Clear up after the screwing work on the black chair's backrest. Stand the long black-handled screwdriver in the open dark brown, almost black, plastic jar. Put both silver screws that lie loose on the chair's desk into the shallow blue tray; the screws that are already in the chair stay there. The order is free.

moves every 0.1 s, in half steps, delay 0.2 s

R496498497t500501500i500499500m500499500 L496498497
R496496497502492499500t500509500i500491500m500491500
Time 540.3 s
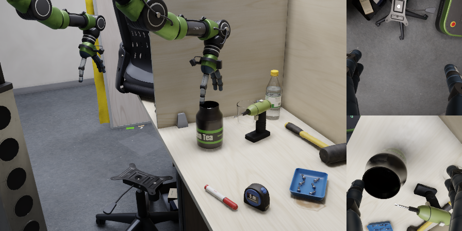C524 R526626581500600500548500588126t500425646i512574647m488574647e475542540 L394627663500600500452500412126t500575645i512426647m488426647e363540607

R496494497504480495500t500512500i500488500m500488500 L495498498
R494492497508468494500t500511500i500489500m500489500 L491496500500498500500
R486486494510458490500t500510499i500490499m500490499 L486496503
R470480491510450488500t500511500i500489500m500489500 L480498506500496500500
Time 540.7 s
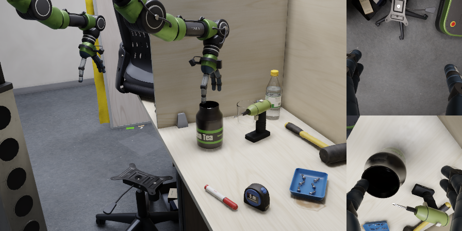C524 R526626582502600502539498592109t500436646i512562647m488562647e472545538 L394627663500600500452500412126t500575645i512426647m488426647e363540608

R453472489509444486500t500511500i500489500m500489500 L475498509500494500500
R433466486509440486500t500512500i500488500m500488500 L470498512500492500500
R418462483507440487500t500511500i500489500m500489500 L466498513502492499500
R403462479505440488500t500511500i500489500m500489500 L462498514502492499500
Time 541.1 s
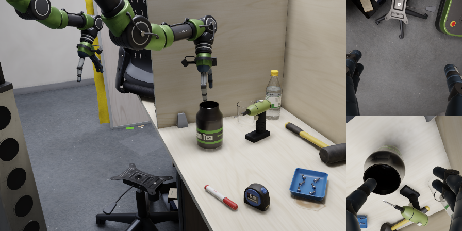C524 R520622580507599509508490599083t500449646i512549647m488549647e458556529 L390627665500600499455499411126t500575645i512426647m488426647e362540609

R391462479504440486500t500511500i500488500m500488500 L457498514500490500500
R383464481502440487500t500501500i500499500m500499500 L453496518500490500500
R380466487502438487500t500511498i500492499m500492499 L451496519500488500500
R379466499499438489500t500504500i500496500m500496500 L449498518500488500500
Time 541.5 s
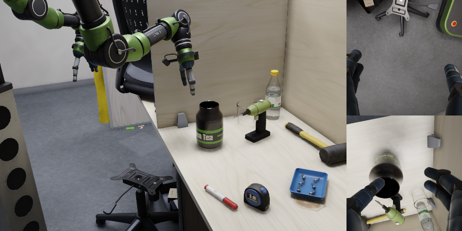C524 R502615577510598515471488595060t500461646i512538647m488538647e441565514 L383627668500600500460500408126t500575645i512426647m488426647e358540610

R378466513494440489500t500510498i500492499m500492499 L446500518500488500500
R378464531490440490500t500521495i500482497m500482497 L443500517500488500500
R379466549485442490500t500499500i500499500m500499500 L442498515500486500500
R381466562483444489500t500494502i500504501m500504501 L442498515500486500500
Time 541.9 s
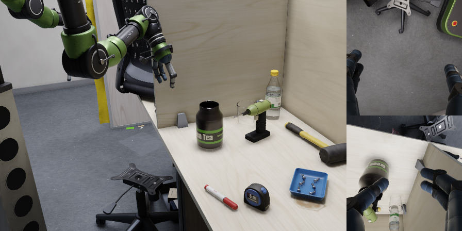C524 R481609579511598517438494578040t500472644i512529646m488529646e431567504 L374627672501600499467500406126t500575645i512426647m488426647e353539613

R386466570483446489500 L440498514500486500500
R389464577483448489500 L441498513501486502500
R395462583482450492500 L441496513501486502500
R402458589480452493500 L442496511500488500500
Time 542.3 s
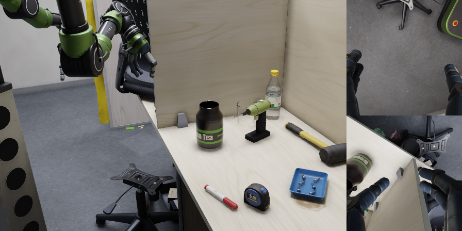C524 R460603591514598510415507553049t500467646i512532647m488532647e429567510 L364627675501600499475500403126t500575645i512426647m488426647e348539614

R412452595477452494500 L444496510500488500500
R435440603471456497500 L447498508500488500500
R462428607466458500500 L449498507501488502500
R499420605462464505500 L454498504502490499500
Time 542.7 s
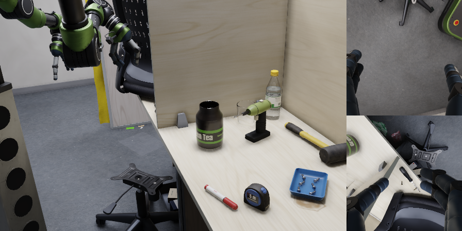C524 R445595608517599500405516525050t500466646i512533647m488533647e425562528 L354627678501600499483499402126t500575645i512426647m488426647e343539616

R534416597461470507500 L458496502502490499500
R566416585463474511500 L463496499500492500500
R586416572464476513500 L467496497501492502500
R596422555469476514500 L473496496501494502500
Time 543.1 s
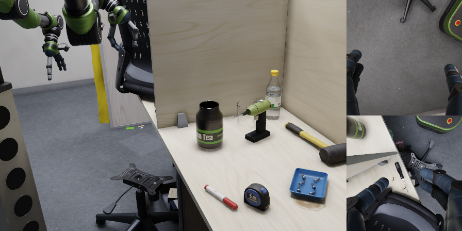C524 R448581625515597480401516501050t500466646i512533647m488533647e426549552 L346627679501600500489500401126t500575645i512426647m488426647e339540616

R599428537472478515500 L478498496
R594442518479480516500 L483496498500496500500
R582452501485484515500 L489496497
R560468493492488511500
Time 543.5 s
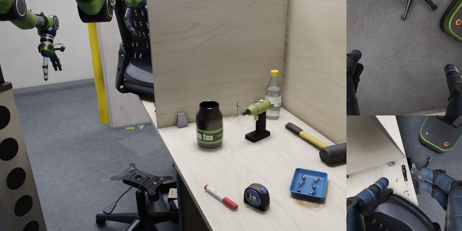C524 R464568633510592463401505486050t500466646i512533647m488533647e434536566 L342627679500600500492500400126t500575645i512426647m488426647e337540616

R532482492 L497496495
hold
R503498496
hold
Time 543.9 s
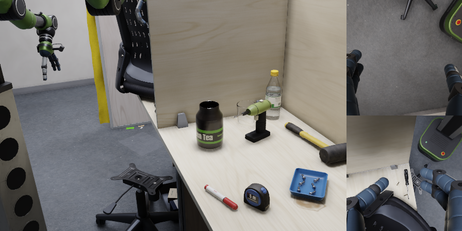C524 R472564633508592460402500481050t500466646i512533647m488533647e438533568 L341627679501600500493500400126t500575645i512426647m488426647e336540616

hold
hold
hold
R502498492
hold
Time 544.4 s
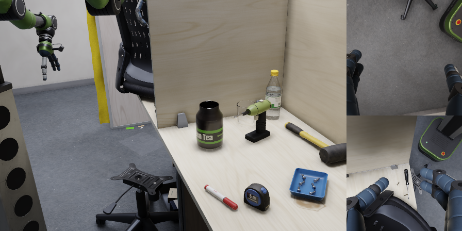C524 R472564633508592461402500481050t500466646i512533647m488533647e438534568 L341627679501600500493500400126t500575645i512426647m488426647e336540616

hold
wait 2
R501500497 L500500496
R501506497e502502504 L500504496e502500508
R500514496e502510504 L500512496e502510508
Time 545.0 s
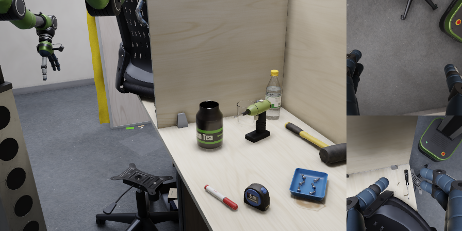C524 R472564632508592461402500481050t500466646i512533647m488533647e438534567 L341627679501600500493500400126t500575645i512426647m488426647e336540616

R500524496e502522504 L500522496e501520506
R500532496e502530504 L503530496e501528506
R501540497e503538505 L503538496e501536506
R503548496e502544504 L501546497e502540508
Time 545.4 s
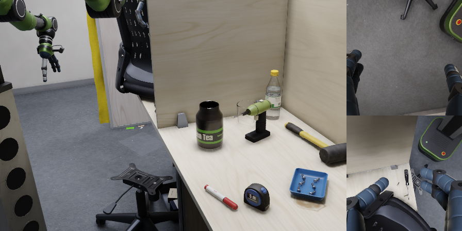C524 R472568632508592461402500481050t500466646i512533647m488533647e438538567 L341630679501600500493500400126t500575645i512426647m488426647e336544616

R503554496e502546504 L500554496e501540511
R503560496e501548502 L500558496e501536515
R500558496e501548502 L500556496e503536514
R500552496e502546504 L500550496e501540511
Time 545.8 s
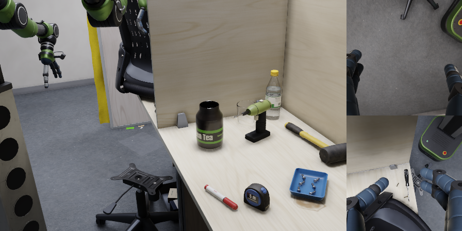C524 R472576632508592461402500481050t500466646i512533647m488533647e438546567 L341639679501600500493500400126t500575645i512426647m488426647e336552616

R500548496e500546504 L500546496e501542506
R501548497e502544504 L500546496e501542506
R501546497e502544504 L502544495e501544506
R501548497e502544504 L503546496e502542508
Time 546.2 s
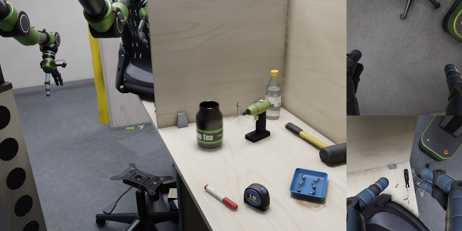C524 R472586632508592461402500481050t500466646i512533647m488533647e438555567 L341649679501600500493500400126t500575645i512426647m488426647e336560617

R501548497e502546504 L503548496e502542508
R500548496e502546504 L500548496e502544508
R500546496e502546504 L500544496e501544506
R500546496e502544504 L500542496e500544504
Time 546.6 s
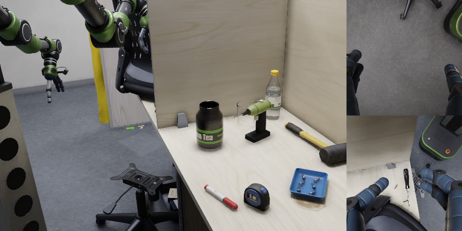C524 R472595632508592461402500481050t500466646i512533647m488533647e438564567 L341658679501600500493500400126t500575645i512426647m488426647e336568617

R501546497e502544504 L500544496e501542506
R503548496e502544504 L500544496e501542506
R503546496e502544504 L501546497e502542508
R501550497e502546504 L501548497e502542508
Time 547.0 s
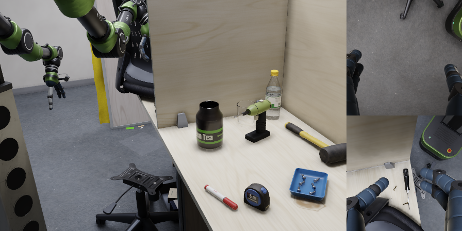C524 R472603632508592461402500481050t500466646i512533647m488533647e438573567 L341666679501600500493500400126t500575645i512426647m488426647e336577617

R501550497e502546504 L501548497e502544508
R501550497e500546504 L500546496e501546506
R500546496e502546504 L500544496e500546504
R500546496e502546504 L500544496e500544504
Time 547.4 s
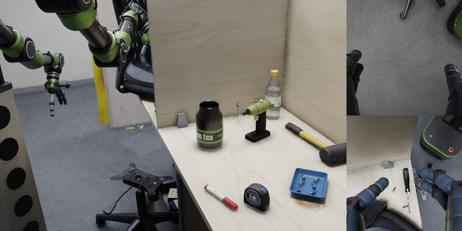C524 R472612632508592461402500481050t500466646i512533647m488533647e438581567 L341675679501600500493500400126t500575645i512426647m488426647e336586617

R500548496e502546504 L500548496e502542508
R501550497e502546504 L501548497e502542508
R501550497e502546504 L501548497e501544506
R501548497e502546504 L501544497e502548504
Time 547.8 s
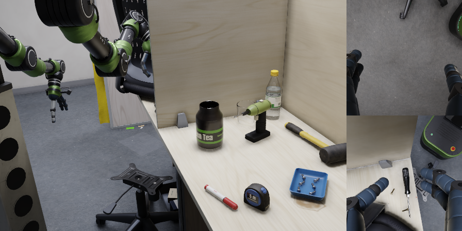C524 R472621632508592461402500481050t500466646i512533647m488533647e438590567 L341684679501600500493500400126t500575645i512426647m488426647e336594617

R501548497e502546504 L500546496e502546504
R501548497e502546504 L500546496e501544506
R501548497e502546504 L500546496e501544506
R501550497e502546504 L501548497e501542506
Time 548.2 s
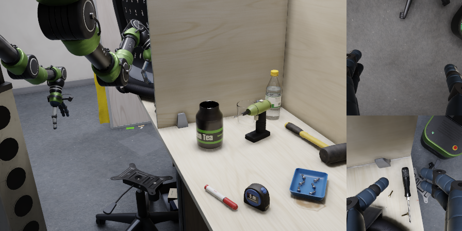C524 R472630632508592461402500481050t500466646i512533647m488533647e438599567 L341692679501600500493500400126t500575645i512426647m488426647e336604617

R501548497e502546504 L501546497e501546506
R501550497e502548504 L501548497e501546506
R501548497e502548504 L501548497e500548504
R500550496e502548504 L500550496e500548504
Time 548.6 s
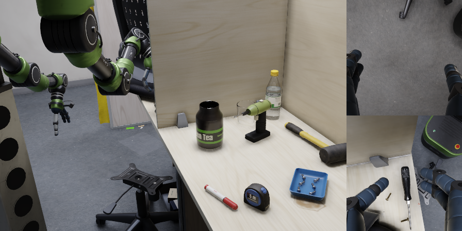C524 R472639632508592461402500481050t500466646i512533647m488533647e438608567 L341701679501600500493500400126t500575645i512426647m488426647e336612617

R500550496e501548502 L500548496e500546504
R501548497e502546504 L500544496e502546504
R501542497e502544504 L501538497e500550500
R501532497e501540506 L501532497e501550497
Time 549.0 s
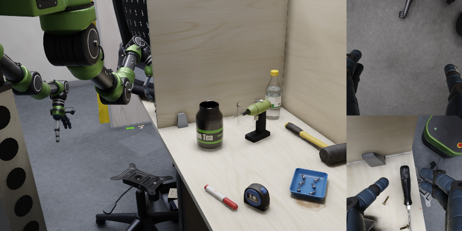C524 R472648632508592461402500481050t500466646i512533647m488533647e438617567 L341710679501600500493500400126t500575645i512426647m488426647e336622617

R501524497e501530506 L500522496e502536499
R501514497e502516504 L500514496e501518502
Le501502506
hold
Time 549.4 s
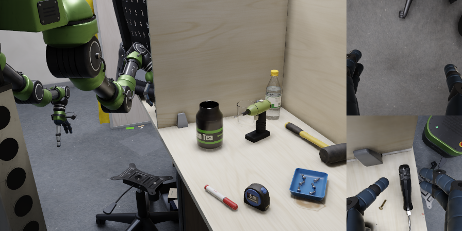C524 R472654632508592461402500481050t500466646i512533647m488533647e438623568 L341716679501600500493500400126t500575645i512426647m488426647e336629616

L501498497
hold
hold
R503514494
R504528491500498500500
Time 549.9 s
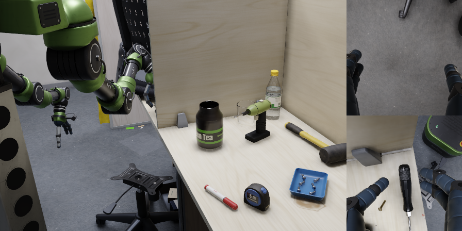C524 R472654632508592461402500481050t500466646i512533647m488533647e438623568 L341717679501600500493500400126t500575645i512426647m488426647e336629616

R507540487
R505544488500496500500
R503544489
R502540492
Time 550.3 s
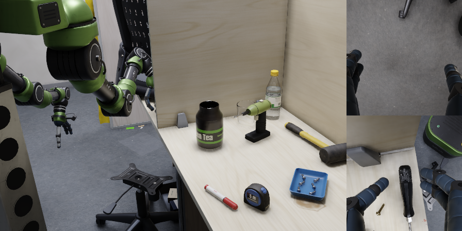C524 R473660631508591460402500479050t500466646i512533647m488533647e438626565 L341717679501600500493500400126t500575645i512426647m488426647e336629616

R502536495
R502532495
R500526496
R500520496
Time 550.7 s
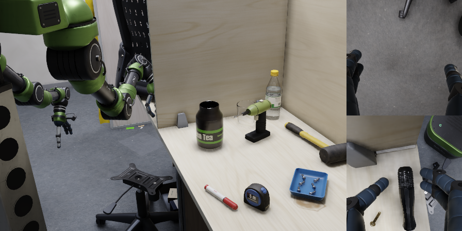C524 R473667630509591460402500479050t500466646i512533647m488533647e438628564 L341717679501600500493500400126t500575645i512426647m488426647e336629616

hold
hold
Rt500505500i500496500m500496500
Ri500495500m500495500
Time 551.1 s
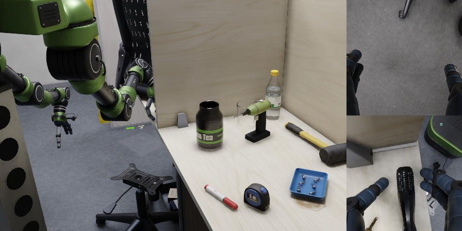C524 R473669630509591461402500479050t500466646i512533647m488533647e438628563 L341717679501600500493500400126t500575645i512426647m488426647e336629616

Rt500506500i500495500
Rt500506500i500495500m500495500
Rt500506500i500495500m500495500
Rt500506500i500495500m500495500
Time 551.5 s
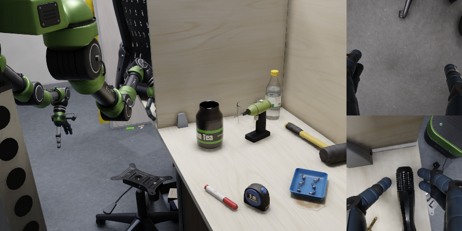C524 R473669630509592461402500479040t500472646i512528647m488530647e438628563 L341717679501600500493500400126t500575645i512426647m488426647e336629616

Rt500506500i500495500m500495500
Rt500506500i500495500m500495500
Rt500506500i500495500m500495500
Rt500501500i500499500m500495500
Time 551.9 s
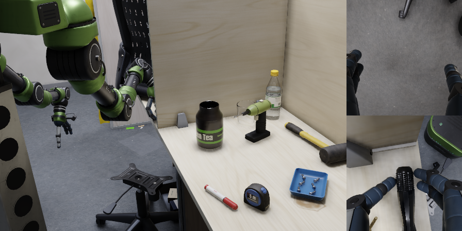C524 R473669630508592461402500479028t500479646i512522647m488526647e438628563 L341717679501600500493500400126t500575645i512426647m488426647e336629616

R501498497m500495500
R501488497m500495500
R499474498m500495500
R496458497t500508497i500494498m500496499
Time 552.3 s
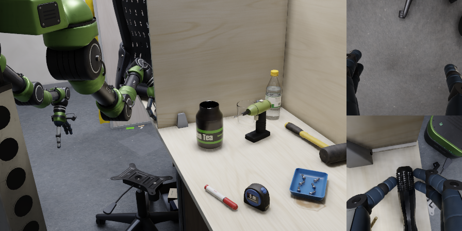C524 R473669630509591461402500479026t500480646i512522647m488522647e438628563 L341717679501600500493500400126t500575645i512426647m488426647e336629616

R492448498t500521491i500485495m500487495
R487446498t500531484i500476491m500479491
R485450497t500531483i500474489m500475489
R487464498
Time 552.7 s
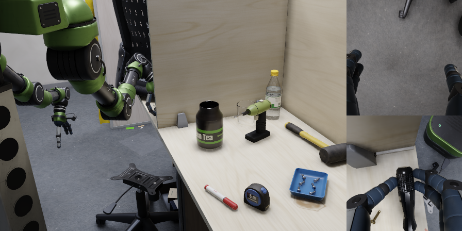C524 R472661630509592461402500479021t500483645i512521647m488522647e438627564 L341717679501600500493500400126t500575645i512426647m488426647e336629616

Rt500528485i500473489
hold
hold
hold
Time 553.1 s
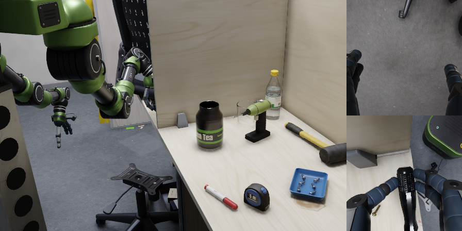C524 R470657630509591461402500479021t500484644i512521646m488522647e437627565 L341717679501600500493500400126t500575645i512426647m488426647e336629616

hold
hold
R499498498
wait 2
R475496513509498509500
R451496526519498519500
R423498539529500530500t500528486m500474488
R411502541536506537500
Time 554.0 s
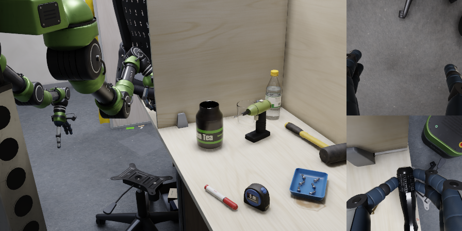C524 R466657633505593465403497478021t500484644i512521646m488522647e436626565 L341717679501600500493500400126t500575645i512426647m488426647e336629616

R404508538539512543500
R405512530540516545500
R407514521537522548500
R408512511535526549500
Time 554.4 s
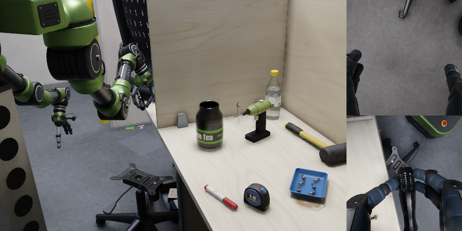C524 R450659640481597486404479480020t500484644i512521646m488521647e435629563 L341717679501600500493500400126t500575645i512426647m488426647e336629616

R410510501531532549500
R413508490528534548500
R418504478524536549500
R422500469519538549500
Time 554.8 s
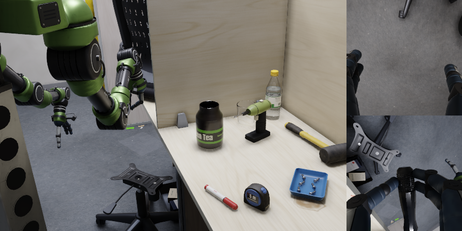C524 R433660642455588511411455490020t500484644i512521646m488521647e434636555 L341717679501600500493500400126t500575645i512426647m488426647e336629616

R429494461516540551500
R436488453511540551500
R446484445508538553500
R454478439505538552500
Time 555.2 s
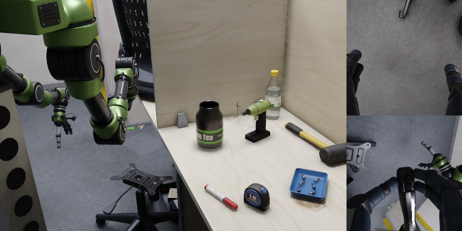C524 R419660637436570533427432503020t500484644i512521646m488521647e433645542 L341717679501600500493500400126t500575645i512426647m488426647e336629616

R464472433502536554500
R473466428499536553500
R484460427495534555500
R493456427494532556500
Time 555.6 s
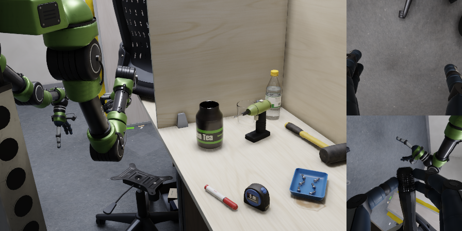C524 R412655627427548550454413516020t500484644i512521646m488521647e433652526 L341717679501600500493500400126t500575645i512426647m488426647e336629616

R501452425492528557500
R509448423492526557500
R518444423492526557500
R524442421492528557500
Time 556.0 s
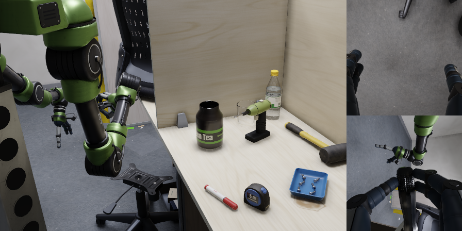C524 R411646614426525562489404526020t500484644i512521646m488521646e432656510 L341717679501600500493500400126t500575645i512426647m488426647e336629616

R528442421492528557500t500527487m500474488
R534440423492528557500
R541438428492528557500
R550438432494530556500
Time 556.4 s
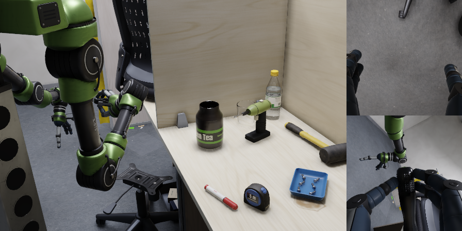C524 R416635601433505574527408530020t500483644i512520646m488521646e428657495 L341717679501600500493500400126t500575645i512426647m488426647e336629616

R565436440493532554500
R582434445494532553500
R596434451494532548500
R605436455496532543500
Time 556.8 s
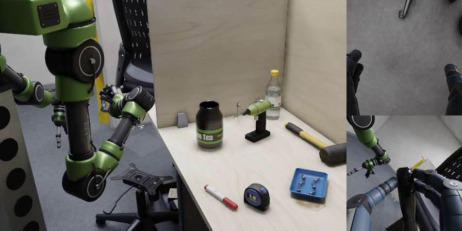C524 R427624590450489586560424526020t500483644i512520646m488521646e420656486 L341717679501600500493500400126t500575645i512426647m488426647e336629616

R612440458497530538500
R613442457498530535500
R616444458499530532500
R616444458499530532500
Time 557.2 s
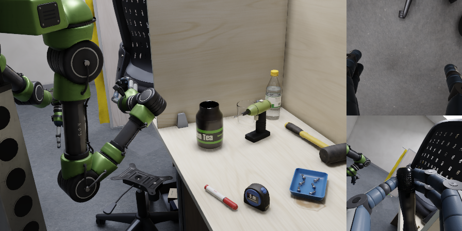C524 R447613583470482594581443515020t500483644i512520646m488521646e418656488 L341717679501600500493500400126t500575645i512426647m488426647e336629616

R617444456499530532500
R617444456497530533500
R614442455497530533500
R615440456497530533500
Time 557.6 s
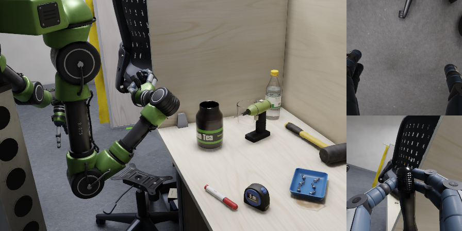C524 R467603576491480598592460500020t500483644i512520646m488521646e423657494 L341717679501600500493500400126t500575645i512426647m488426647e336629616

R612438456497532533500
R614436455496534531500
R613436457498536530500
R613438462499538528500
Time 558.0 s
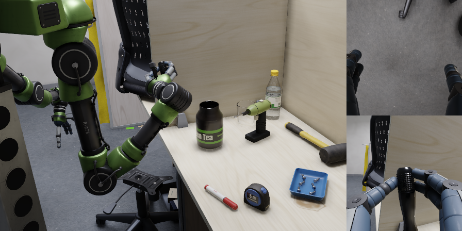C524 R488593568513483598596479483020t500483644i512520646m488521646e435657497 L341717679501600500493500400126t500575645i512426647m488426647e336629616

R611444470503538526500
R604450478503536523500
R592462489505532518500
R578472497506526511500
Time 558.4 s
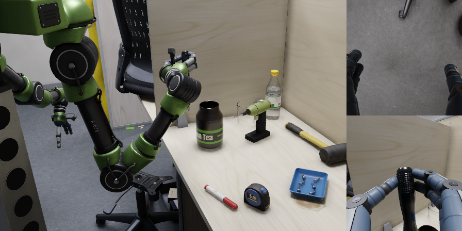C524 R507583563536487592593495463020t500483644i512520646m488521646e448655498 L341717679500600500493500400126t500575645i512426647m488426647e336629616

R550484500506518506500
R524492498
hold
hold
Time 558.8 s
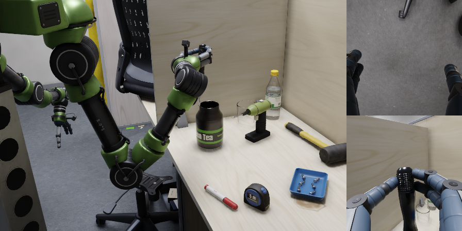C524 R518580562548487587588501452020t500483644i512520646m488521646e453654499 L341717679500600500493500400126t500575645i512426647m488426647e336629616

hold
hold
Rt500527487i500474488m500473487
hold
R497498499
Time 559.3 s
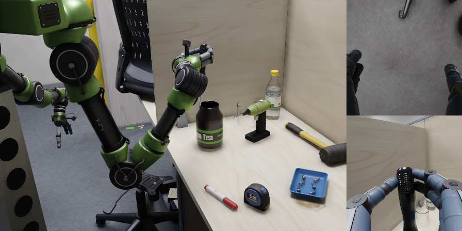C524 R518580562548487587588501452020t500483644i512520646m488521646e453654499 L341717679500600500493500400126t500575645i512426647m488426647e336629616

hold
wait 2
R508504514499498498500
R516510530
R525518546501496497500
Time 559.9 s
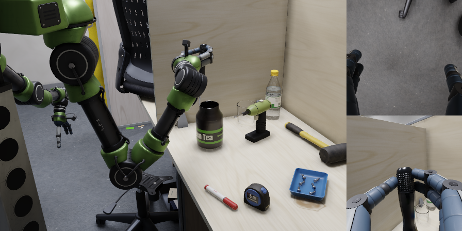C524 R518580562548487587588501452020t500483645i512520646m488520646e453654499 L341717679500600500493500400126t500575645i512426647m488426647e336629616

R527524551504496498500
R528534548505494497500
R525542543505494497500
R519554531
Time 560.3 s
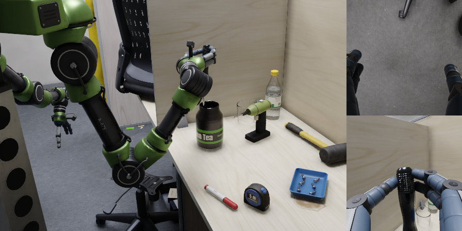C524 R523583570546486588589500454020t500483645i512520646m488520646e454654501 L341717679500600500493500400126t500575645i512426647m488426647e336629616

R512562518504498498500
R503574505
R498582496
R495584491
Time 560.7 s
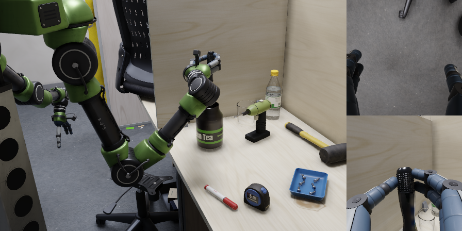C524 R526593576543483588590500456020t500483645i512520646m488520646e450655501 L341717679500600500493500400126t500575645i512426647m488426647e336629616

R494582489497500499500
R494576489
R494570489
R497562490
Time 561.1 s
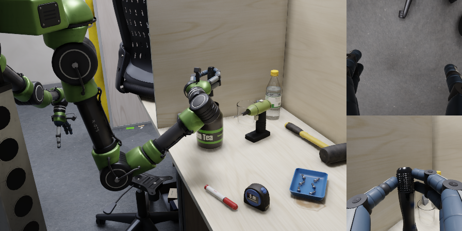C524 R525608575543483588590499456020t500483645i512520646m488520646e441656499 L341717679500600500493500400126t500575645i512426647m488426647e336629616

R495554491
R496546493
R496540493
R497532495
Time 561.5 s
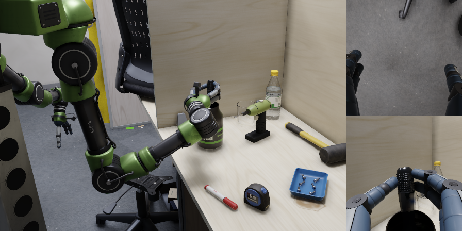C524 R525619574543483589590499456020t500483645i512520646m488520646e437657498 L341717679500600500493500400126t500575645i512426647m488426647e336629616

R497524495
R498514496
hold
hold
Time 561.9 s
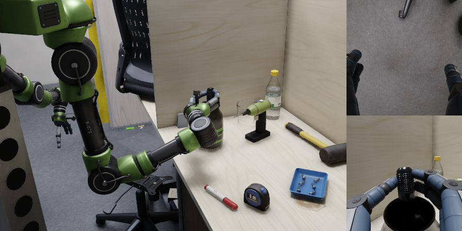C524 R524625573543483589590499456020t500483645i512520646m488520646e435657497 L341717679500600500493500400126t500575645i512426647m488426647e336629616

hold
Rt500521491i500481492m500479491
Rt500507498i500493498m500493498
Rt500499500i500501500m500501500
Rt500498500i500502500m500502500
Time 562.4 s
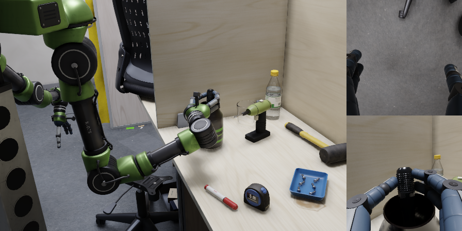C524 R524625573543483589590499456021t500482645i512520646m488520646e435657497 L341717679500600500493500400126t500575645i512426647m488426647e336629616

Rt500498500i500503500m500503500
Rt500497500i500504500m500504500
Rt500486500i500512500m500512500
Rt500479500i500519500m500519500
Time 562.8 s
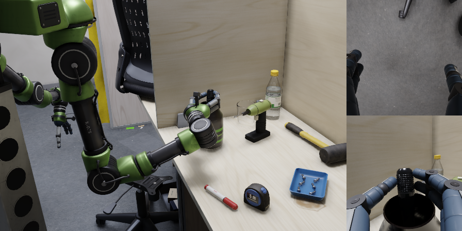C524 R524625573543483589590499456026t500480645i512522646m488523646e435657497 L341717679500600500493500400126t500575645i512426647m488426647e336629616

Rt500473500i500525500m500525500
Rt500480500m500518500
hold
hold
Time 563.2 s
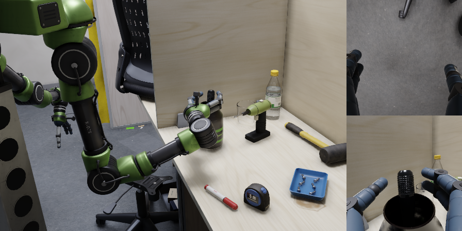C524 R524625573543483589590499456070t500456646i512543647m488544647e435657497 L341717679500600500493500400126t500575645i512426647m488426647e336629616

R500496496501498497500
R496478484498496488500
R489456472494492476500
R473442467489490463500
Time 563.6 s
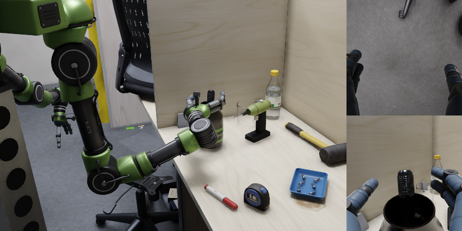C524 R524625573543483589590498457084t500449646i512550646m488550647e435657497 L341717679500600500493500400126t500575645i512426647m488426647e336629616

R454440470484486454500
R428454484482482446500
R407470500482480441500
R391496520483478443500
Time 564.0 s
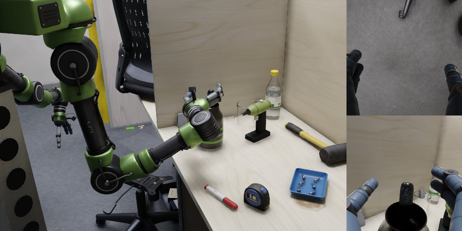C524 R519615568532481593590475463084t500449646i512550646m488550647e438657497 L341716679500600500493500400126t500575645i512426647m488426647e336629616

R383514536482478446500
R380528546483478448500
R377534550484478449500t500504500i500495500m500496500
R378540552482476450500t500512500i500488500m500488500
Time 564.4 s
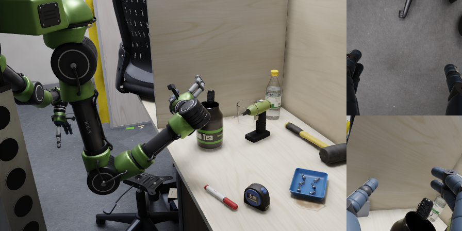C524 R499615572514483598579442479085t500449646i512550646m488550647e431657497 L341717679500600500493500400126t500575645i512426647m488426647e336629616

R382542554482476450500i500488500m500488500
R385542557482474449500t500512500i500488500m500488500
R387540560483472448500t500512500i500488500m500488500
R393538567482472446500t500512500i500488500m500488500
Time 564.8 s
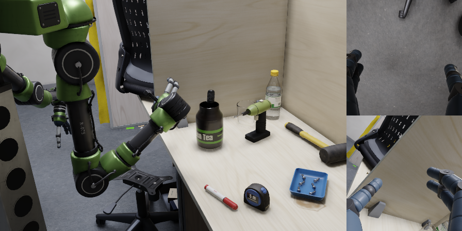C524 R478622582497491600559420495064t500459646i512540646m488540647e423657493 L341717679500600500493500400126t500575645i512426647m488426647e336629616

R401540573482472446500t500512500i500488500m500488500
R412542586480472445500t500504499i500498499m500497499
R422544596478472446500t500514496i500490498m500489498
R430544606478474446500t500502500i500498500m500498500
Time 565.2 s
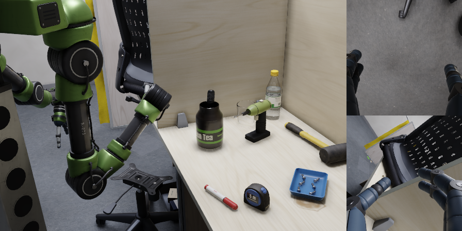C524 R459630594479506598529405512037t500473646i512527647m488527647e424657492 L341717679500600500493500400126t500575645i512426647m488426647e336629616

R436544609476476447500t500512497i500490498m500491498
R440546612476478447500t500498502i500500501m500500501
R446546611478478446500t500506498i500496499m500495499
R457546602477478444500t500495502i500502502m500502502
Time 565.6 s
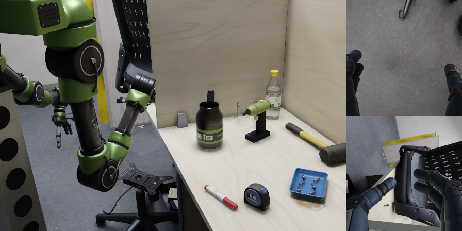C524 R446639612470528591495404527022t500481644i512520645m488521645e432657506 L341717679500600500493500400126t500575645i512426647m488426647e336629616

R470546593477478444500m500502501
R489544585474478443500i500502501
R508542579472478444500m500501500
R529534575471478445500
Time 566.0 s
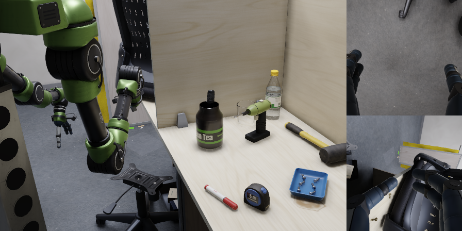C524 R439648630471550581459416537026t500478645i512522647m488521647e433653523 L341717679500600500493500400126t500575645i512426647m488426647e336629616

R542528570468478449500
R558522562465476451500
R570516555460476455500
R583510544456476460500
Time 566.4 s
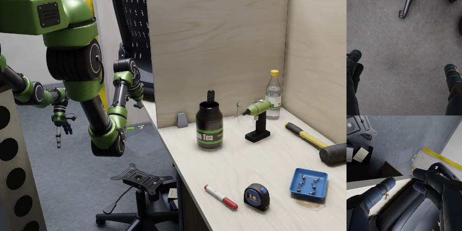C524 R444655644480572567430442542028t500477645i512522647m488522647e434646541 L341717679500600500493500400126t500575645i512426647m488426647e336629616

R589506534452478465500
R592504523447480469500
R592502514445482473500
R590500504447484476500
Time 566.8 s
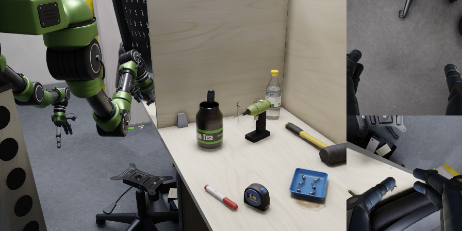C524 R458658651491591542414472542028t500477645i512522647m488522647e437633558 L341717679501600500493500400126t500575645i512426647m488426647e336629616

R587498497451486481500
R580498489459488488500
R568498484468490492500
R544498485482494496500
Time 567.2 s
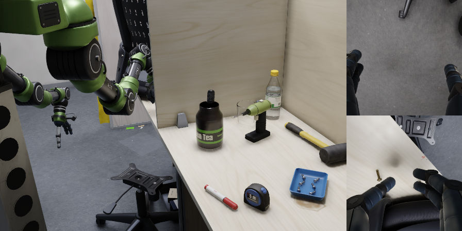C524 R474659652501599510407497538028t500477645i512522647m488522647e443619570 L341717679501600500493500400126t500575645i512426647m488426647e336630616

R522498490
hold
hold
hold
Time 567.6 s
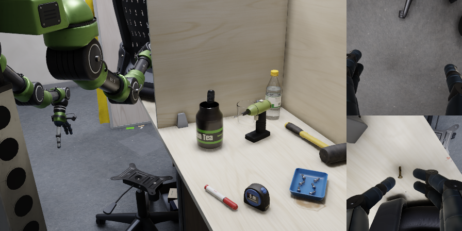C524 R482659650503600499406503534028t500477645i512522647m488522647e445616572 L341717679501600500493500400126t500575645i512426647m488426647e336630616

R507514501500502500500
R515526503
R518538504500504500500
R515540503500504500500
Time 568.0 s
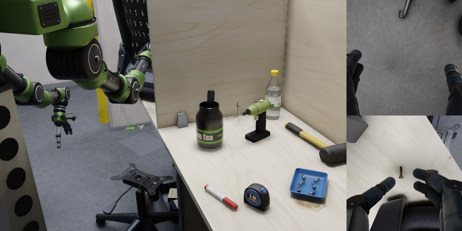C524 R483661650503600499406504535028t500477645i512522647m488522647e445615573 L341717679501600500493500400126t500575645i512426647m488426647e336629616

R510538502
R506534499502504499500
R505528497
R503522496t500504500i500496500m500496500
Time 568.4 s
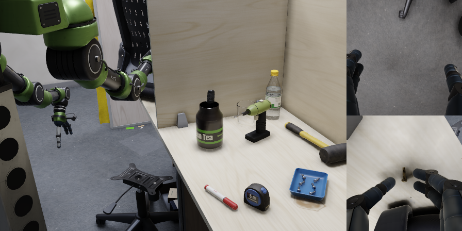C524 R485668651503600498407504537028t500477645i512522647m488522647e447613574 L341717679501600500493500400126t500575645i512426647m488426647e336629616

R503514496500500500500t500505500i500495500m500495500
Rt500505500i500495500m500495500
R500506496t500505500i500495500m500495500
R500508496500498500500t500505500i500495500m500495500
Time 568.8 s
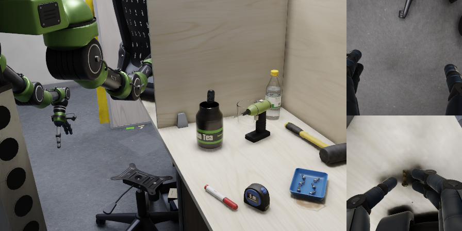C524 R485671651504600499407504538020t500482645i512518646m488518646e447612574 L341717679501600500493500400126t500575645i512426647m488426647e336629616

R501508497500490500500t500505500i500495500m500495500
R499508498500482500500t500505500i500496500m500495500
R496508497498472501500t500505500i500496500m500496500
R494508497498462501500t500505500i500496500m500496500
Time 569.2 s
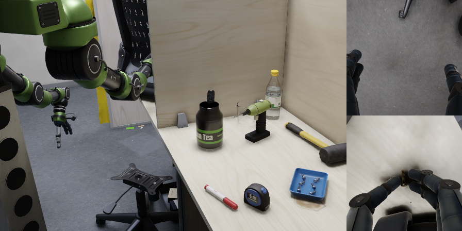C524 R485671652503600499406503533009t500487645i512514646m488513646e447613574 L341717679501600500493500400126t500575645i512426647m488426647e336629616

R490508498498452501500t500505500i500496500m500496500
R487508500499446503500t500501500i500496500m500501500
R482508501499440503500i500496500
R479508500500438504500i500496500
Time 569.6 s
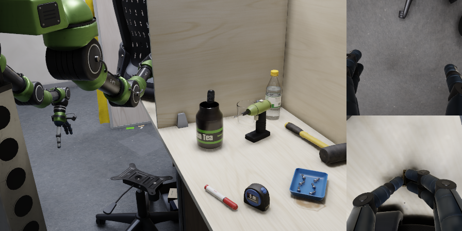C524 R484671652503600499400503508003t500490646i512510646m488510646e445620569 L341717679501600500493500400126t500575645i512426647m488426647e336629616

R477508499500436504500i500498500 L501498497
R473508496500438504500t500504499m500498500
R464508492499442503500t500506498i500498499m500496499
R454508486499450503500
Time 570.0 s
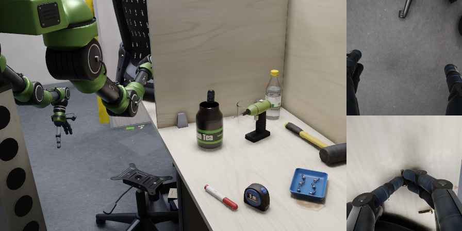C524 R480671652502600500404502471002t500490645i512507646m488512646e444627564 L341717679501600500493500400126t500575645i512426647m488426647e336629616

R445508482499466503500i500497498
R439508480m500497499
R441508479i500498499
R447508481i500499500
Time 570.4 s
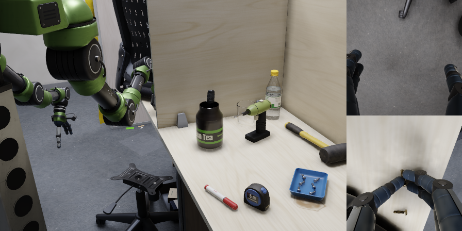C524 R472671651501600501413501451000t500491645i512505645m488511646e440633558 L341717679501600500493500400126t500575645i512426647m488426647e336629616

R457508482
R463508486497504504500t500504499
R474506489495528512500t500501500i500499500m500499500
R485502492492548518500t500499500i500501500m500501500
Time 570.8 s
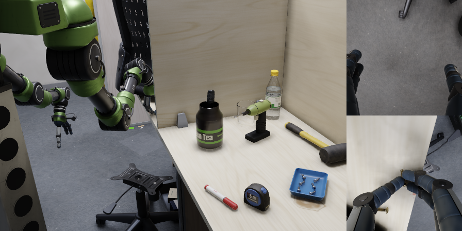C524 R464671648501600501413501451000t500491645i512505645m488511646e437635556 L341717679501600500493500400126t500575645i512426647m488426647e336629616

R487502493494544510500t500498500i500502500m500502500
R486506491501526493500t500500499i500501500m500500499
R484512491509510470500t500499500i500502500m500501500 L499496498
R484516491512502455500t500493500i500508500m500506500
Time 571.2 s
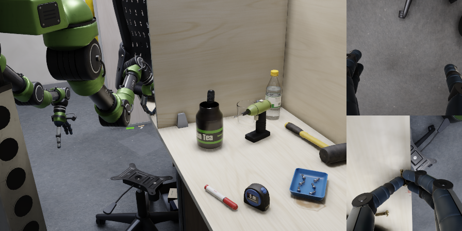C524 R462671648496600499404496472003t500490645i512507645m488512646e436632559 L341717679500600500493500400126t500575645i512426647m488426647e336629616

R489514492510500463500t500485501i500514501m500512501
R494512494505500479500t500484501i500518502m500510500
Rt500485501i500520504m500505500
Rt500495500i500522505
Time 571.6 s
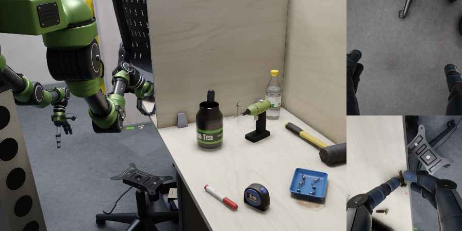C524 R460672647517598505405518473019t500478645i512508642m488521647e431637555 L341716679501600500493500400126t500575645i512426647m488426647e336629616

Rt500502500i500524506
R497506495i500517506m500499500
R500500496498498505500t500504500i500504502
R502496495497498511500t500501500i500496499 L501498497
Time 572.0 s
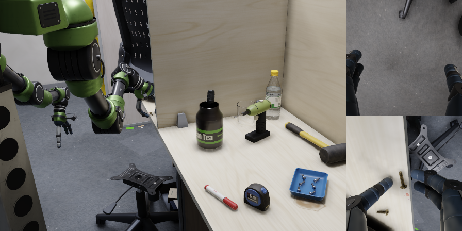C524 R461672647518598505405519473035t500473645i512528647m488522646e430637555 L341717679501600500493500400126t500575645i512426647m488426647e336629616

Rt500505498i500493498m500497499
R500500496501500502500t500509497i500493498m500494498
R498504496502500495500i500494499
R499506498502500492500t500506499i500495499m500496499
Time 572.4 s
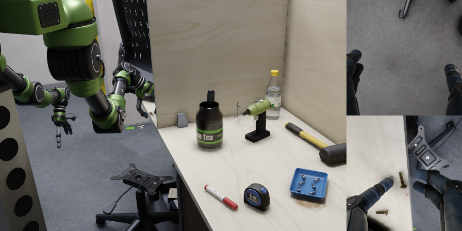C524 R461672647514599504405515472026t500477644i512521646m488519645e431637555 L341717679501600500493500400126t500575645i512426647m488426647e336629616

Rt500504500i500496500
hold
Rt500495503i500504502m500506502
Rt500494503
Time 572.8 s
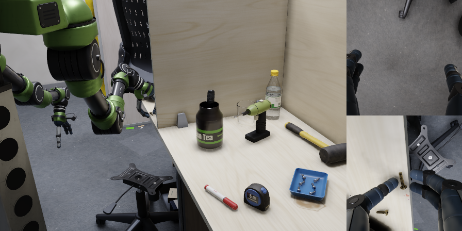C524 R461672647518598505406519473016t500482643i512516645m488515644e431637554 L341717679501600500493500400126t500575645i512426647m488426647e336629616

Rt500493503
Rt500496502i500500501m500501501
R498508496500500500500t500501500i500496499m500497500
R497510495501500497500t500504499i500494498m500495499
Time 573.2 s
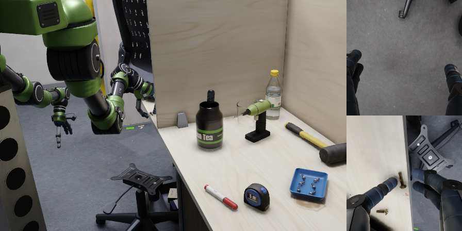C524 R460672647518598505406519473023t500480645i512520647m488521646e430637554 L341717679501600500493500400126t500575645i512426647m488426647e336629616

R494510494503500489500t500507498i500493498m500493498
R494510492504500482500t500505499i500497499m500497499
R491510491506500477500t500507498i500497499m500497499
R491508491507500476500t500504499i500499500m500499500
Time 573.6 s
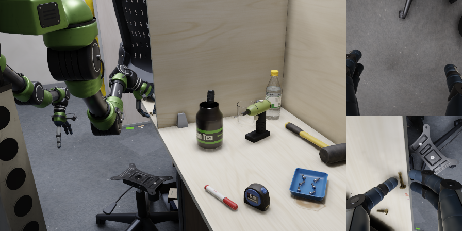C524 R460672647524597507407525473016t500482644i512514645m488515645e429638553 L341717679501600500493500400126t500575645i512426647m488426647e336629616

R494506492507500478500t500506499i500498500m500498500
R497506495505500484500t500505499i500498500m500498500
Rt500505499i500497500m500497500
Rt500505498i500497499m500497499
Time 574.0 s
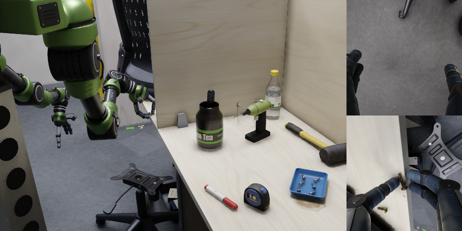C524 R459673646537592511411539475011t500485644i512512645m488513645e426641550 L341717679501600500493500400126t500575645i512426647m488426647e336629616

Rt500505499
Rt500505499
Ri500499500m500499500
R498504496t500505499
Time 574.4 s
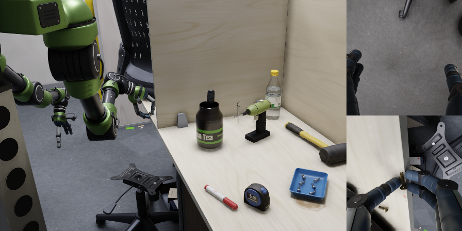C524 R459673646539591512412540475007t500486643i512510644m488511644e426641550 L341717679501600500493500400126t500575645i512426647m488426647e336629616

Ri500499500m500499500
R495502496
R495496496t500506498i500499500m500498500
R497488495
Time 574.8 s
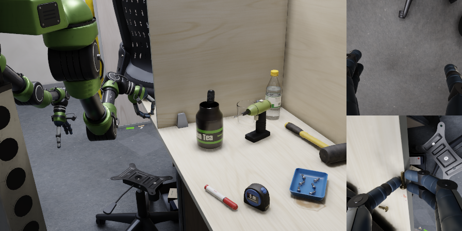C524 R459673646539591512412541475006t500487644i512509644m488510645e426641549 L341717679501600500493500400126t500575645i512426647m488426647e336629616

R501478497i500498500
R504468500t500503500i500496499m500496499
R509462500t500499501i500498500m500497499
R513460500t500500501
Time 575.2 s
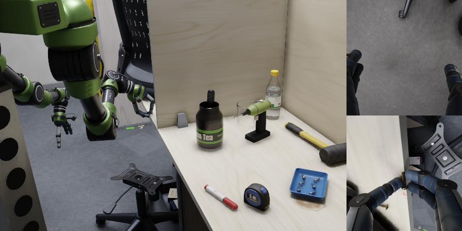C524 R459670646538592511412540475003t500490643i512509645m488511645e426640550 L341717679501600500493500400126t500575645i512426647m488426647e336629616

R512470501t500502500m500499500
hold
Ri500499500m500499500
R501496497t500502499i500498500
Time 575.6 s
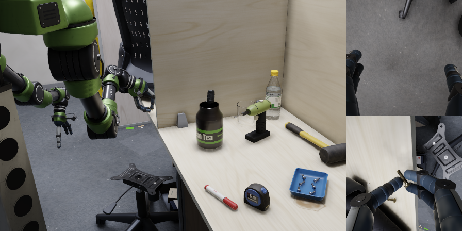C524 R460665646538592511412540475001t500491644i512508645m488509645e426640551 L341717679501600500493500400126t500575645i512426647m488426647e336629616

Ri500497499m500498500
R499496494
R490492473502504499500t500501500
R479484448504508495500
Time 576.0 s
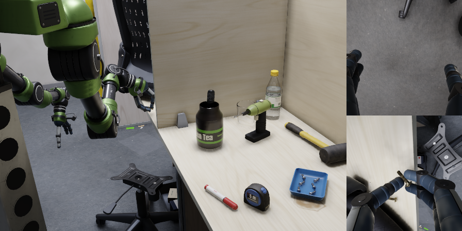C524 R460664646538592511412540475000t500491643i512508645m488507645e426640551 L341717679501600500493500400126t500575645i512426647m488426647e336629616

R465478421506514494500i500498500
R457478403506518494500
R457480387506522494500t500502500
R462484375506524494500i500497499
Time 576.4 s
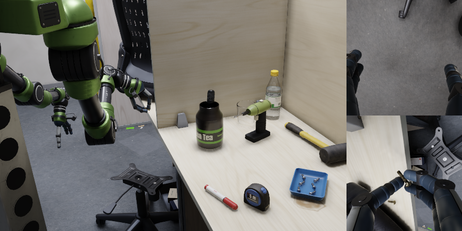C524 R455661635541590512412543482000t500491644i512508646m488507645e424645543 L341717679501600500493500400126t500575645i512426647m488426647e336629616

R478488366507524496500
R495492364508524498500m500499500
R522494368507524501500t500502499i500496499
R546496373506526503500
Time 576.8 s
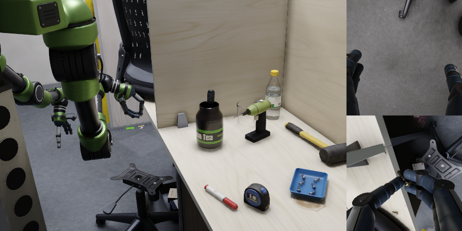C524 R451659613545589510411546496000t500492644i512508646m488507645e423652528 L341717679501600500493500400126t500575645i512426647m488426647e336629616

R569496384505526504500
R585496391504526507500
R594494400502526508500
R598494404503526510500
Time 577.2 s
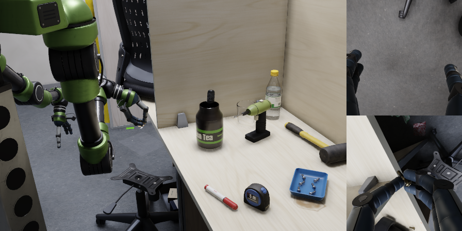C524 R461658592544590508410543512000t500492644i512507646m488506645e427656514 L341717679501600500493500400126t500575645i512426647m488426647e336629616

R599494406503526510500
R599494406503526510500
R598496404503528510500
R597498402503528510500
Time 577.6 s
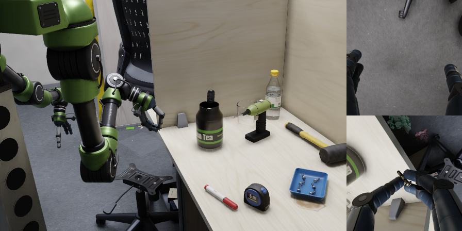C524 R478657576539592503411537526000t500492644i512507646m488506645e430657506 L341717679501600500493500400126t500575645i512426647m488426647e336629616

R597498402503528510500
R598498404502528508500
R601498405502528508500
R604500406502528508500
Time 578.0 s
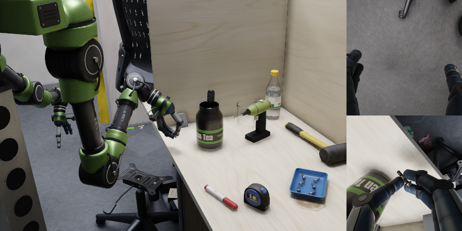C524 R495657559532595499414530542000t500492644i512507646m488506645e431657502 L341717679501600500493500400126t500575645i512426647m488426647e336629616

R607500408503528510500
R609500412503528510500
R611500415505528509500
R610500418505528509500
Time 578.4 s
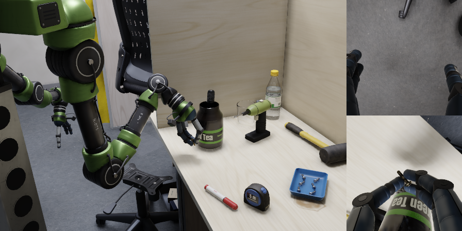C524 R513657543526597496421524556000t500492644i512507646m488506645e436657504 L341717679501600500493500400126t500575645i512426647m488426647e336629616

R614500421504528507500i500496498
R616498424502528508500t500502500
R619500425503528510500
R619500425505526509500
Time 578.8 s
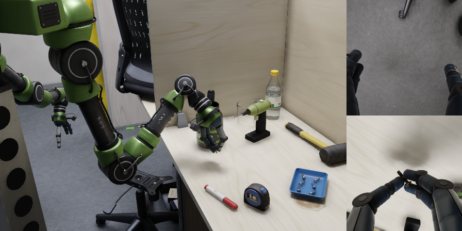C524 R532658529519598495430517569000t500492644i512507646m488506645e448654508 L341717679501600500493500400126t500575645i512426647m488426647e336629616

R619500425505526509500m500499500
R619498425505526509500t500503499
R616498424505528509500
R616498424505526509500
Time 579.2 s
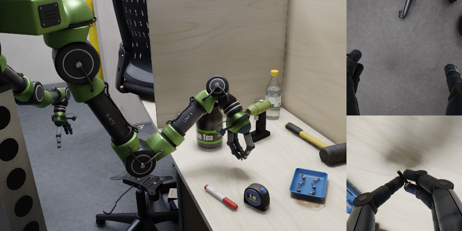C524 R553658516512599495441511580000t500492645i512507646m488506645e466648509 L341716679500600500493500400126t500575645i512426647m488426647e336629616

R613498423506526508500
R612498424506526508500
R604500428506524506500
R595500436504522507500
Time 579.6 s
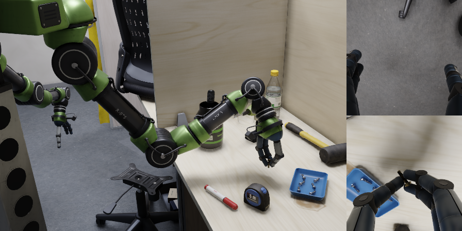C524 R572658503505600497455505589000t500492645i512507646m488506645e484638506 L341716679500600500493500400126t500575645i512426647m488426647e336629616

R579500444503518505500
R562498455504516503500
R538498473
R518496488
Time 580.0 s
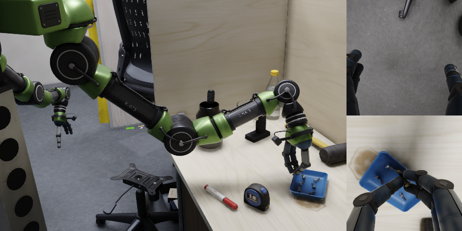C524 R587659493500600499466501594000t500492645i512507646m488506645e498626502 L341716679500600500493500400126t500575645i512426647m488426647e336629616

hold
R499496498
hold
R499500498
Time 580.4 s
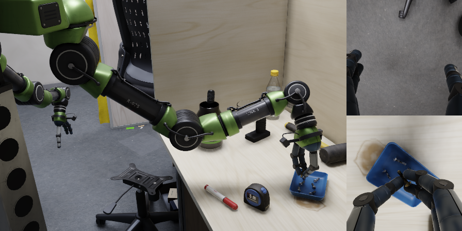C524 R590659491501600500467500595000t500492645i512507646m488506645e500624501 L341716679500600500493500400126t500575645i512426647m488426647e336629616

R509512500
R517524502
R520536503
R514538501
R509536500
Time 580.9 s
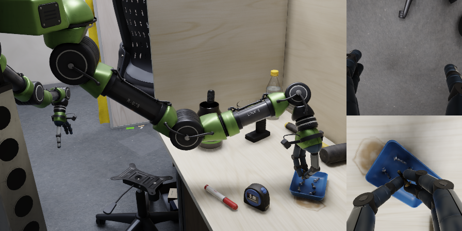C524 R592661492501600500467500595000t500492645i512507646m488506645e502622502 L341716679500600500493500400126t500575645i512426647m488426647e336629616

R504528500500500500500t500502499i500497499
R500516500t500501500i500499500
Rt500499500i500501500m500501500
R497500499t500498500i500502500m500503500
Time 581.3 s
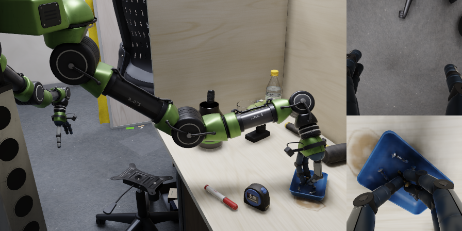C524 R594668492500600500467500595000t500492645i512507646m488506645e502621502 L341716679500600500493500400126t500575645i512426647m488426647e336629616

Rt500496500i500504500m500504500
Rt500495500i500505500m500505500
Rt500492500i500509500m500509501
Ri500510500
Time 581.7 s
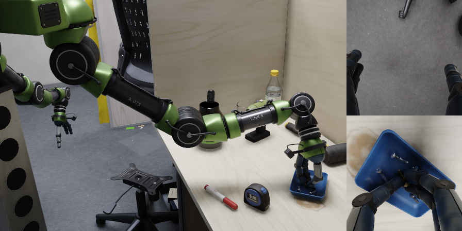C524 R594668492500600500467500595003t500489645i512509646m488508645e502621502 L341716679500600500493500400126t500575645i512426647m488426647e336629616

Ri500507501m500506502
Rt500498501i500503501m500504501
Ri500500501
hold
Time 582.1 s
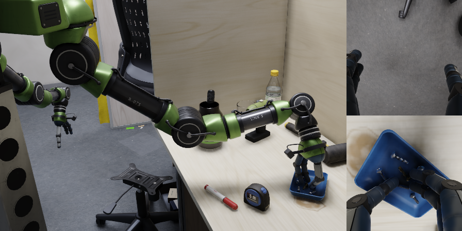C524 R594669492500600500467500595018t500482645i512518646m488516646e502621502 L341716679500600500493500400126t500575645i512426647m488426647e336629616

hold
hold
hold
hold
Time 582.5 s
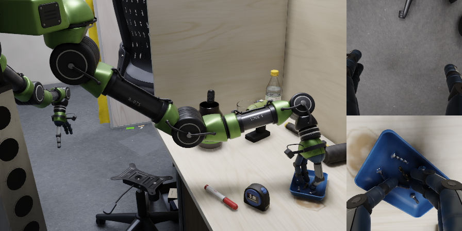C524 R594669492500600500467500595020t500481646i512518647m488518647e502621502 L341716679500600500493500400126t500575645i512426647m488426647e336629616

R497496499
hold
hold
hold
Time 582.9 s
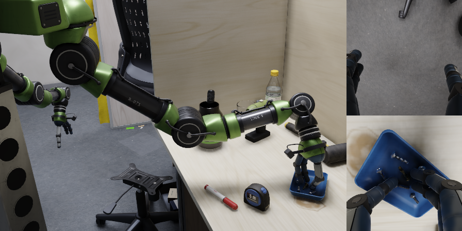C524 R594668492500600500467500595020t500481646i512518647m488518647e502621502 L341716679500600500493500400126t500575645i512426647m488426647e336629616

hold
R489468506501496497500
R479440511504490495500
R454422529505484493500
R428426543507480492500
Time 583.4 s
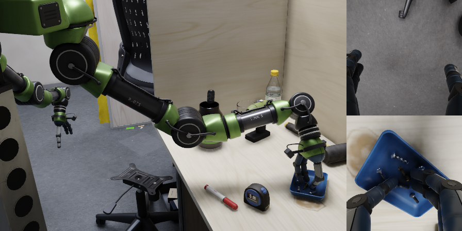C524 R593666492501600500466500594020t500481646i512518647m488518647e501623502 L341716679500600500493500400126t500575645i512426647m488426647e336629616

R405444560506478490500
R389462568505478493500t500496500i500503500m500503500
R379480571505478493500t500494500i500506500m500506500
R378492572505480493500
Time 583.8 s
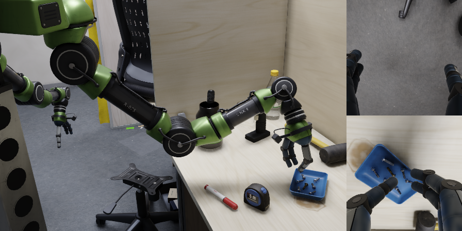C524 R581654500507600504455499589020t500481646i512518647m488518647e489635504 L341716679500600500493500400126t500575645i512426647m488426647e336629616

R378500572507480492500
R378504572506480494500
R378508572506480494500
R378508570506480494500
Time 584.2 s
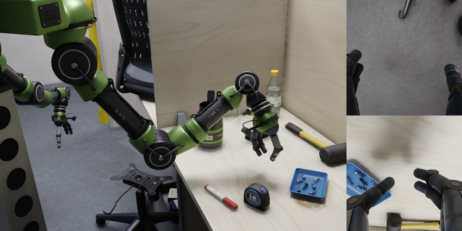C524 R560653513512599508445500583031t500475646i512524647m488524647e472646507 L341716679500600500493500400126t500575645i512426647m488426647e336629616

R378508570506480494500
R377506571506480494500
R378506572508480494500
R379504574508480494500
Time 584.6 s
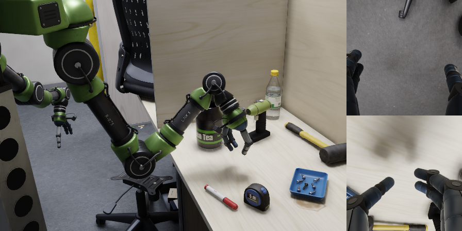C524 R539654526515598513435500576032t500475646i512524647m488524647e455653507 L341717679500600500493500400126t500575645i512426647m488426647e336629616

R382504577508478494500
R384506580506478494500
R387508586509478495500
R389508589509480495500
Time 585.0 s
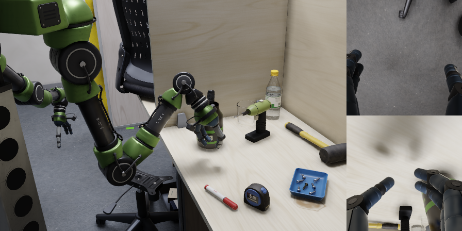C524 R518654539518597519426501567032t500475646i512524647m488524647e439656504 L341717679500600500493500400126t500575645i512426647m488426647e336629616

R394508591509480495500
R397508591508478494500
R401510594510478493500
R401510599510478493500
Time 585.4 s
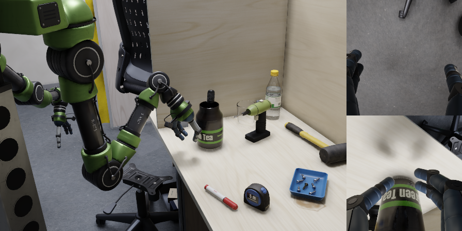C524 R499655555519595525418501558032t500475646i512524647m488524647e431657500 L341717679500600500493500400126t500575645i512426647m488426647e336629616

R402510600511478494500
R402510600511478494500
R402512600509480495500
R402514600509482495500
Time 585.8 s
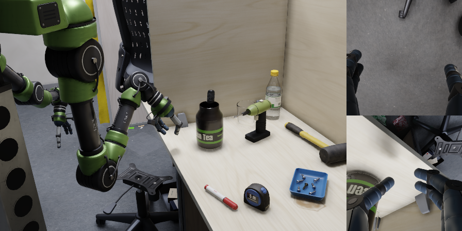C524 R482657572520593532412503547032t500475646i512524647m488524647e429657499 L341717679500600500493500400126t500575645i512426647m488426647e336629616

R402514600508482494500
R402512600506482494500
R404512601504484495500
R411510605504484498500
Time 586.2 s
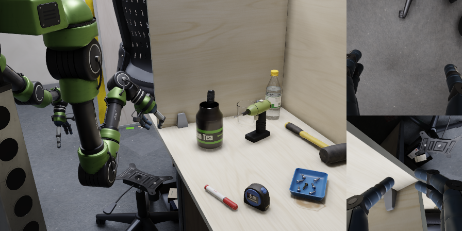C524 R465659590520590538407505537032t500475646i512524647m488524647e429657505 L341717679500600500493500400126t500575645i512426647m488426647e336629616

R422508612500486500500
R436504618498488501500
R462496627494490506500
R488490631490490510500
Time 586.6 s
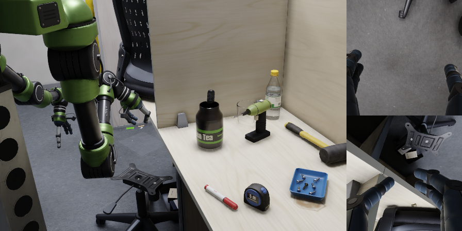C524 R450661609518590540404507529032t500475646i512524647m488524647e427654519 L341717679500600500493500400126t500575645i512426647m488426647e336629616

R519486633487492514500
R545486630488492516500
R564486624488492516500
R575486619486492516500
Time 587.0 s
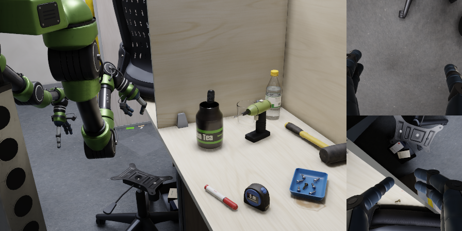C524 R448660632511593534403503523032t500475646i512524647m488524647e428645542 L341717679501600500493500400126t500575645i512426647m488426647e336629616

R577488611488494516500
R576490600490494515500
R568494584491494514500
R556496566495496512500
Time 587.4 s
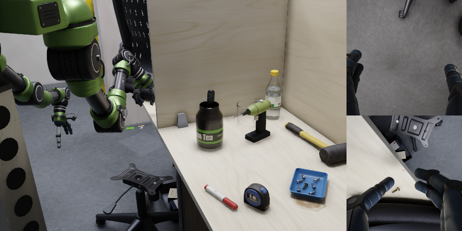C524 R460658653501596526402496519032t500475646i512524647m488524647e435630562 L341717679500600500493500400126t500575645i512426647m488426647e336629616

R535498540498498508500
R518498517
hold
hold
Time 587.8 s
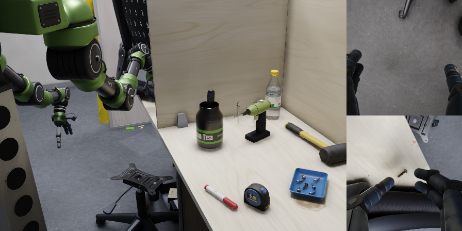C524 R469658664494597522402490517032t500475646i512524647m488524647e441619571 L341717679501600500493500400126t500575645i512426647m488426647e336630616

hold
hold
hold
R503500496
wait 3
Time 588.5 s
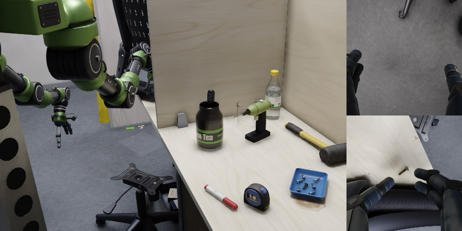C524 R469658664494597523402490517032t500475646i512524647m488524647e441619571 L341717679501600500493500400126t500575645i512426647m488426647e336629616

R505512504
R506526511
R505536513
R503540510
R503538505
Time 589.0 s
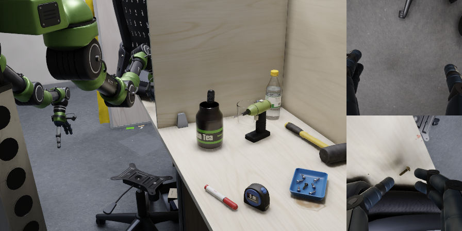C524 R470662666494597523402490517032t500475646i512524647m488524647e441618572 L341717679501600500493500400126t500575645i512426647m488426647e336629616

R501534502
R502526499
R502520499t500505500i500495500m500495500
R502512499t500504499i500497499m500498499
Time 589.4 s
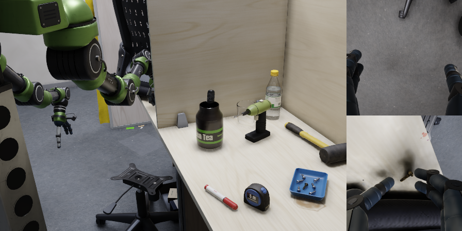C524 R470669667494597523402490517032t500475646i512524647m488524647e441617572 L341717679501600500493500400126t500575645i512426647m488426647e336629616

Rt500507498i500495499m500495499
R499506498t500509497i500493498m500493498
Rt500505498i500496499m500496499
R496502497t500505499i500496499m500495499
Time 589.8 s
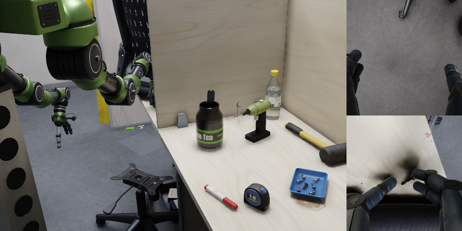C524 R470670667494597523402490517020t500482644i512519646m488519646e441617572 L341717679501600500493500400126t500575645i512426647m488426647e336629616

R496500497t500504499i500497499m500496499
R496498497i500497499
R496498497500498500500t500502500i500498500m500498500
R494500497499492498500t500498501i500500501m500501501
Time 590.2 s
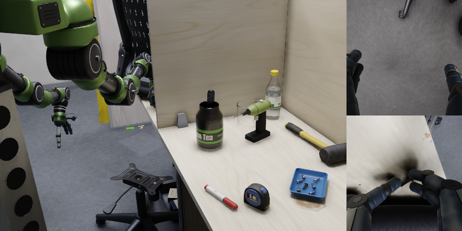C524 R470671668494597523402490517009t500488642i512515645m488514645e441617572 L341717679501600500493500400126t500575645i512426647m488426647e336629616

R494500497498482496500t500499501i500500501m500500501
R493500495497472495500t500501500i500499500m500499500
R490502494495464496500i500498500m500498500
R487502493494456494500t500503499m500497499
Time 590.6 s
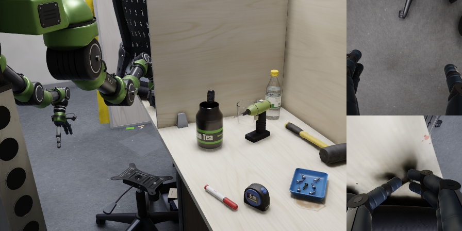C524 R469671668494598521401492508009t500487643i512513645m488514645e441618572 L341717679501600500493500400126t500575645i512426647m488426647e336629616

R486500491494450492500t500503499i500498500m500497499
R486500491495446491500t500503499i500499500m500497499
R485500492495442491500t500502500
R485500492495442491500t500502500i500499500
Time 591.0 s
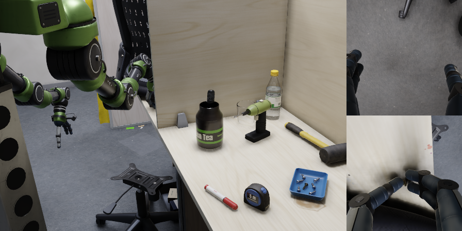C524 R466671667493599515402496480002t500491642i512510644m488511644e440621569 L341717679501600500493500400126t500575645i512426647m488426647e336629616

R483500493493440490500i500500501m500499500
R482500492493440490500i500499501m500498500
R482500492494440492500t500501500
R484500491495442491500t500502500m500498500
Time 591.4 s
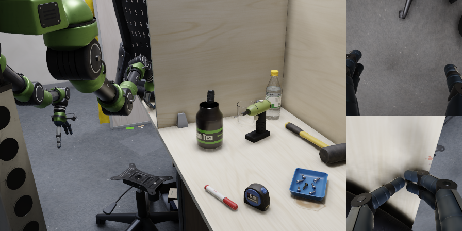C524 R463671666494599508415499447000t500493642i512508644m488509644e439625567 L341717679501600500493500400126t500575645i512426647m488426647e336629616

R486500491495444491500i500500501
R487500493495448491500t500502500i500500501m500498500
R487500493494454494500
R488500495495462496500t500502500i500499500m500498500
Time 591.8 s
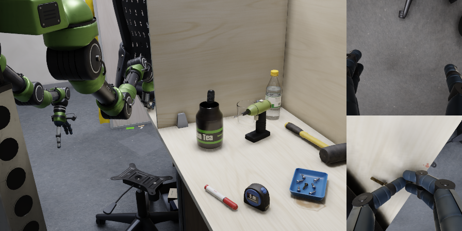C524 R460671664498600503438501421000t500494642i512506644m488507644e438628564 L341717679501600500493500400126t500575645i512426647m488426647e336629616

R491498496496470497500
R495496496499482498500t500497501i500504501m500503501
R498492496t500488502i500512502m500511502
R501482497t500482503i500516502m500516502
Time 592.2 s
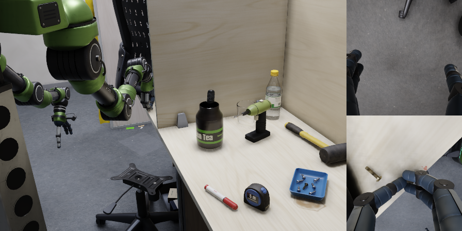C524 R459671664500600500455500411000t500495643i512506644m488506644e438628563 L341717679501600500493500400126t500575645i512426647m488426647e336629616

R499474498502504499500t500484502i500514502m500514502
R497478499504532495500
R492492502507562492500
R491500505510586488500
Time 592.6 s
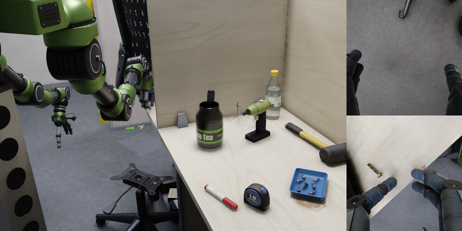C524 R458668664501600501452501413027t500477645i512522647m488521647e438628564 L341717679501600500493500400126t500575645i512426647m488426647e336629616

R489504506511594487500
R491504505510592485500
R491502505510582485500
R495500503508556489500
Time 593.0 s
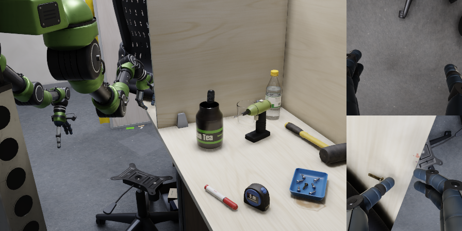C524 R457669665509600504414510450030t500476645i512523647m488523647e432624568 L341717679501600500493500400126t500575645i512426647m488426647e336629616

hold
hold
hold
hold
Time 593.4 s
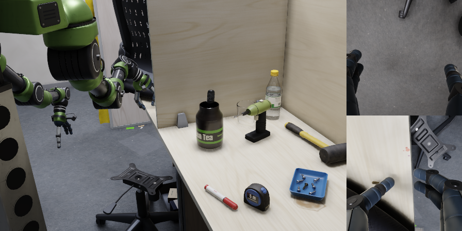C524 R456669666515599505405516473030t500476645i512523647m488523647e430619572 L341717679501600500493500400126t500575645i512426647m488426647e336629616

hold
R499496498e501500506 L501504497e500502504
Re501508506 L501512497e500510504
Re501518506 L500520496e500520504
Re501524506 L501528497e500528504
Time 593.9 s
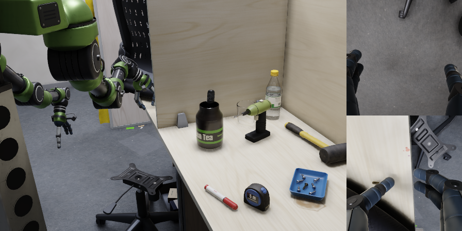C524 R456669666515599505405515472030t500476645i512523647m488523647e430620572 L341718679501600500493500400126t500575645i512426647m488426647e336630616

Re502530508 L499534498e500534504
Re502534508 L499540498e501540506
Re502536508 L501542497e500544504
Re503536510 L501546497e500544504
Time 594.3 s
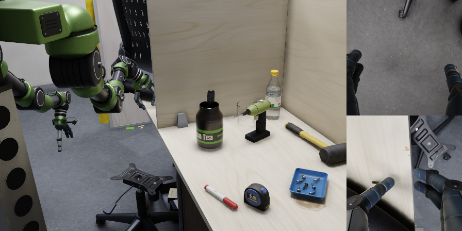C524 R456669666515599505405515472030t500476645i512523647m488523647e430626572 L341724679501600500493500400126t500575645i512426647m488426647e336637616

Re501536511 L501546497e500546504
Re501534511 L501546497e500544504
Re501530511 L501542497e500542504
R501498497e501526511 L500538496e500536504
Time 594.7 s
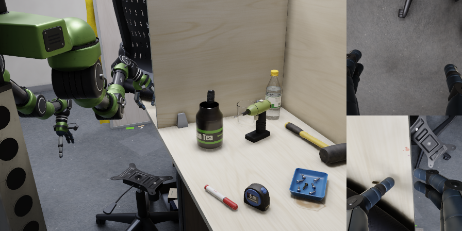C524 R456669666515599505405515472030t500476645i512523647m488523647e430633573 L341733679501600500493500400126t500575645i512426647m488426647e336646616

Re503520510 L501532497e500530504
Re502516508 L501524497e500522504
L499516498e501514506
hold
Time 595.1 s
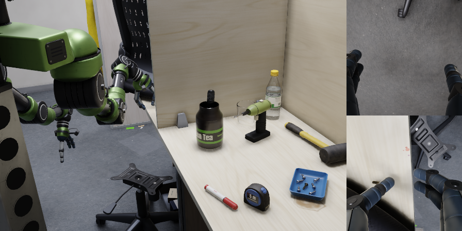C524 R456669666515599505405515472030t500476645i512523647m488523647e430638575 L341739679501600500493500400126t500575645i512426647m488426647e336652616

hold
hold
R501500497
hold
hold
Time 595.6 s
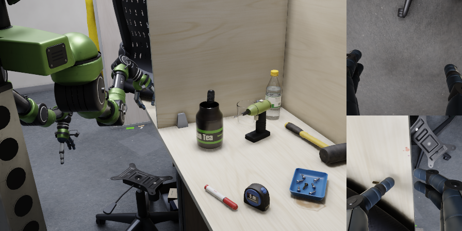C524 R456669666515599505405515472030t500476645i512523647m488523647e430639575 L341740679501600500493500400126t500575645i512426647m488426647e336653616

R507492501503512505500t500501500i500499500m500499500
R513484502505526509500
R521480505508540514500
R522484504511548517500
R526488506512554518500
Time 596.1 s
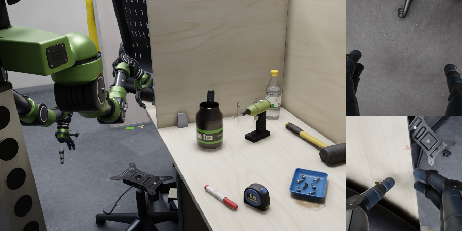C524 R458667667511599505402512485028t500476645i512522647m488522647e431635577 L341740679501600500493500400126t500575645i512426647m488426647e336653616

R529492507513556520500
R534494509513556520500
R536494508512552518500
R536494508511546517500
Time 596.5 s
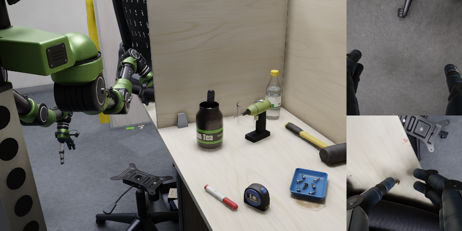C524 R463666669502599511402500518028t500477645i512522647m488522647e436627581 L341740679501600500493500400126t500575645i512426647m488426647e336653616

R532496508508540514500
R522498504505526509500
hold
R503498496
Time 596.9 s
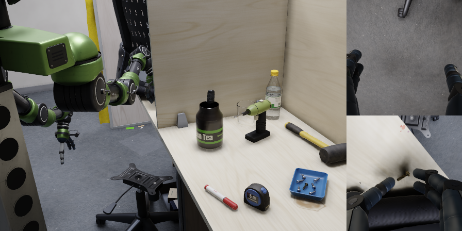C524 R468666671497599516410490542028t500477645i512522647m488522647e441619584 L341740679501600500493500400126t500575645i512426647m488426647e336653616

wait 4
R500498496
hold
hold
R495506496
R492514498
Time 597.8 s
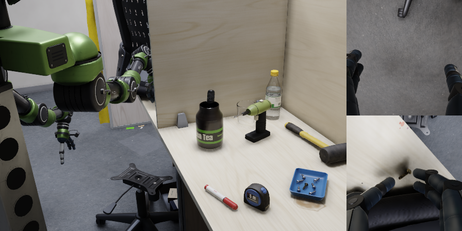C524 R468666671497599517410490543028t500477645i512522647m488522647e441619584 L341740679501600500493500400126t500575645i512426647m488426647e336653616

R492520498
R495520498
R496516497
R498514496
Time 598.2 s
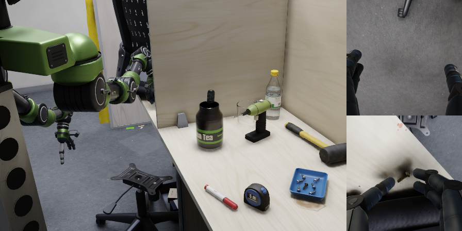C524 R467668671497599517410490543028t500477645i512522647m488522647e441619584 L341740679501600500493500400126t500575645i512426647m488426647e336653616

hold
hold
L501498497
R500504496501500502500t500503501i500495500m500495500
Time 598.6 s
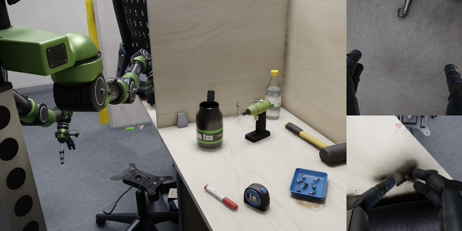C524 R467670671497599517410490543028t500477645i512522647m488522647e441619584 L341740679501600500493500400126t500575645i512426647m488426647e336653616

Rt500504501m500494500
Ri500494500
Rt500505500i500494500m500494500
Rt500506500i500494500m500494500
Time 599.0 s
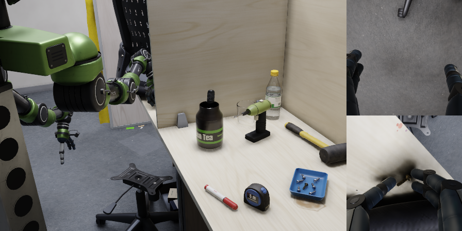C524 R467670671497598517410490543021t500480646i512518647m488517647e441620583 L341740679501600500493500400126t500575645i512426647m488426647e336653616

Rt500506500i500494500m500494500
Rt500505500i500494500m500494500
Rt500505500i500494500m500494500
Rt500505500i500494500m500494500
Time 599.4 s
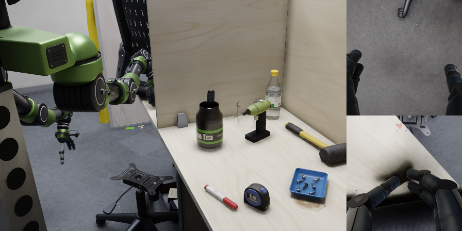C524 R467670671497599517410490543008t500486646i512511647m488511647e441620583 L341740679501600500493500400126t500575645i512426647m488426647e336653616

Rt500505500i500495499
Rt500505500
Rt500505500
Rt500502499i500497499m500496499
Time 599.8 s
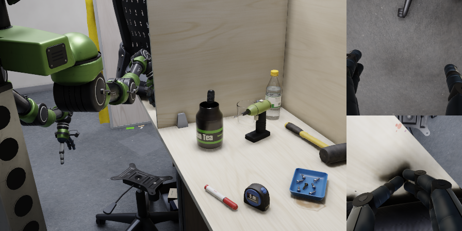C524 R467670671497598517410489543000t500492645i512505647m488505647e441620583 L341740679501600500493500400126t500575645i512426647m488426647e336653616

Rt500503498i500495499m500494498
Rt500503498
Rt500504498i500496499m500495498
R500502496m500497498
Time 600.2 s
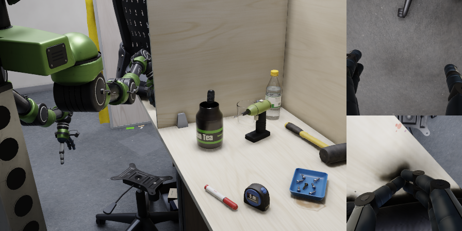C524 R467670671496598517410489543000t500494644i512503646m488502646e441620583 L341740679501600500493500400126t500575645i512426647m488426647e336653616

R497502495500494500500t500504498i500496498m500496498
R494502492499488498500t500505498m500495498
R489502492498474496500t500506498i500496498m500496498
R486502491498462496500
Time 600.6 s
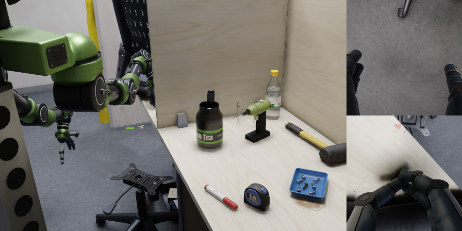C524 R466670671496598517409489540000t500494644i512501645m488501646e440621583 L341740679501600500493500400126t500575645i512426647m488426647e336653616

R485502490497450495500i500496498m500495498
R485502490497444495500t500506497
R487502489496440493500
R488502490496438493500
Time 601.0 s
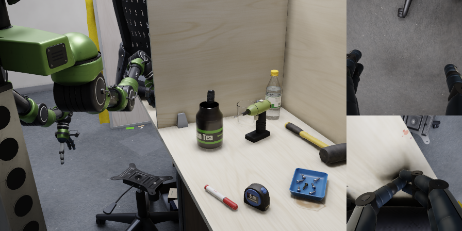C524 R464670670495599514401493516000t500495644i512501645m488501646e439629580 L341740679501600500493500400126t500575645i512426647m488426647e336653616

R490502490496436493500
R490502490494436494500
R491500487494436494500
R491500487497436495500
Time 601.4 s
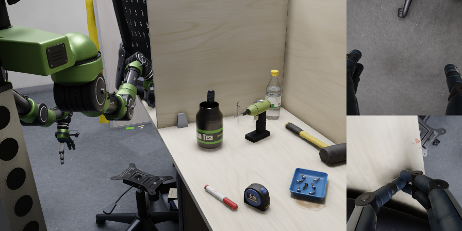C524 R462671669494599509402497478000t500495644i512501645m488501646e438636576 L341740679501600500493500400126t500575645i512426647m488426647e336653616

R492502486497436495500
R493500488497436495500
R492500486496436493500
R492500486496436493500
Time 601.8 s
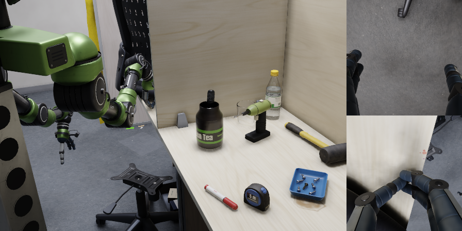C524 R460670667495600505418499443000t500495644i512501645m488501646e438641572 L341740679501600500493500400126t500575645i512426647m488426647e336653616

R493500483497440495500
R494500485497446495500
R497500486498456496500
R498500488498464496500
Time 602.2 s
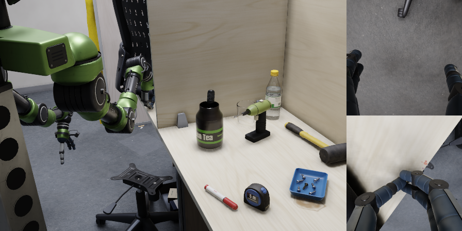C524 R459670664498600501443500418000t500495644i512501645m488501646e439645569 L341740679501600500493500400126t500575645i512426647m488426647e336653616

R499500489499478498500t500502499i500500499m500500499
Rt500498500i500504500m500504500
R500496496t500487501i500515501m500516501
R501492497t500494501i500507501m500509501
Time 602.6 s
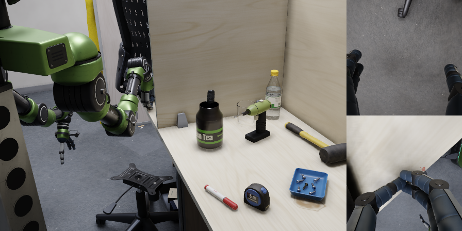C524 R459670663500600500457500410000t500494644i512503645m488502645e439647568 L341740679501600500493500400126t500575645i512426647m488426647e336653616

R501484497t500487501i500513501m500516501
R501478497500502500500t500489501i500512501m500513501
R497482499503524496500m500511500
R493492499506548494500i500507500
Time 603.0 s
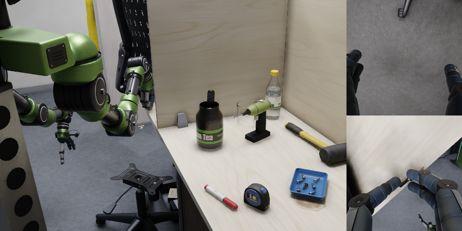C524 R459669663499600500457500410018t500481645i512516647m488517647e439646568 L341740679501600500493500400126t500575645i512426647m488426647e336653616

R491500500507566492500m500502500
R491504500508572489500
R490504503508572489500
R490504503508572489500
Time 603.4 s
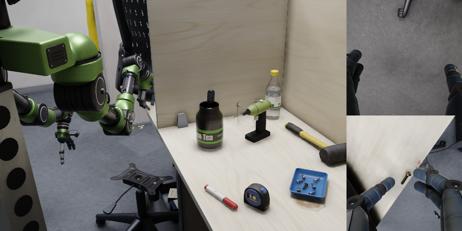C524 R458668663504600503430505429030t500476646i512523647m488523647e435646569 L341740679501600500493500400126t500575645i512426647m488426647e336653616

R492504502508568489500
R491504500506560490500
R496500500505540493500
R497498499503520496500
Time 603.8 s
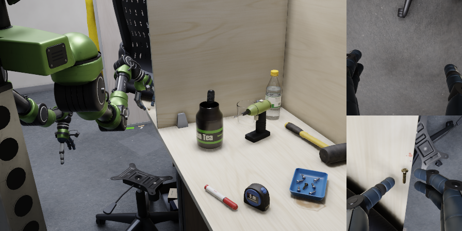C524 R456669664512599504408512464030t500476646i512523647m488523647e431642573 L341740679501600500493500400126t500575645i512426647m488426647e336653616

R501498497
hold
hold
R499508494502500495500t500502500i500499500m500499500
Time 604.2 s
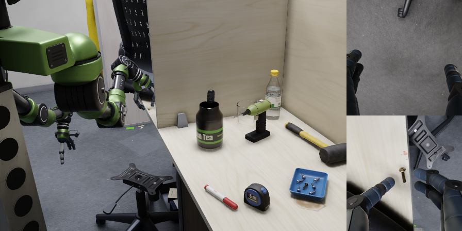C524 R456669664514599504405514472030t500476646i512523647m488523647e430640574 L341740679501600500493500400126t500575645i512426647m488426647e336653616

R499514489503500489500t500505498i500497499m500496499
R499518489503500489500t500501500i500499500m500499500
R498514492502500492500t500504499i500497499m500497499
R497510495502500492500t500502500i500498500m500497500
R495504496503500489500t500504500i500496500m500496500
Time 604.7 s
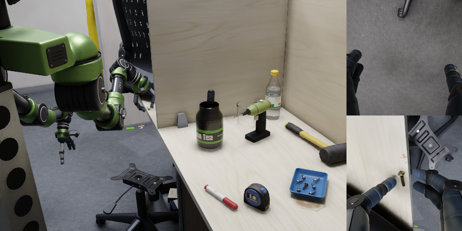C524 R456672663519598506406520473026t500479645i512522646m488521646e428643572 L341740679501600500493500400126t500575645i512426647m488426647e336653616

R494504497504500486500m500496501
R494504497504500486500t500504500i500496500m500496500
R494504497505500484500t500505500i500496500m500495500
R494504497505500484500i500496501m500495500
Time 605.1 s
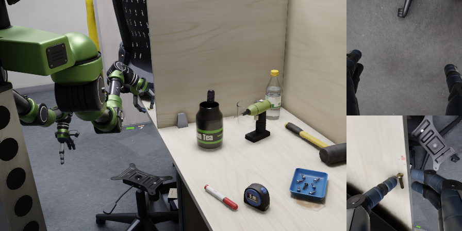C524 R455672663526596508407527473020t500480645i512518646m488517647e426645570 L341740679501600500493500400126t500575645i512426647m488426647e336653616

R494502497505500484500t500505500i500496501m500495500
R495502496504500486500t500506500i500496500m500495500
R498502496t500506500i500494500m500495500
Rt500506500i500494500m500495500
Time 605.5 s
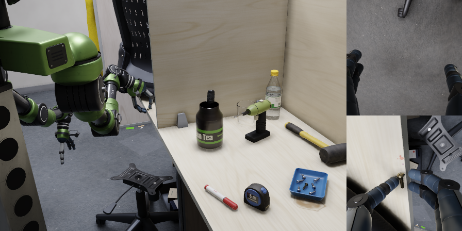C524 R454672663535593511411537474012t500484646i512514647m488512647e424647568 L341740679501600500493500400126t500575645i512426647m488426647e336653616

Rt500507499i500495500m500499500
Rt500508499i500499500
R501504497t500509498
Rt500506497i500495498m500495498
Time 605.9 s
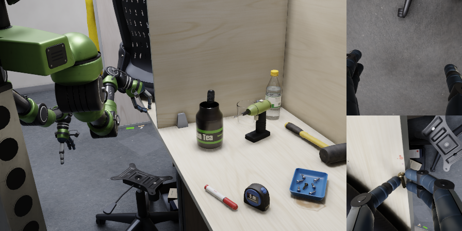C524 R454672663538592512412539475006t500486647i512510648m488510648e423647568 L341740679501600500493500400126t500575645i512426647m488426647e336653616

Rt500508496i500492497m500492497
R498506496t500511495i500490496m500490496
R498504496
R498502496m500492497
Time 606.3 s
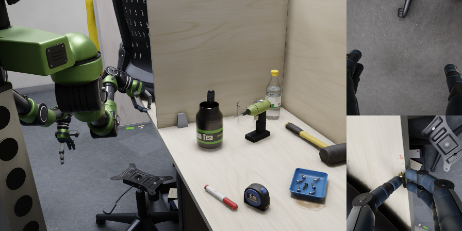C524 R454672663538592512412539475004t500488646i512509647m488509647e423647568 L341740679501600500493500400126t500575645i512426647m488426647e336653616

R498496496
R498488496
R501478497
R505468497500500500500
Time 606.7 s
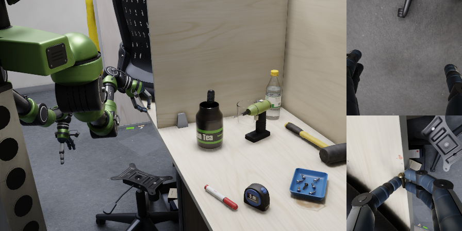C524 R454672663537592511412539475002t500489646i512508647m488508647e423647568 L341740679501600500493500400126t500575645i512426647m488426647e336653616

R511462499
R513460500
R512470501
hold
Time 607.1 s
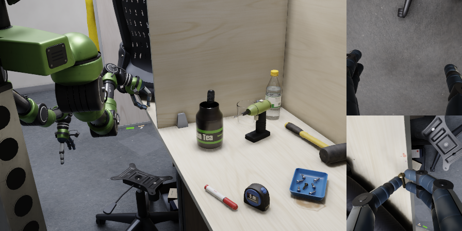C524 R455667663537592511412539474002t500489646i512508647m488508647e424646569 L341740679501600500493500400126t500575645i512426647m488426647e336653616

hold
hold
hold
R497488472501502497500t500508497i500493497m500493497
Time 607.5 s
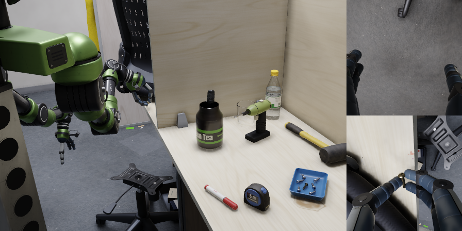C524 R456664663537592511412539474002t500489646i512508647m488508647e424645570 L341740679501600500493500400126t500575645i512426647m488426647e336653616

R493476445503506496500t500507497
R490464417503508494500m500494497
R488456402505510493500
R488452388504512491500t500506498m500494498
R486448380504514491500
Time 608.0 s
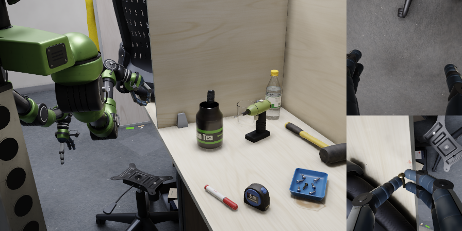C524 R455660654540591512412542478002t500489646i512508647m488508647e422652563 L341740679501600500493500400126t500575645i512426647m488426647e336653616

R485446374504514491500i500494498
R487444373504514491500
R488444372504514491500
R493444372504514491500
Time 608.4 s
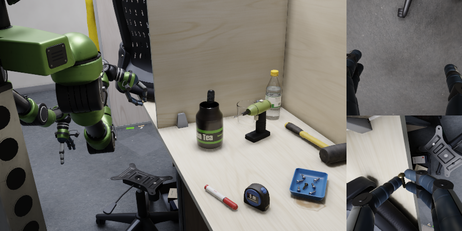C524 R452651634546588512413547486003t500489646i512509647m488508647e420661554 L341740679501600500493500400126t500575645i512426647m488426647e336653616

R503444374505514493500
R518444377503514494500
R542442387503516496500
R562442399502516499500
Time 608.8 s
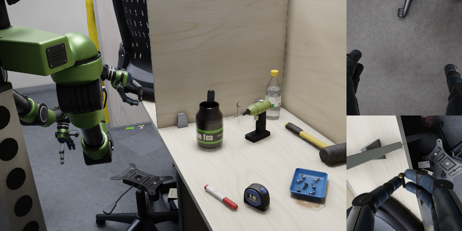C524 R451641612551585512414552494003t500489646i512509647m488508647e419666546 L341740679501600500493500400126t500575645i512426647m488426647e336653616

R583440413502516499500
R598440425500514500500
R609440437501514502500
R614442446501514502500
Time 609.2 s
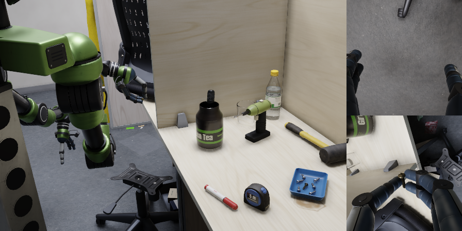C524 R462631595552585509415552503003t500489646i512509647m488508647e424666547 L341740679501600500493500400126t500575645i512426647m488426647e336653616

R617444451501514502500
R618446457499514503500
R620448461499512503500
R620450461500512504500
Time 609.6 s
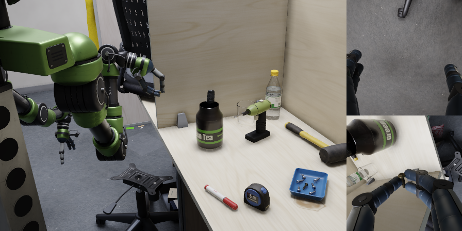C524 R482621586551586505414551510003t500489646i512509647m488508647e437661554 L341740679501600500493500400126t500575645i512426647m488426647e336653616

R620454461500512504500
R621456458500510504500
R621460455499510503500
R621464451499510503500
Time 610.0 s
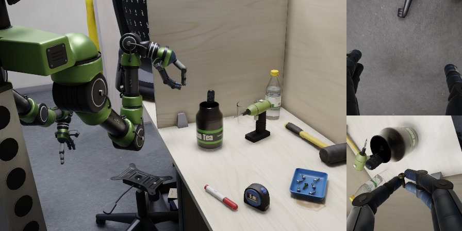C524 R503613579548588501414548516003t500489646i512509647m488508647e454653558 L341740679501600500493500400126t500575645i512426647m488426647e336653616

R621472446500508504500
R621480442501508506500
R619492434502506508500
R616504429501506511500
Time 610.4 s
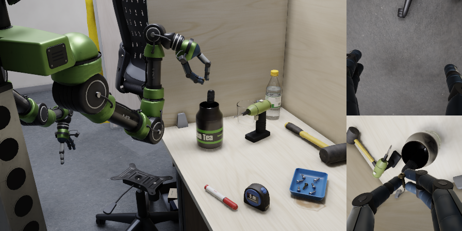C524 R525607571545589497413545521002t500489646i512508647m488508647e472646555 L341740679501600500493500400126t500575645i512426647m488426647e336653616

R610516421502504512500
R604526415501502515500
R596536412502502517500
R591542411502502517500
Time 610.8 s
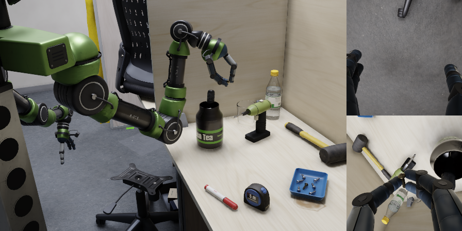C524 R545608559539592496411538524002t500489646i512508647m488508647e487644544 L341740679501600500493500400126t500575645i512426647m488426647e336653616

R588550410503504519500
R584558412502504521500
R582564411502504521500
R576568414502504521500
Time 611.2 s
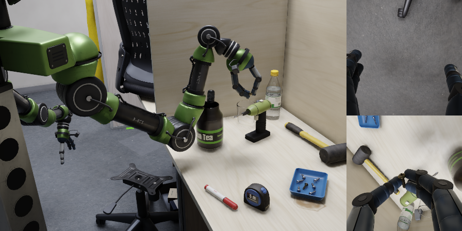C524 R561616543527596497407527526002t500489646i512508647m488508647e496643529 L341740679500600500493500400126t500575645i512426647m488426647e336653616

R575574415502504521500t500505498i500493497
R571576417501506520500
R567580417501506518500
R565582418502504517500
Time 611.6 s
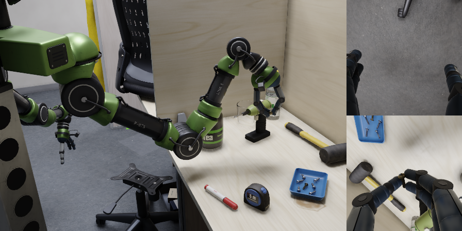C524 R575629528513599497405514528002t500489646i512508647m488508647e501643517 L341740679500600500493500400126t500575645i512426647m488426647e336653616

R559586416503504514500
R553586417504502512500
R543584423504502507500
R532578433502502504500
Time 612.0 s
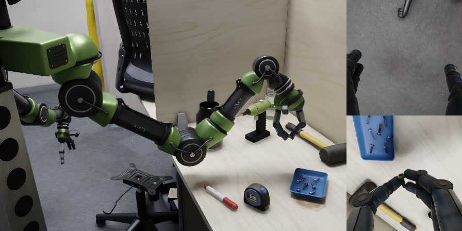C524 R586644514502600498405503531002t500488646i512508647m488508647e503643508 L341740679500600500493500400126t500575645i512426647m488426647e336653616

R522568443
R514556454
R506534469502500499500
hold
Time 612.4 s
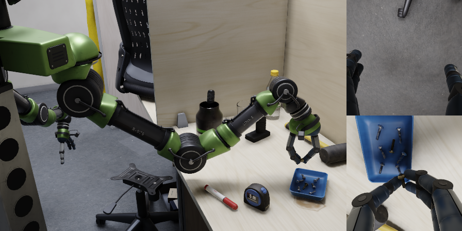C524 R592658502499600499405499532002t500488646i512508647m488508647e502646502 L341740679500600500493500400126t500575645i512426647m488426647e336653616

hold
R497498499499500498500
hold
hold
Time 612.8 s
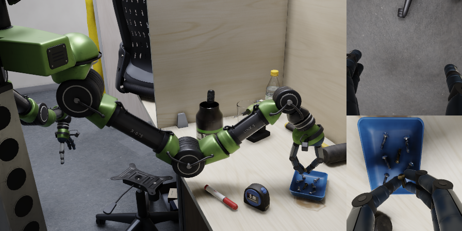C524 R592661500499600500405499532002t500488646i512508647m488508647e501647500 L341740679500600500493500400126t500575645i512426647m488426647e336653616

hold
hold
R496498502
R496496502
R496496502
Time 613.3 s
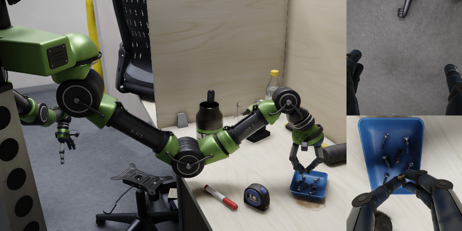C524 R592661500500600500405500532002t500488646i512508647m488508647e501647500 L341740679500600500493500400126t500575645i512426647m488426647e336653616

hold
hold
R508508502500498500500
R519518506500496500500
R524526507
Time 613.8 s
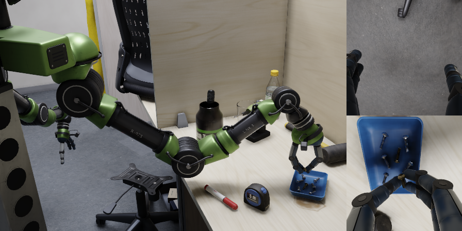C524 R592661500500600500405500532002t500488646i512508647m488508647e501647501 L341740679500600500493500400126t500575645i512426647m488426647e336653616

R520528507500496500500
R511526503
R505520502t500504499i500495498m500495498
R500512500t500499500i500501500m500499500
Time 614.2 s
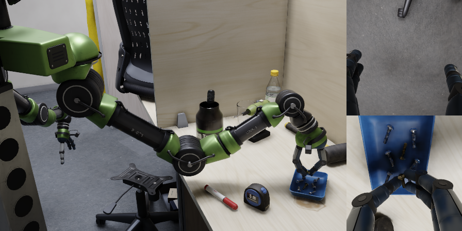C524 R596666501499600500405499530002t500488646i512508647m488508647e502646501 L341740679500600500493500400126t500575645i512426647m488426647e336653616

R499504498t500497501i500505502m500502501
Rt500496501i500507502m500504501
Rt500495500i500507501m500505500
Rt500493500i500509500m500508500
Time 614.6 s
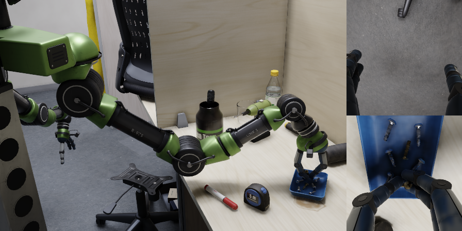C524 R597668501499600500405499530001t500489646i512506646m488507647e501646501 L341740679500600500493500400126t500575645i512426647m488426647e336653616

Rt500495500m500508500
Rm500506500
hold
hold
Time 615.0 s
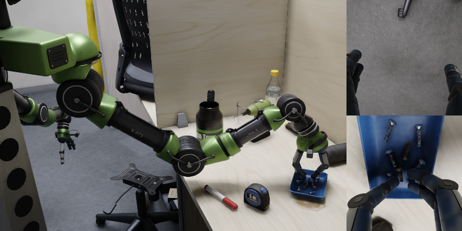C524 R597668501499600500405499530016t500482646i512515647m488515647e501646501 L341740679500600500493500400126t500575645i512426647m488426647e336653616

Rt500500499
hold
hold
hold
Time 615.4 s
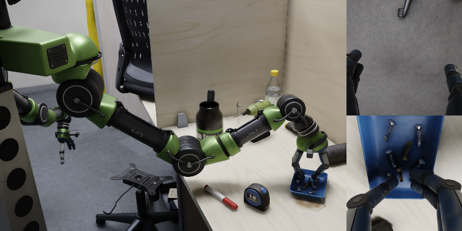C524 R597668501499600500405499530018t500482646i512516647m488517647e501646501 L341740679500600500493500400126t500575645i512426647m488426647e336653616

R497476499
R497454499t500496500i500505500m500504499
R493428499t500487500i500513500m500513499
R487414500t500480500i500521500m500520500
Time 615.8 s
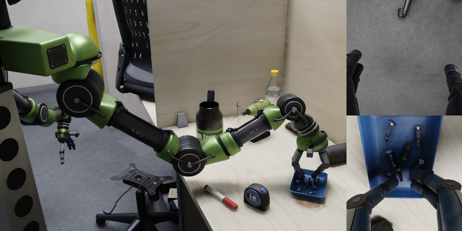C524 R597665501499600500405500530019t500481645i512517647m488518647e502645501 L341740679500600500493500400126t500575645i512426647m488426647e336653616

R477400499t500478500i500522500m500522500
R468394499i500516500m500516500
R453402498
R444414498
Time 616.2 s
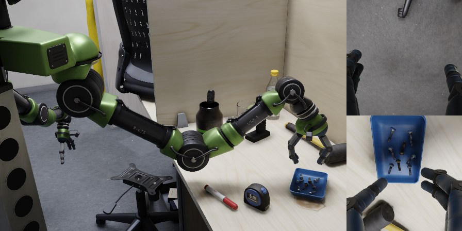C524 R594649501500600500405500530063t500459645i512539647m488539647e505641501 L341740679500600500493500400126t500575645i512426647m488426647e336653616

R440436498
R444454498501498502500
R462474500
hold
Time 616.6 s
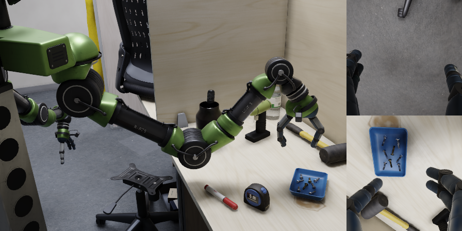C524 R584637501500600500404500530069t500456645i512543647m488543646e506640502 L341740679500600500493500400126t500575645i512426647m488426647e336653616

hold
hold
hold
hold
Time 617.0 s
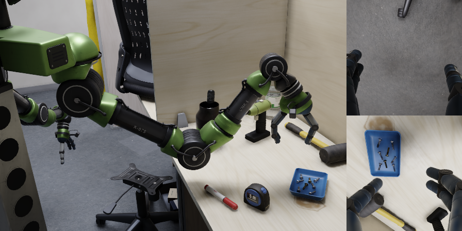C524 R582635501499600500404499529069t500456645i512543647m488543646e506640502 L341740679500600500493500400126t500575645i512426647m488426647e336653616

hold
hold
hold
hold
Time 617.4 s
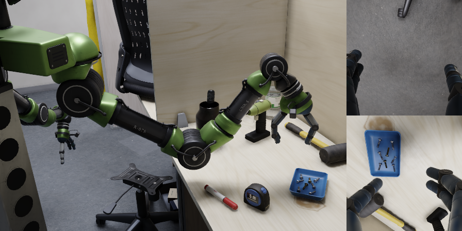C524 R582635501499600500404499529069t500456645i512543647m488543646e506640502 L341740679500600500493500400126t500575645i512426647m488426647e336653616

hold
hold
hold
hold
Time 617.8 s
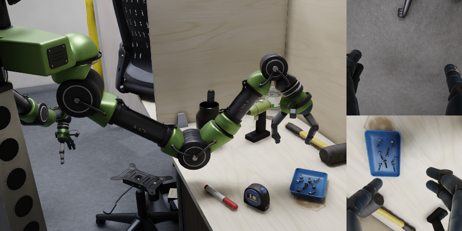C524 R582635501499600500404499529069t500456645i512543647m488543646e506640502 L341740679500600500493500400126t500575645i512426647m488426647e336653616

done
